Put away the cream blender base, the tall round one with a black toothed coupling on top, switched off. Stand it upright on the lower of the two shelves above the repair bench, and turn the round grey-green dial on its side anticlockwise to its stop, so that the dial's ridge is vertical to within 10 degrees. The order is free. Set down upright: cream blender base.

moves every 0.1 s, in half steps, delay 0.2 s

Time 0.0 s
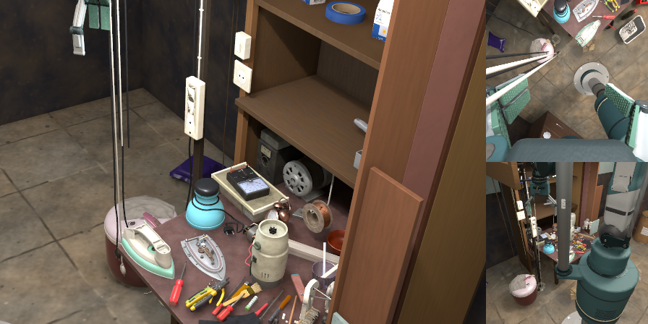C534 R408691669500600500487500401164e316522584

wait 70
R488506479500496497500
R477516454503492495500
R472526432505486491500
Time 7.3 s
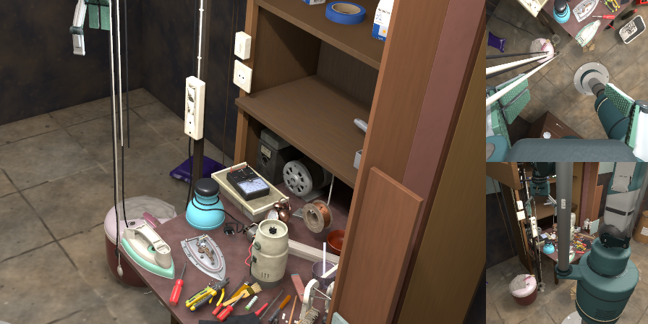C534 R408691669500600500487500401164e316522584

R478536420507482489500
R497546414505482488500
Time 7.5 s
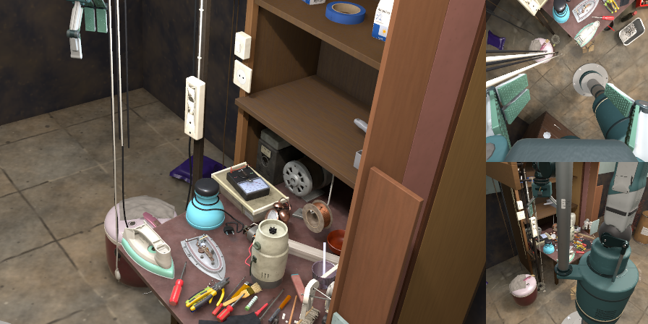C534 R405693662503600501491502400164e310522578

R526554416503482487500
R556554433501484489500
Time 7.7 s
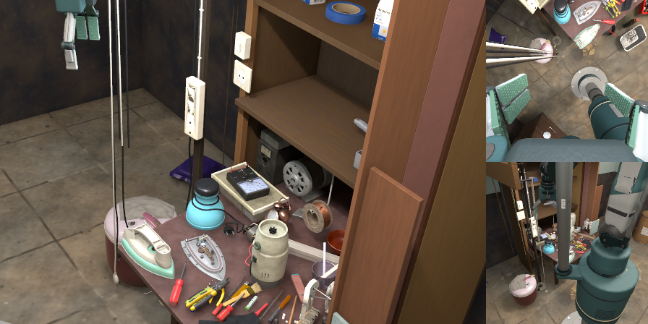C534 R403696655506600504497504400164e307522576

R575548446500488490500
R584548457500490490500
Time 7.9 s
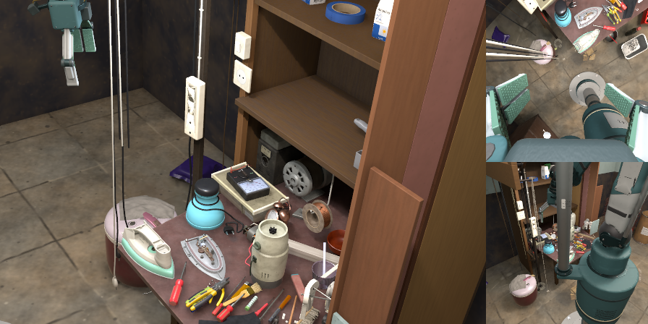C534 R407704644510599509507508401164e309522578

R586548460498490491500
R589552460498488491500
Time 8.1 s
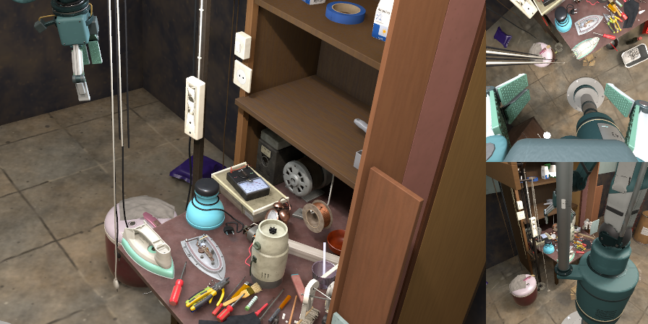C534 R413708640512599511510510401164e313522581

R590554462500488490500
R591552459498490488500
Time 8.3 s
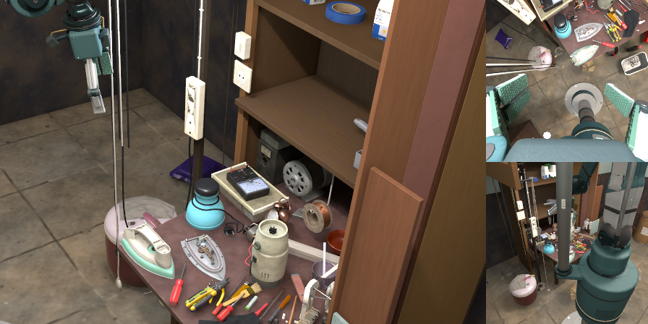C534 R423713635515598513515511402164e324522586

R590548462497490490500
R592548460498490491500
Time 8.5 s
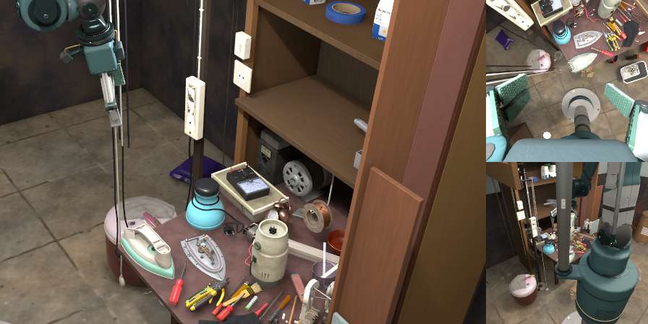C534 R432720631517597516521512403164e338524590

R593552459501488492500
R593552462500488490500
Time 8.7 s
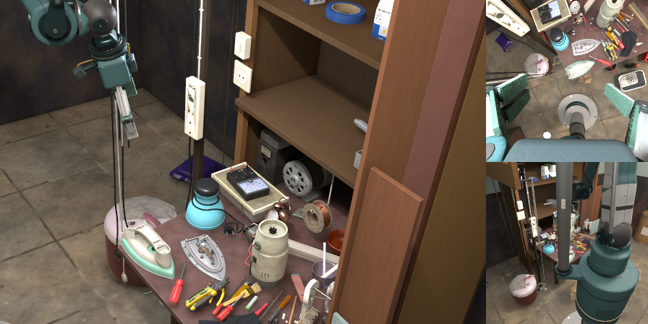C534 R442725627520596517525512404164e350527592

R591550466500490490500
R587548467501490492500
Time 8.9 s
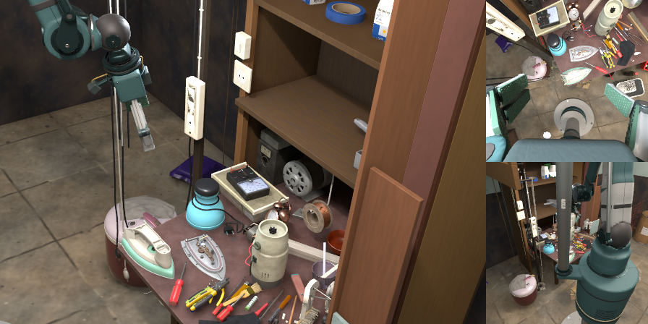C534 R452731622522596520530513406164e363531592

R588548466501490492500
R589550463501488492500
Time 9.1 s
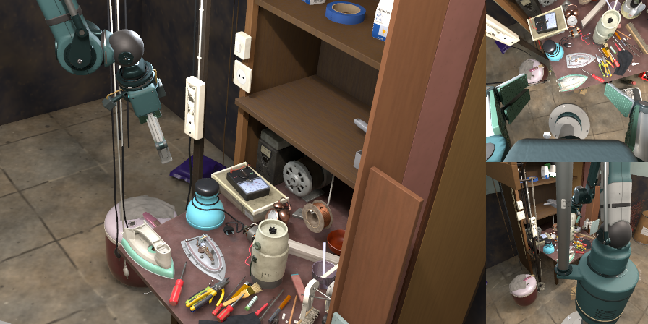C534 R462736619524594522535513407164e375536591

R586552460501488492500
R585552458501490492500
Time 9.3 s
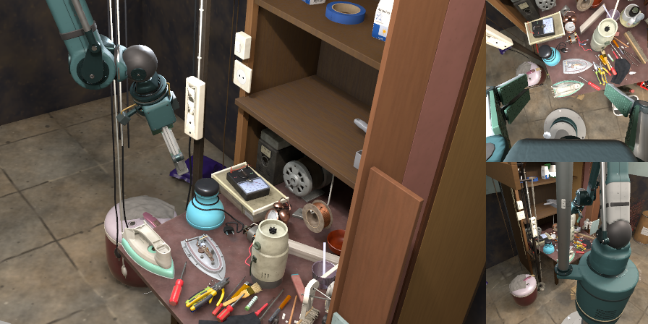C534 R472742615526593525540513409164e386541589

R583552460501490492500
R579554458504488492500
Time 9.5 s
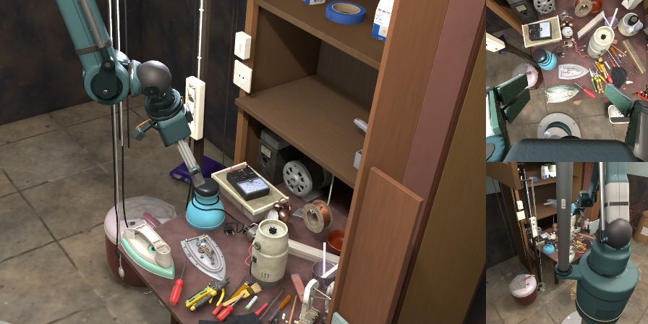C534 R482748611527592527545513412164e396547586

R578556459502488490500
R575558462503484487500
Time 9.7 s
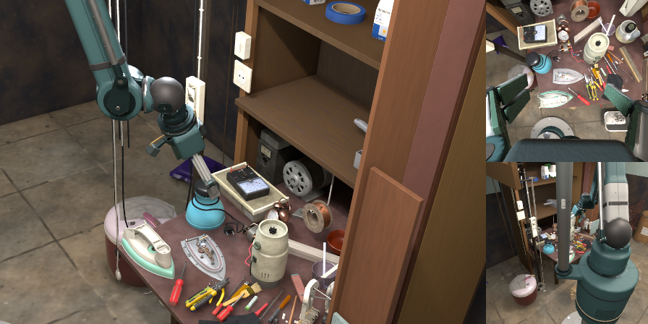C534 R491753606528591530549513414164e405554583

R570558465506480485500
R563558466509476482500
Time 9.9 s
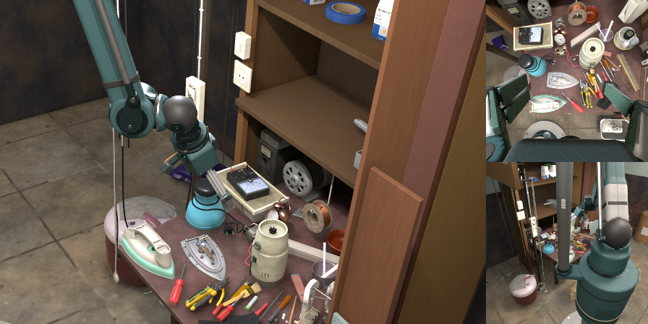C534 R500760602530590533554513417164e414561579

R554558468509472482500
R553560467509470482500
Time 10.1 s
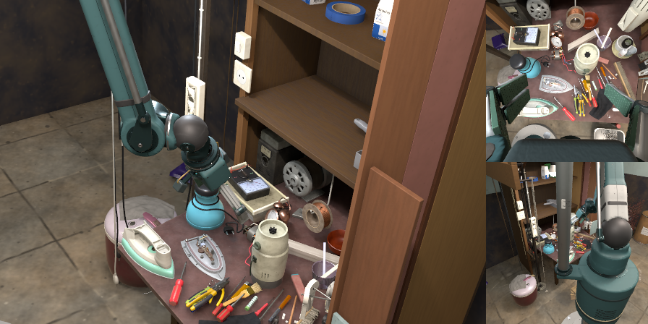C534 R510768597532586539563511424164e426573571

R553562467510472481500
R550560469510472481500
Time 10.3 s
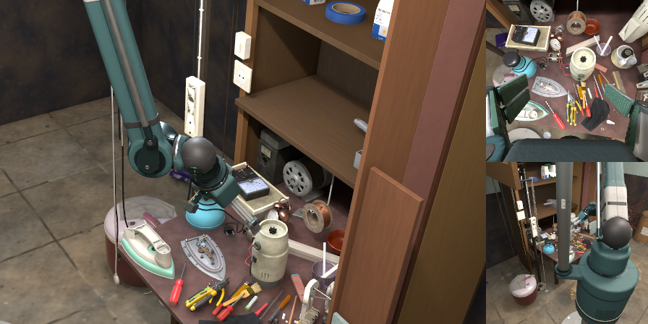C534 R514773594533583544570510430164e429578568

R545552473509474482500
R538542477505480488500
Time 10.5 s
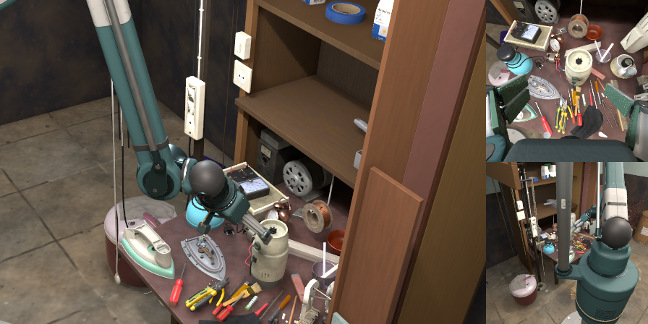C534 R520780591533579551579507439164e436588562

R529532481505486491500
R517520489502492493500
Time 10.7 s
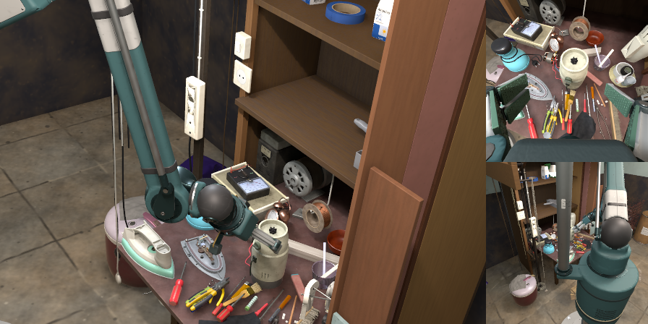C534 R525786588533575558585503448164e441597557

R509510492500496497500
hold
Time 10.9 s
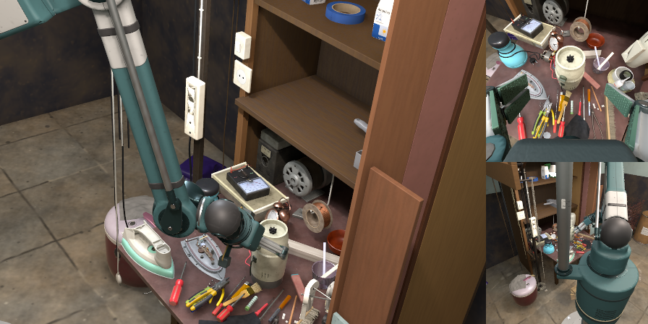C534 R529790586532573561588501453164e443604553

hold
R498500501
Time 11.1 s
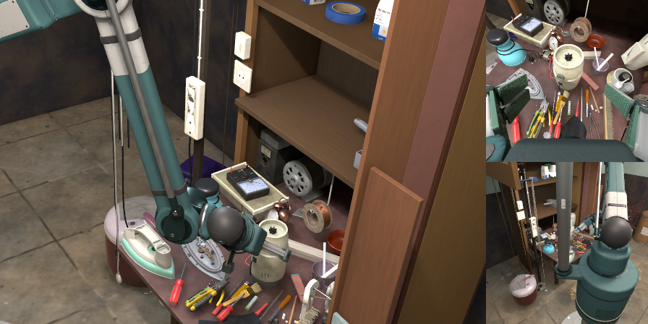C534 R530791585531572562589500455164e444605552

hold
R501502502500500500476
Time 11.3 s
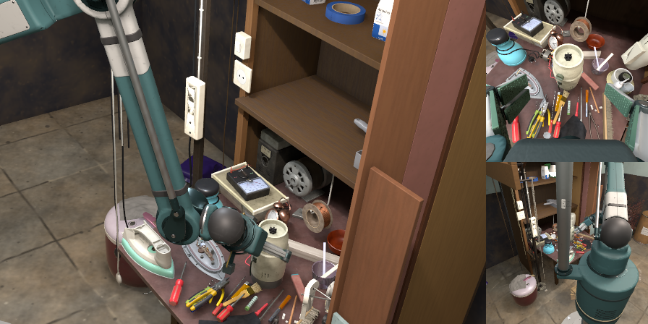C534 R530791585531572562589500455164e444605552

R506514513
R510530528
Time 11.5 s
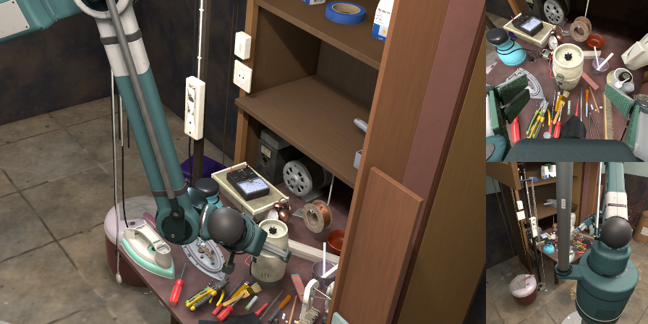C534 R530791585531572562589500455164e444605552

R518544540
R524552545
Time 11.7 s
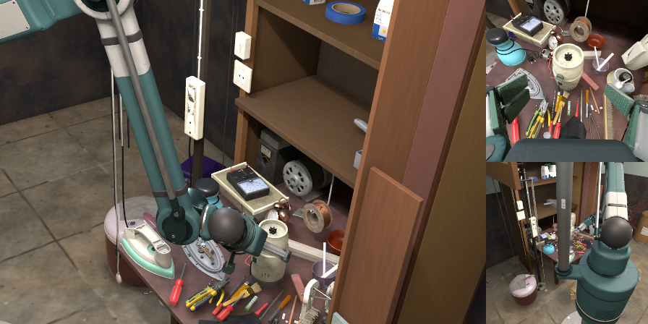C534 R530792586531572562589500455164e445607553

R525558546
R523560546
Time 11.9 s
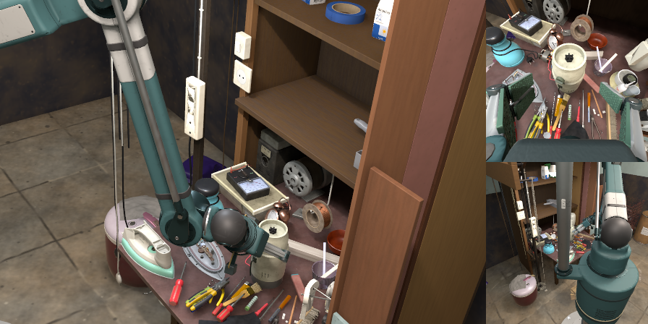C534 R532797590531572562589500455139e447611556

R521558545
R522552542
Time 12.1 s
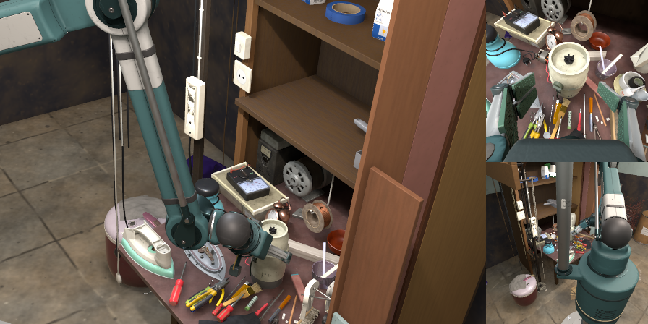C534 R535804596531572562589500455140e451617559

R517542533
R514534527
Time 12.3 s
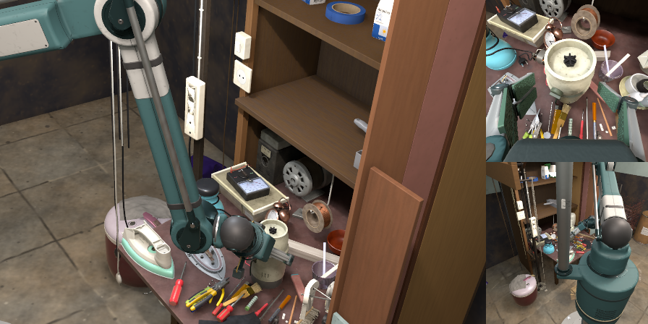C534 R537810601531572562589500455140e453624563

R510520515
R506510508
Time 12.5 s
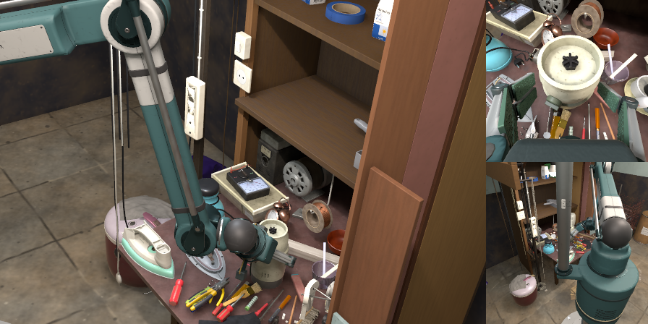C534 R540815605531572562589501455140e455629565

hold
hold
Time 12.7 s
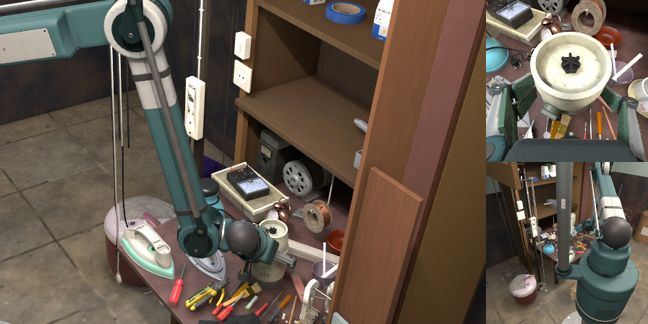C534 R541818607531572562589500455140e456632567

R498500501500500500460
R498500501500500500460
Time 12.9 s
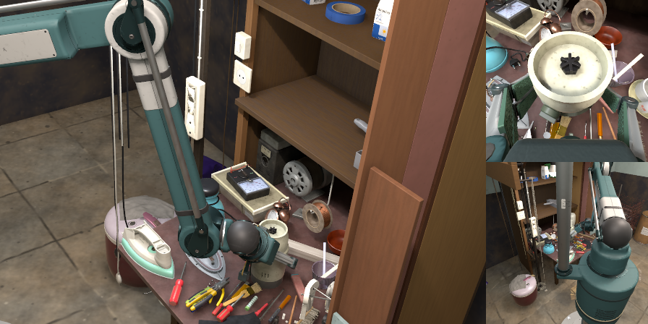C534 R541818607531572562589500455140e456632567

R500500500500500500460
hold
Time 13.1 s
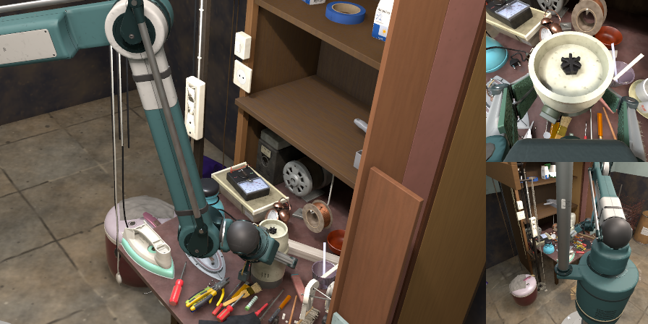C534 R541818608531572562589500455140e456632567

R500500500500500500460
R500500500500500500470
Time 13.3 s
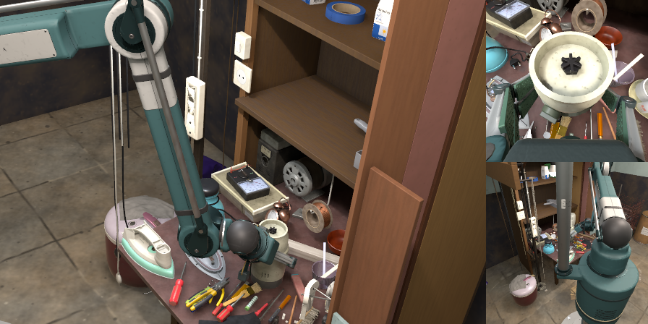C534 R541818607531572562589500455128e456632567

hold
hold
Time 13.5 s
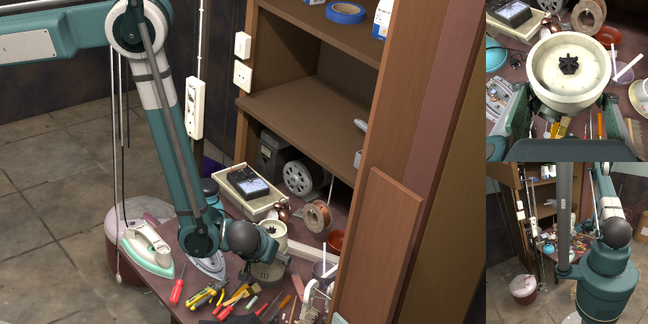C534 R541818607531572562589500455100e456632567

hold
hold
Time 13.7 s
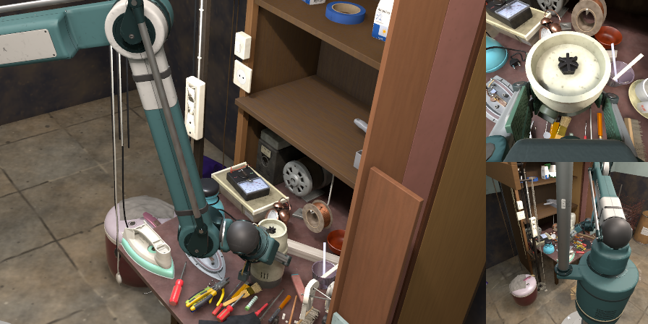C534 R541818607531572562589500455098e456632567

R500496500
R498476501
R497452503
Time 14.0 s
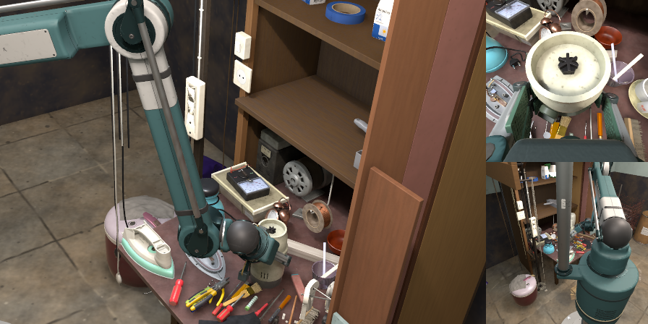C534 R541818607531572562589500455098e456632567

R497436500
R499432498
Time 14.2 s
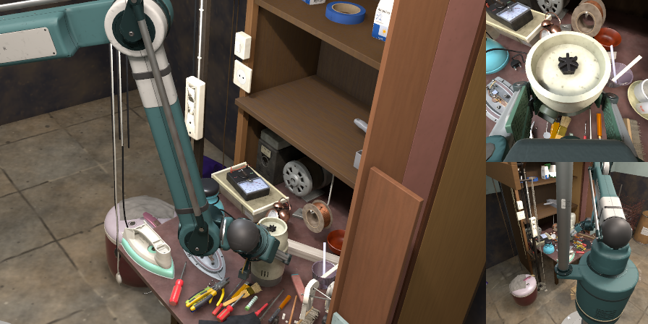C534 R541815608531572562589500455098e456630567

R499448498
R500470497
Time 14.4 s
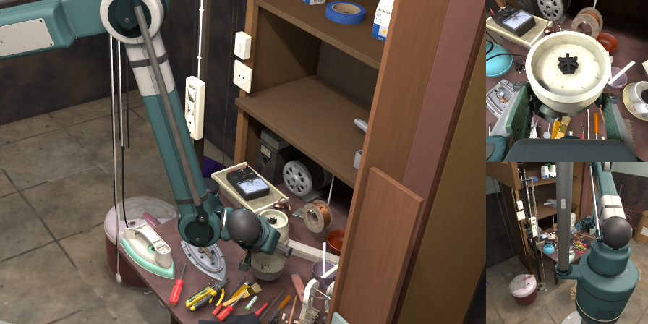C534 R541809608531573561589500455098e454624568

R502486499
hold
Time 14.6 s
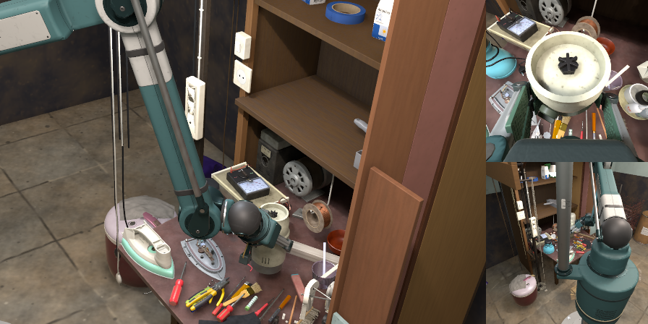C534 R541804608531573561589500455098e452619568

hold
hold
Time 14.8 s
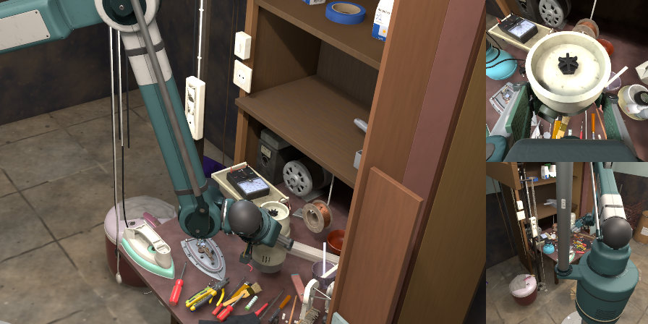C534 R541803608531572562589500455098e452618568

R501472504
R503446513
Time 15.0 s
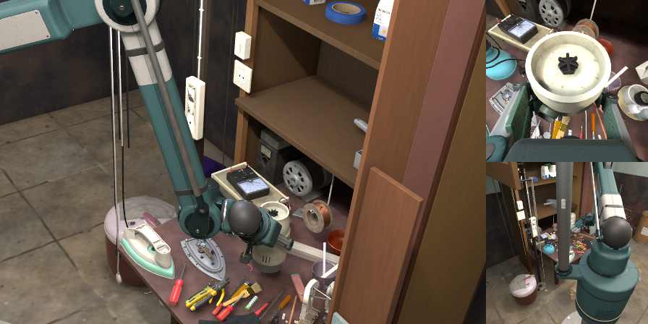C534 R541803608531572562589500455098e452618568

R505420519500498500500
R512406524500496497500
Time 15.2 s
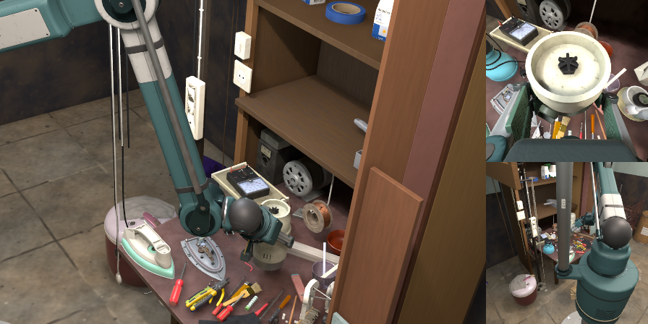C534 R541800608531572562589501455098e451616568

R510398525502496499500
R508396525503498497500
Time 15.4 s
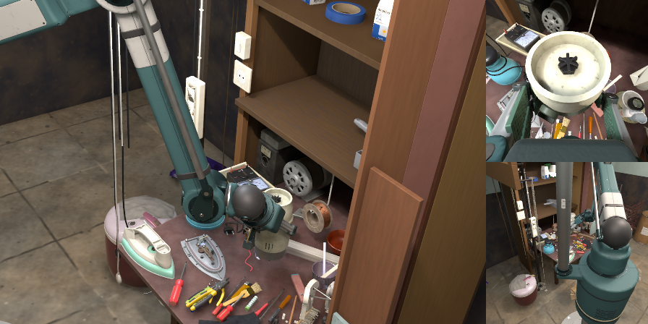C534 R542788612529573562590500457098e447605571

R506392526503498497500
R507392530503496497500
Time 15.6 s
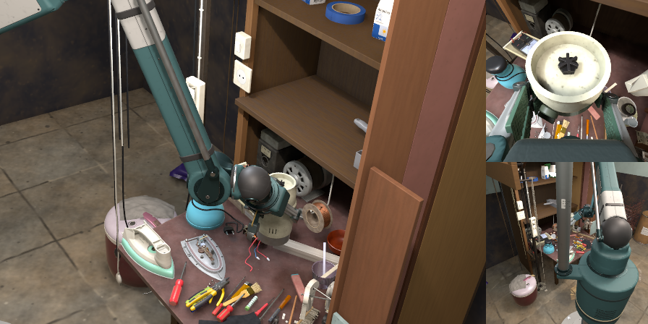C534 R543780614529573562591501458098e444600572

R507394530503496497500
R509398529503496497500
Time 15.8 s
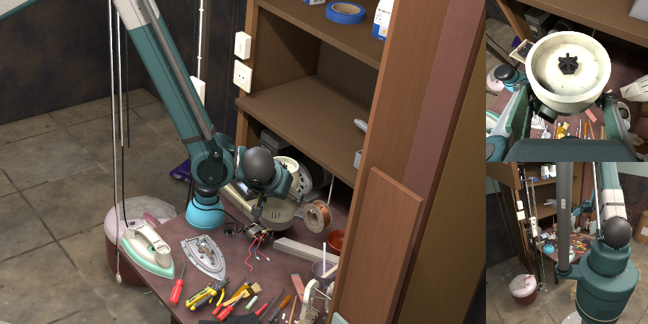C534 R544768617528573562591501459098e439592574

R512400537
R518404547503496497500
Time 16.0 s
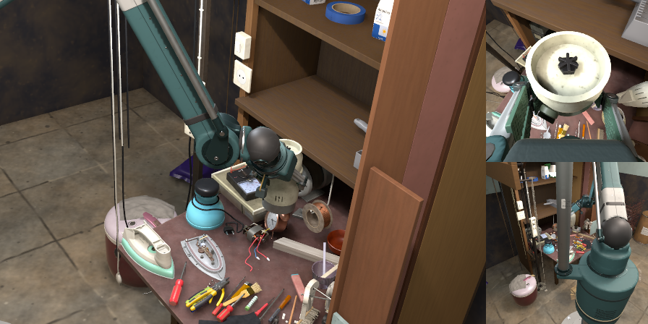C534 R545756620527573563592500461098e434584576

R530412558503496497500
R542424564503496497500
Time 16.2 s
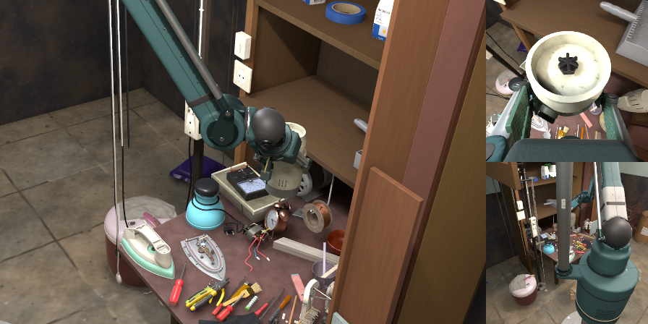C534 R546746625526573563592501462098e429577579

R547444575503496497500
R549462581505496496500
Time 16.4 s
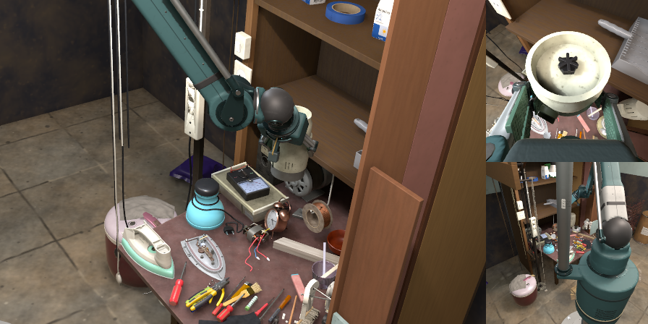C534 R550737632524573564593501464098e425572582

R556480586
R560492585503498497500
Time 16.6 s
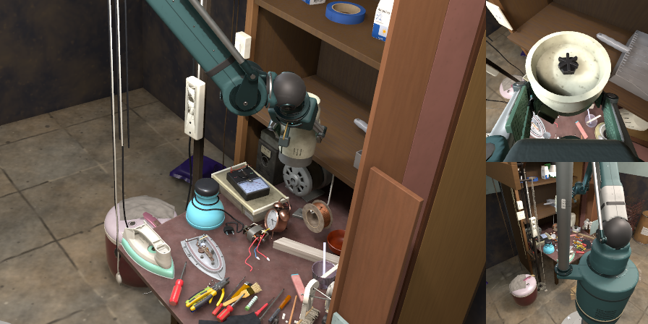C534 R556731640523573564594501466098e424572586

R566498586503498497500
R567502584503498497500
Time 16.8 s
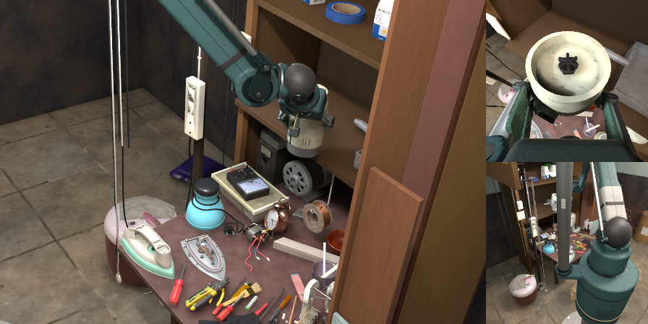C534 R562730650522573565594501467098e426574590

R559504578502498496500
R548506567502498496500
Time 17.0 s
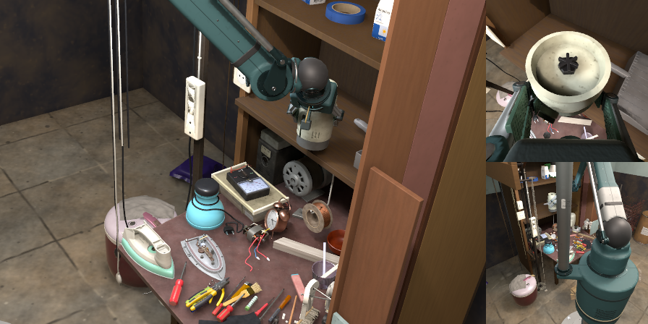C534 R569730660521573566595501469098e430579595

R531516544
R518528522
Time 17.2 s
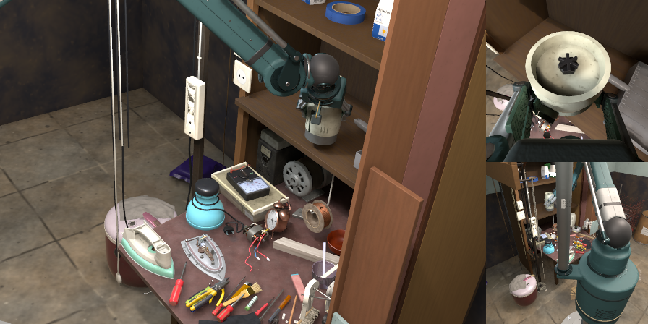C534 R576731669520573566596501470098e434585599

R508526506
R502520496
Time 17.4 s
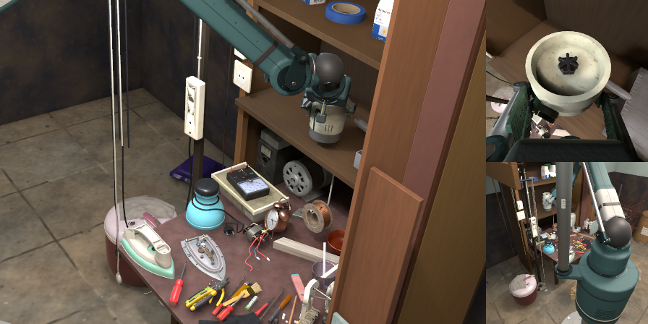C534 R579733673520572566596500470098e436589602

R499514496
R499510498
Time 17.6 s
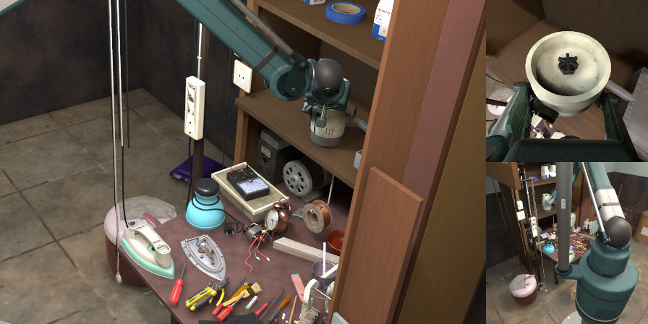C534 R579737674521571567595500470098e438591602

hold
hold
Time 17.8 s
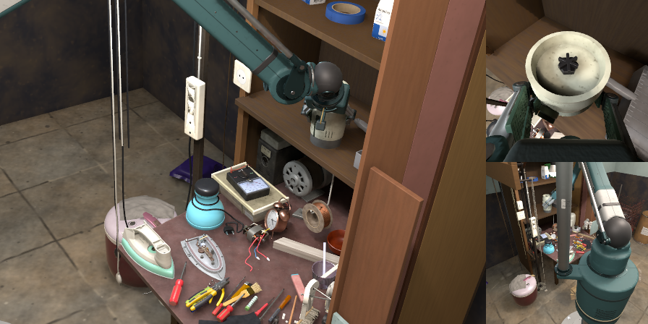C534 R579738674521571567595500470098e438592602

R499496498
hold
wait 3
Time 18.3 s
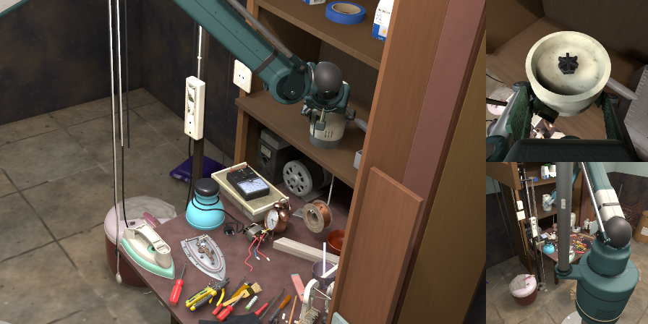C534 R579738673521571567595500470098e438593602

hold
hold
hold
R499496498500500500538
R500500500
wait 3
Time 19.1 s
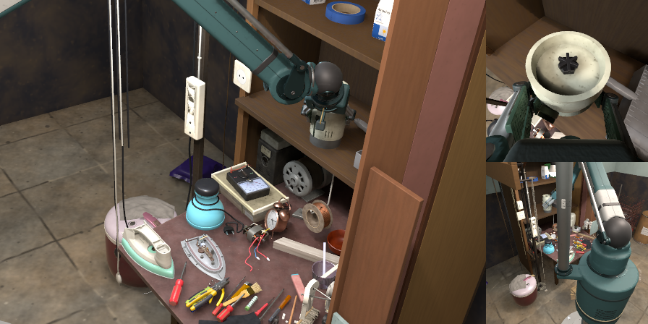C534 R579738673521572567595500470101e438593602

hold
hold
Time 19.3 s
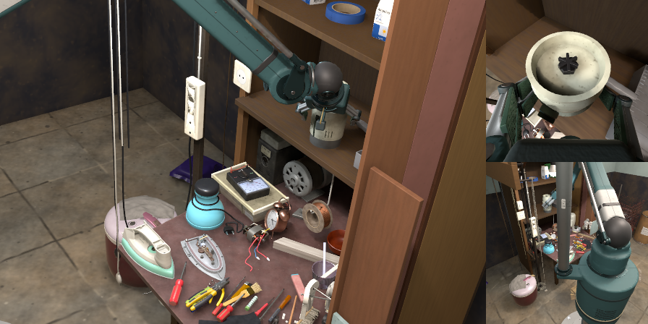C534 R579738673521572567595500470136e438593602

R495498488503502503500
R489496471509506508500
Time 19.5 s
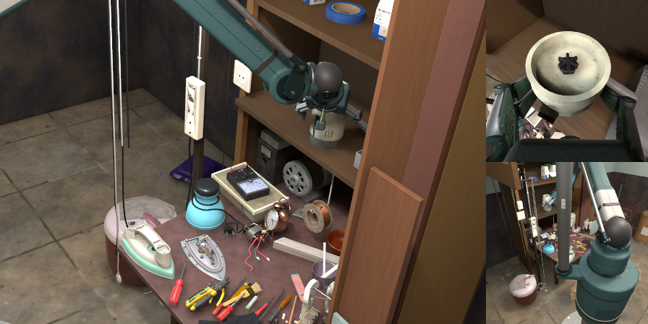C534 R579738673521572567595500470136e438593602

R482490450517512512500
R479484437523516515500
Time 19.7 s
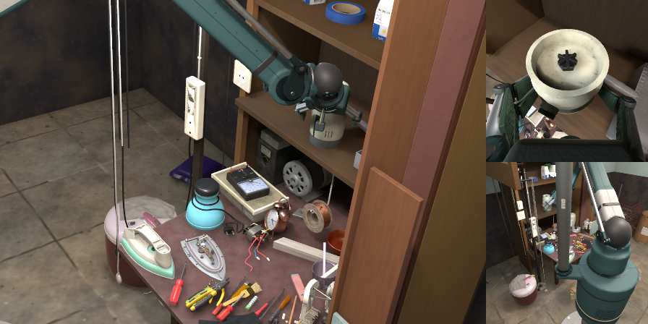C534 R578738671521571567595502469136e438592602

R477480425525518518500
R476478421528518518500
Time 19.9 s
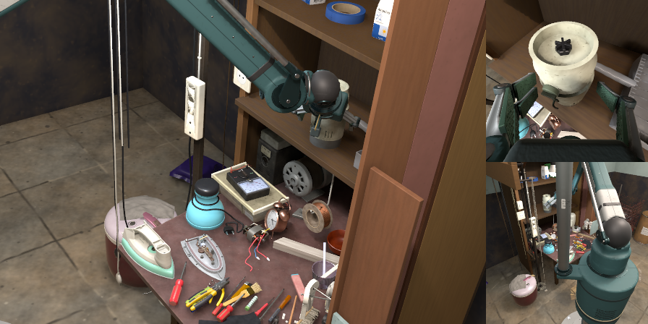C534 R576737666521567571593509464136e438591598

R475480435529516520500
R475480454528516521460
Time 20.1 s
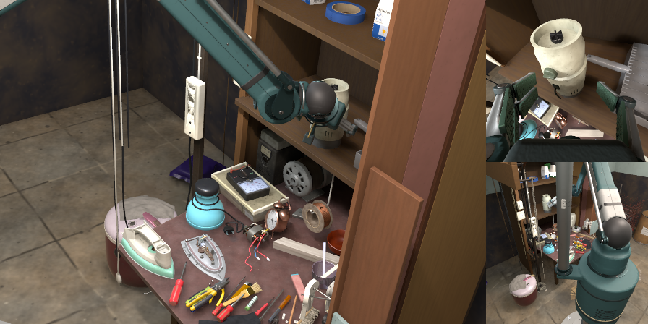C534 R574735657523561576589519458136e438589592

R480484475527518520460
R485490489528518518460
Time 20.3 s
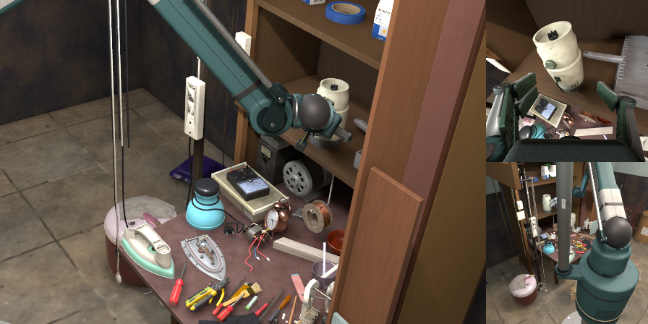C534 R570732650525553581582533454136e437588585

R493496498528516518500
R493496498528516518500
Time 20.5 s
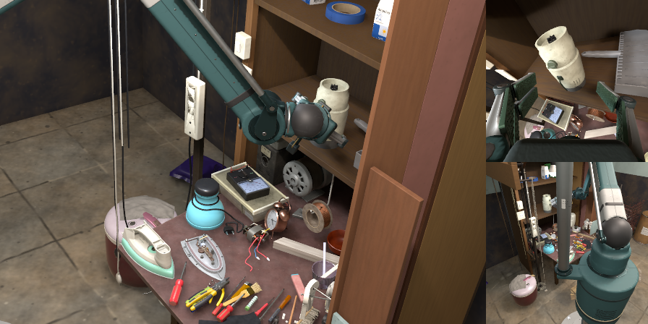C534 R569730648527548583577541451136e437588584

R492494499528518518460
R490492500528518518460
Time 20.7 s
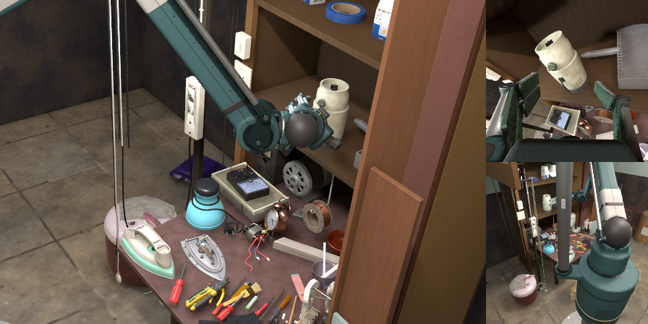C534 R568730648530541586571552451116e438589583

R490492503527518520460
R488494505527518520460
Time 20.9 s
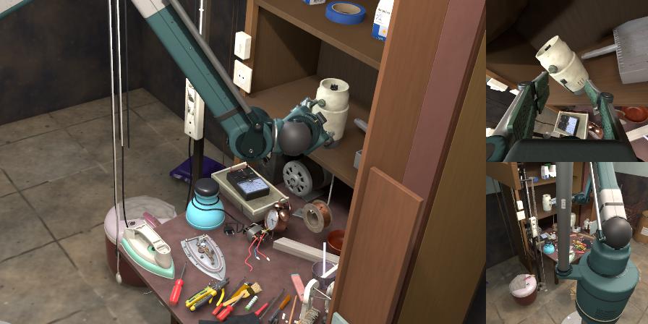C534 R567730648533534588563562452081e439591582

R487494506527518517465
R488492505527518517500
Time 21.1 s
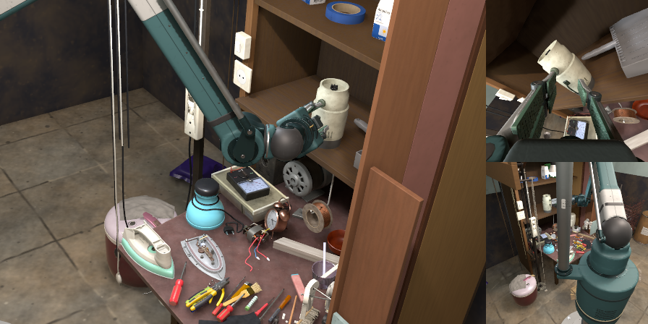C534 R566729648538528588554571455041e439592581

R488492505528518518500
R487492503528520518500
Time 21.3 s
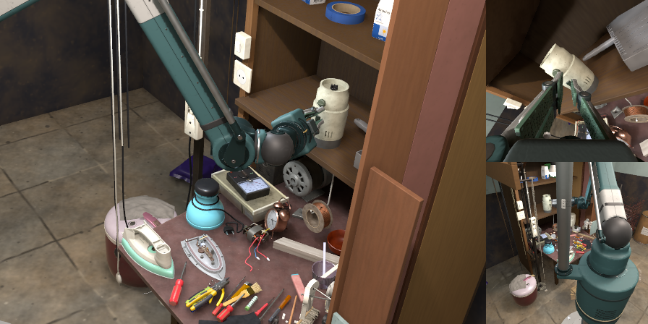C534 R564728649542521588546579459016e440592582

R487492503527520517500
R487492503525518518500
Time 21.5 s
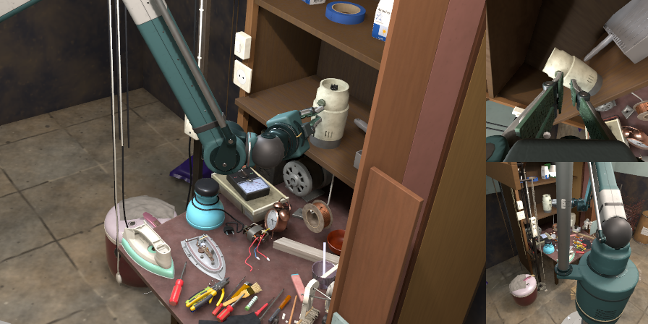C534 R563727649548515587537586465016e440593583

R490494503525518518500
R490492503527518517500
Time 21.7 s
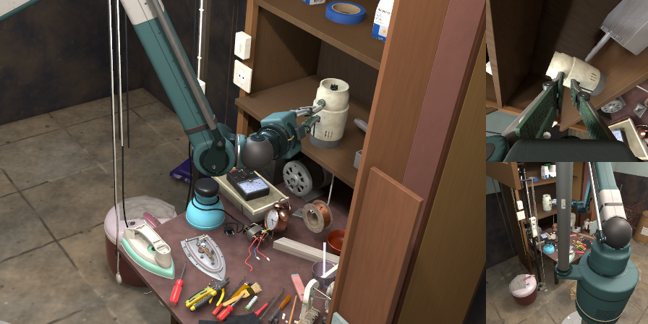C534 R561726650553510584528592471016e441593584

R490494503524518516500
R491494502520516515500
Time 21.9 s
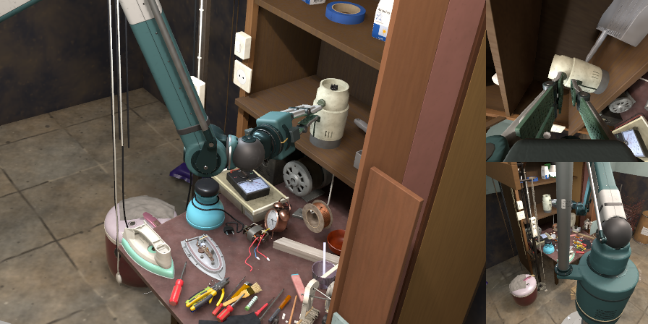C534 R560725650559506581519596479016e441593585

R493494501516512510500
R496496501511508507500
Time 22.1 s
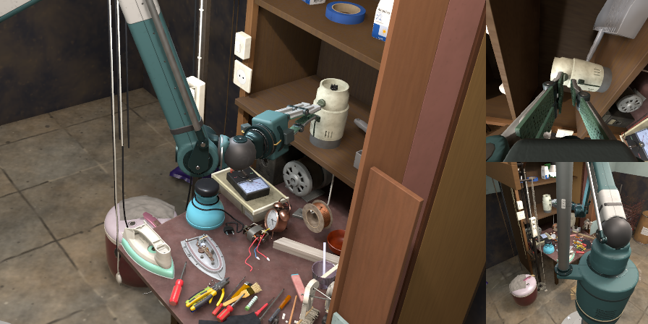C534 R559724650564503577512598486016e441594588

R498498504505504503500
R500498503
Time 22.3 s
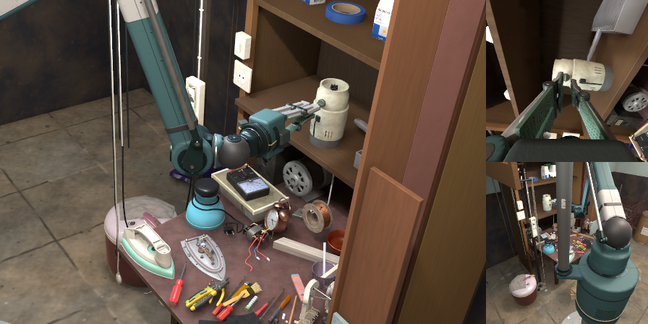C534 R558724650567501575508599492016e440593589

hold
R500500500500500500500
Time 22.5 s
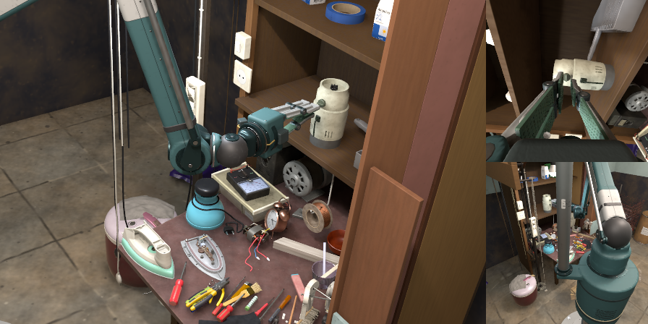C534 R558724651567501574507600493016e440593590

R500500500
hold
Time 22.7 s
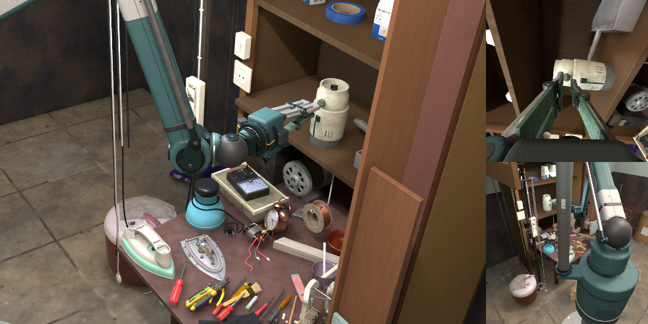C534 R558724651567501574506600493016e440593590

hold
R509500508
R521500522
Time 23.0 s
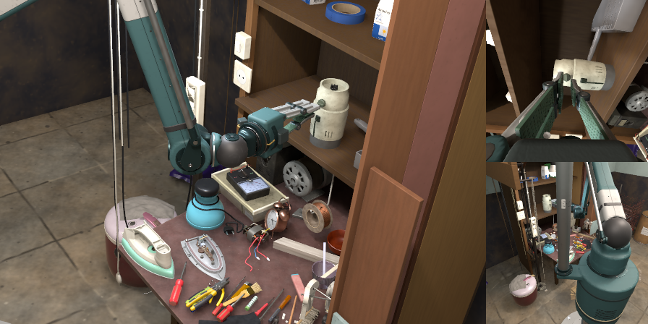C534 R558723651567501574507600493016e440593590

R527500527
R525498524
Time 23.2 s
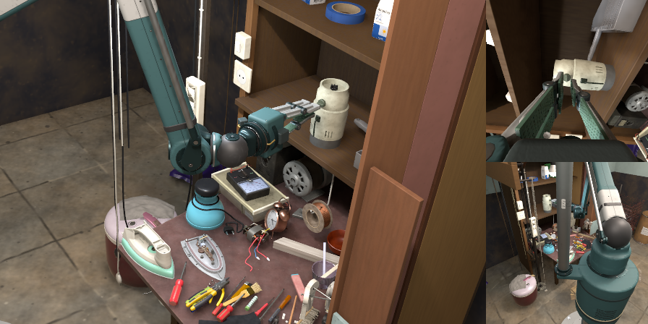C534 R559723651567501574507600493016e440593590

R517498517
R511500514
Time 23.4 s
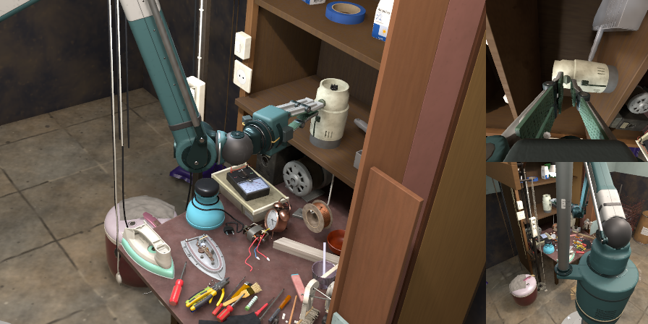C534 R562723654567501574506600493016e441594592

R508500509
R508500509
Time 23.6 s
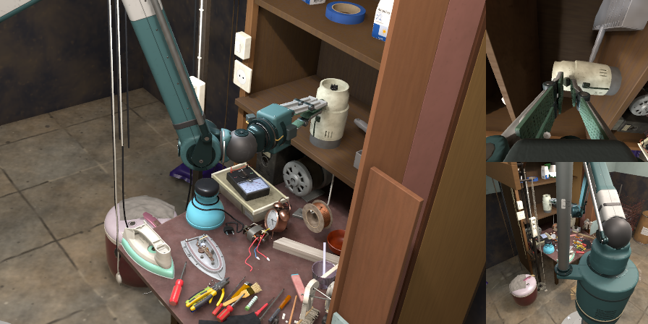C534 R564723656567501574506600493016e441595593

R505500506
hold
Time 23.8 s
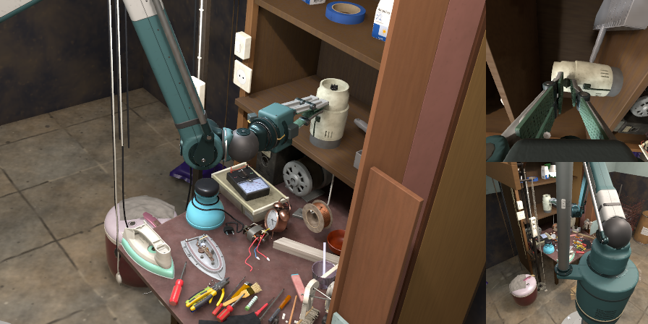C534 R565723658567501574507600493016e441595594

hold
R500500500500500500483
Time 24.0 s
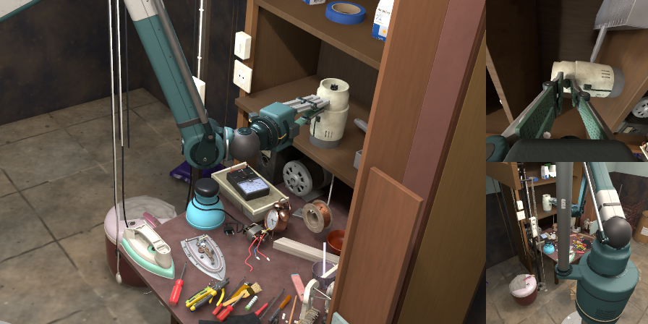C534 R566723658567501574507600493016e441595595

hold
hold
hold
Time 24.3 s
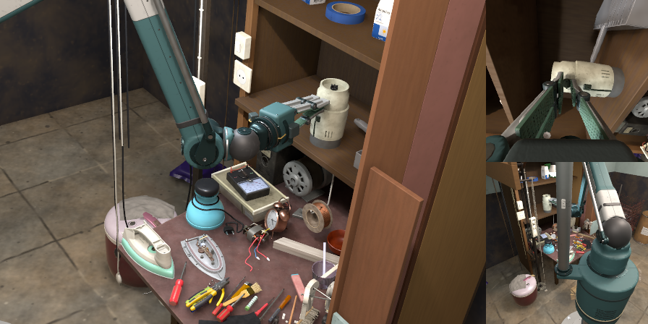C534 R566723658567501574507600493016e441595595

hold
hold
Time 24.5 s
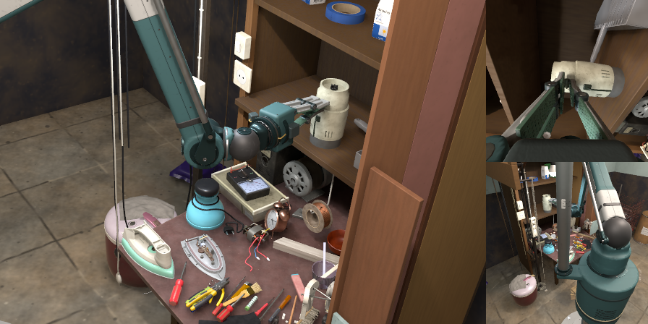C534 R566723658567500574507600493003e441595595

hold
hold
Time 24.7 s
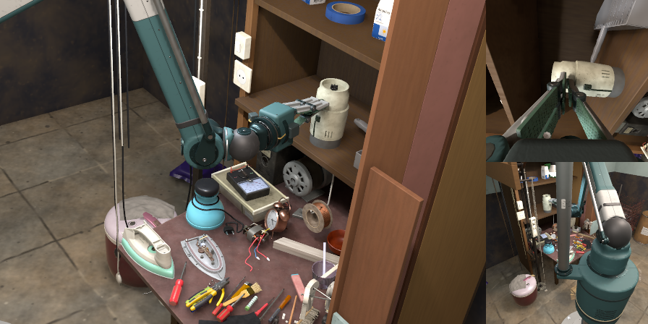C534 R565723658567500574507600493003e441595595

R502500499484500484500
R502500499466500466500
R502500499455500452500
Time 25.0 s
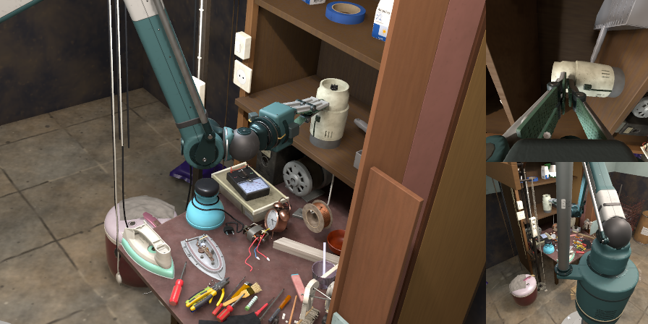C534 R565723658567500574508599492003e441595595

R500500500450500446500
R500500500446500441500
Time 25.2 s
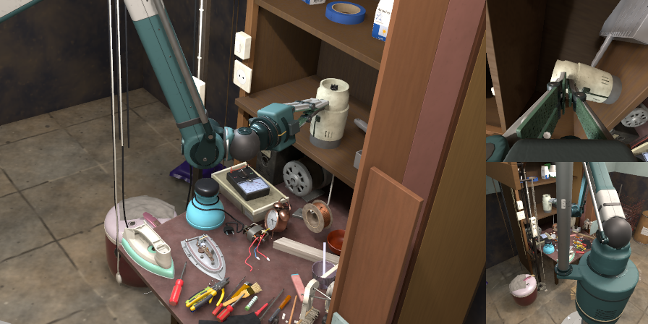C534 R566723658567501574524594477003e441595595

R497500500445500439500
R499500498445500439500
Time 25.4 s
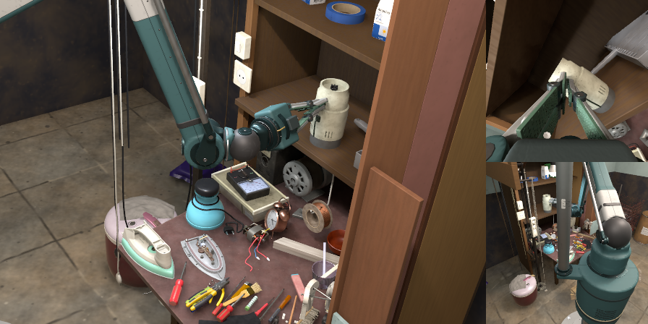C534 R566723658567500574549575455003e441595594

R499500498447500442500
R500498500454500450500
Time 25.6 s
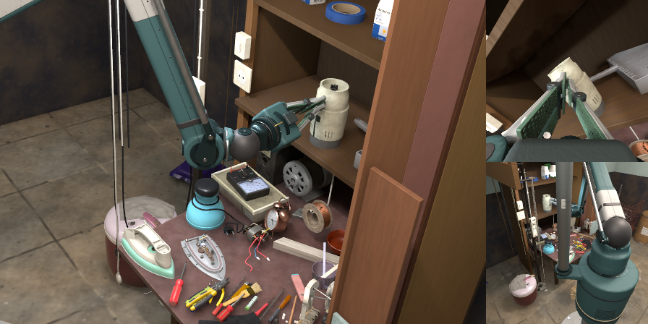C534 R566723658567500574561557445003e441595594

R500498500461500459500
R498500501473500470500
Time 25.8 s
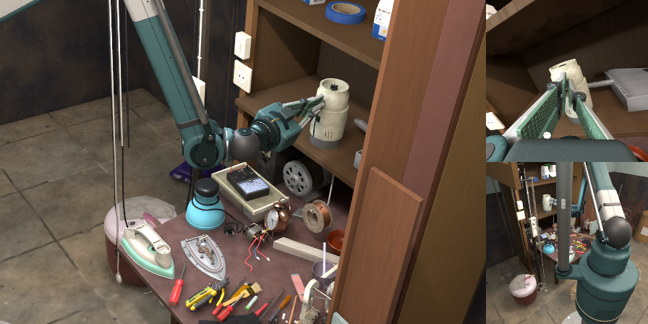C534 R566723658567500574571531436003e441596594

R497500500483500483500
R500500500490500490500
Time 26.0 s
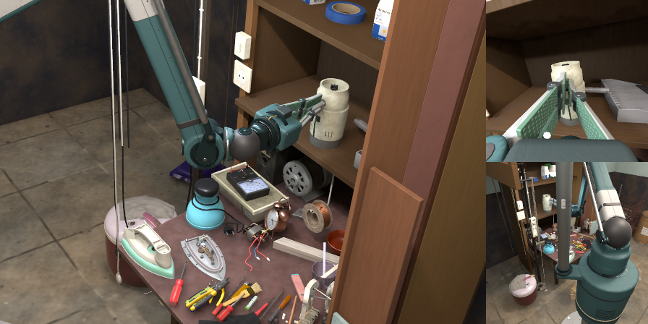C534 R566723658567500574574512433003e441595594

R500500500494500492500
R500500500495500494500
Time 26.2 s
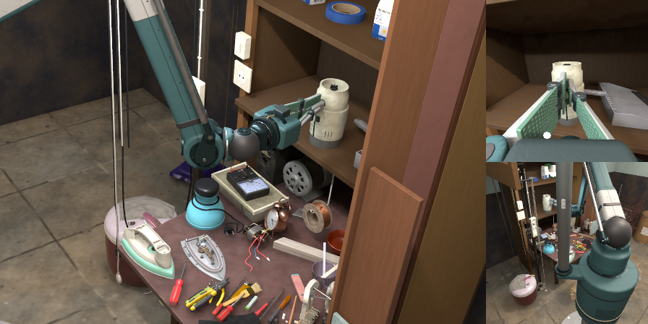C534 R566723658567500574574504433003e441595594

R500500500496500495500
R500500500500500500500
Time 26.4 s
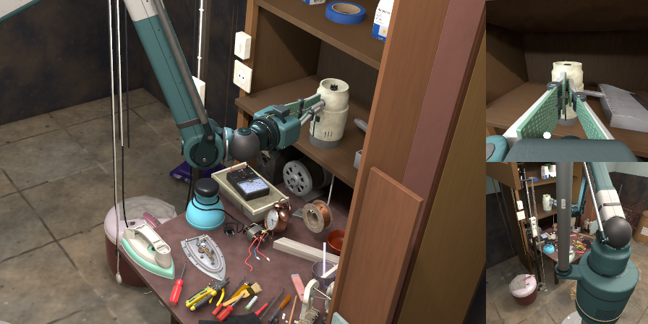C534 R566723658567500574574500433003e441595594

hold
hold
hold
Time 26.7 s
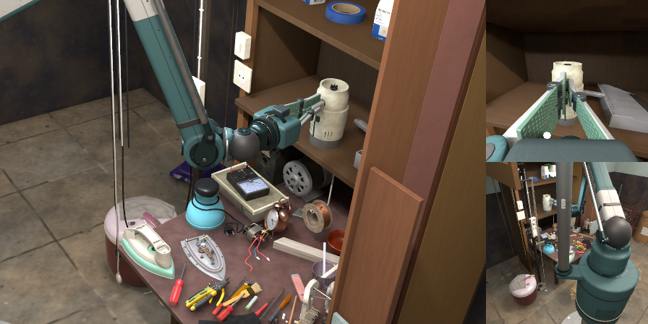C534 R566723658567500574574500433003e441595594

hold
R500500500500500500514
R500500500500500500512
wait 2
R500500500500500500540
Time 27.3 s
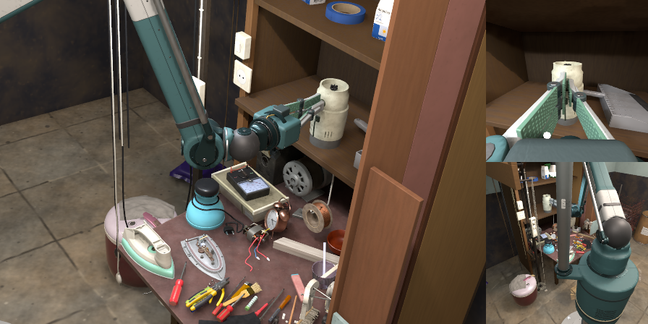C534 R566723658567500574574500433004e441595594

R487500487500500500540
R469502469500500500540
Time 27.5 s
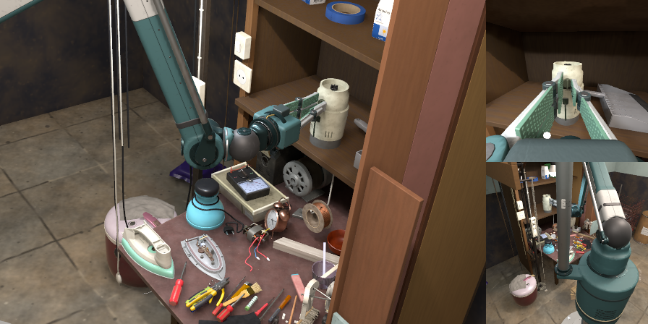C534 R566723658567500574574500433018e441595594

R451500450500500500540
R443500441500500500540
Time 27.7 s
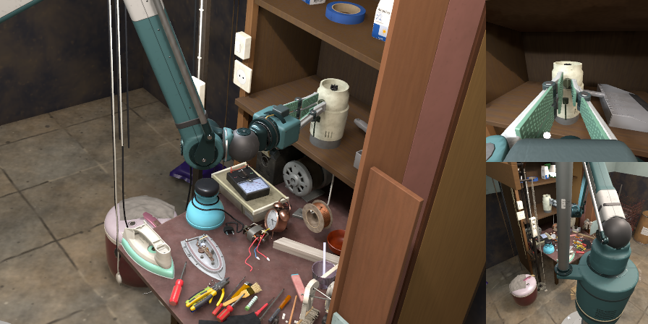C534 R565723657567500574574500433018e441595594

R447500440500498500540
R457502448500498500540
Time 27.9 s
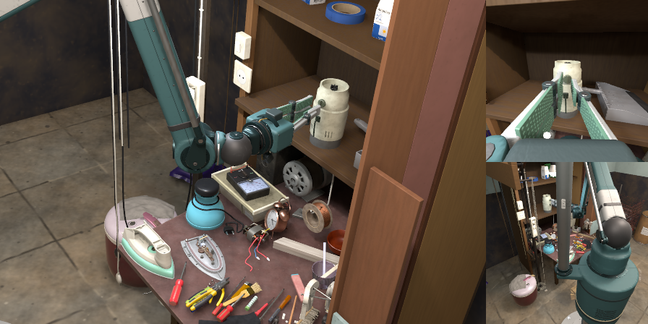C534 R559724652568500574574500432025e440593591

R470502460500498500540
R481500477498498501540
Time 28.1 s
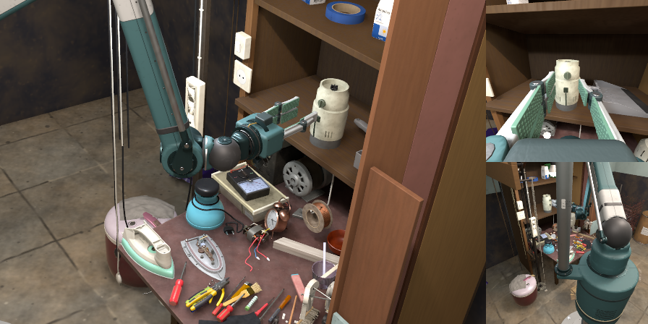C534 R553723645568499574574500432058e440592587

R492502491498498501540
R496500498500500500537
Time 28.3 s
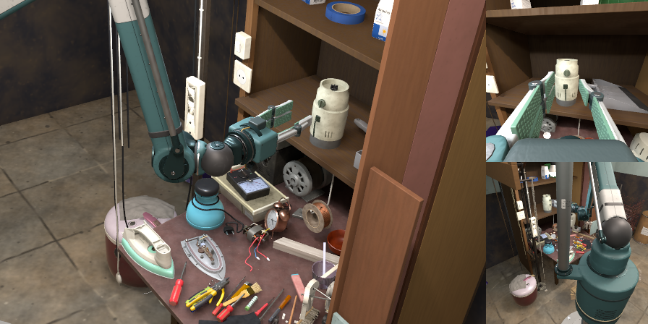C534 R549723640568499574574500432058e439591583

R500500500500500500500
hold
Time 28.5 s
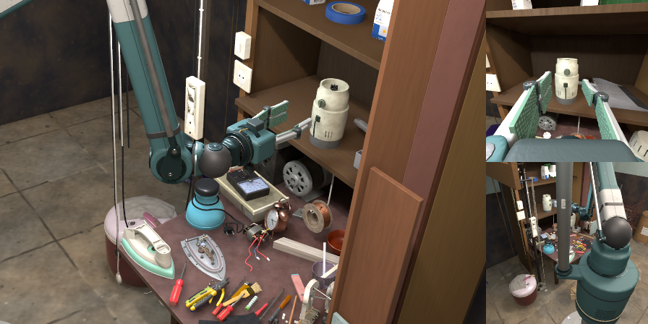C534 R548724639567500574574500433082e439591582

hold
hold
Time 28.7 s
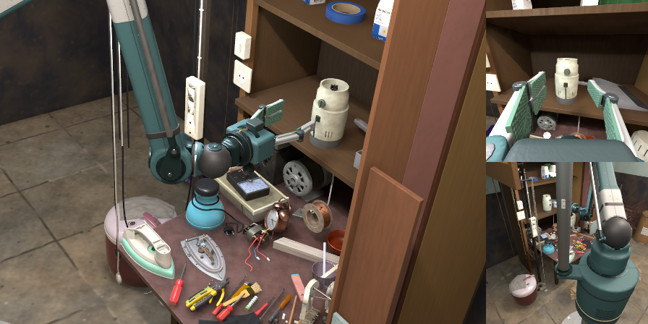C534 R548724639567500574574500433100e439591582

hold
hold
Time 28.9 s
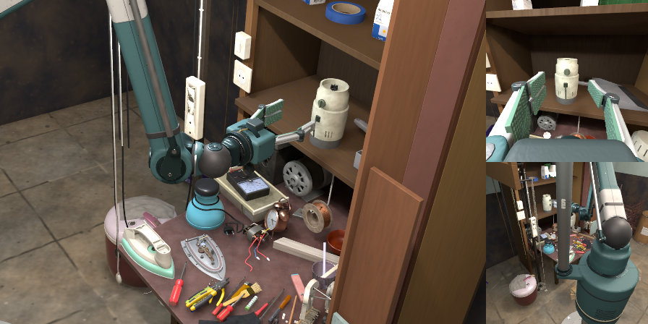C534 R548724639567500574574500433100e439591582

hold
hold
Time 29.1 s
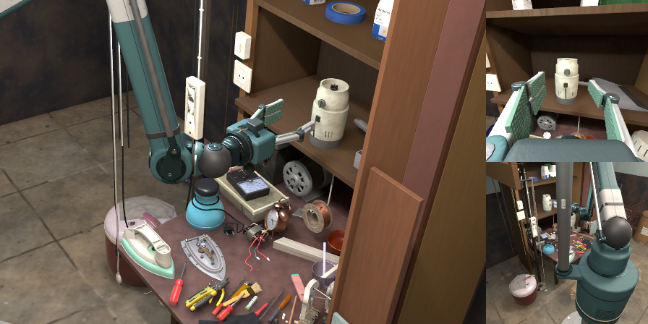C534 R548724639567500574574500433100e439591582

hold
hold
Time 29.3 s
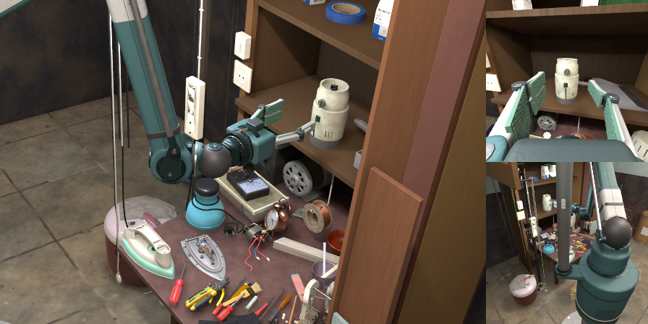C534 R548724639567500574574500433100e439591582

hold
hold
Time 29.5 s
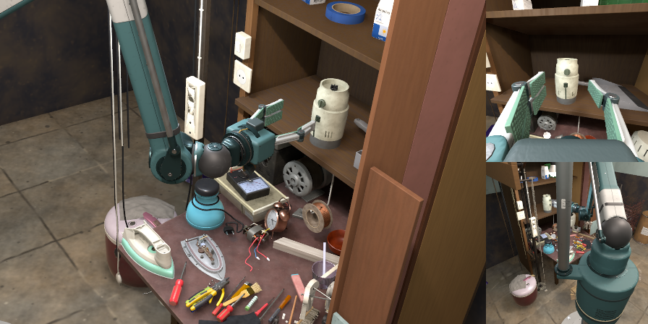C534 R548724639567500574574500433100e439591582

done
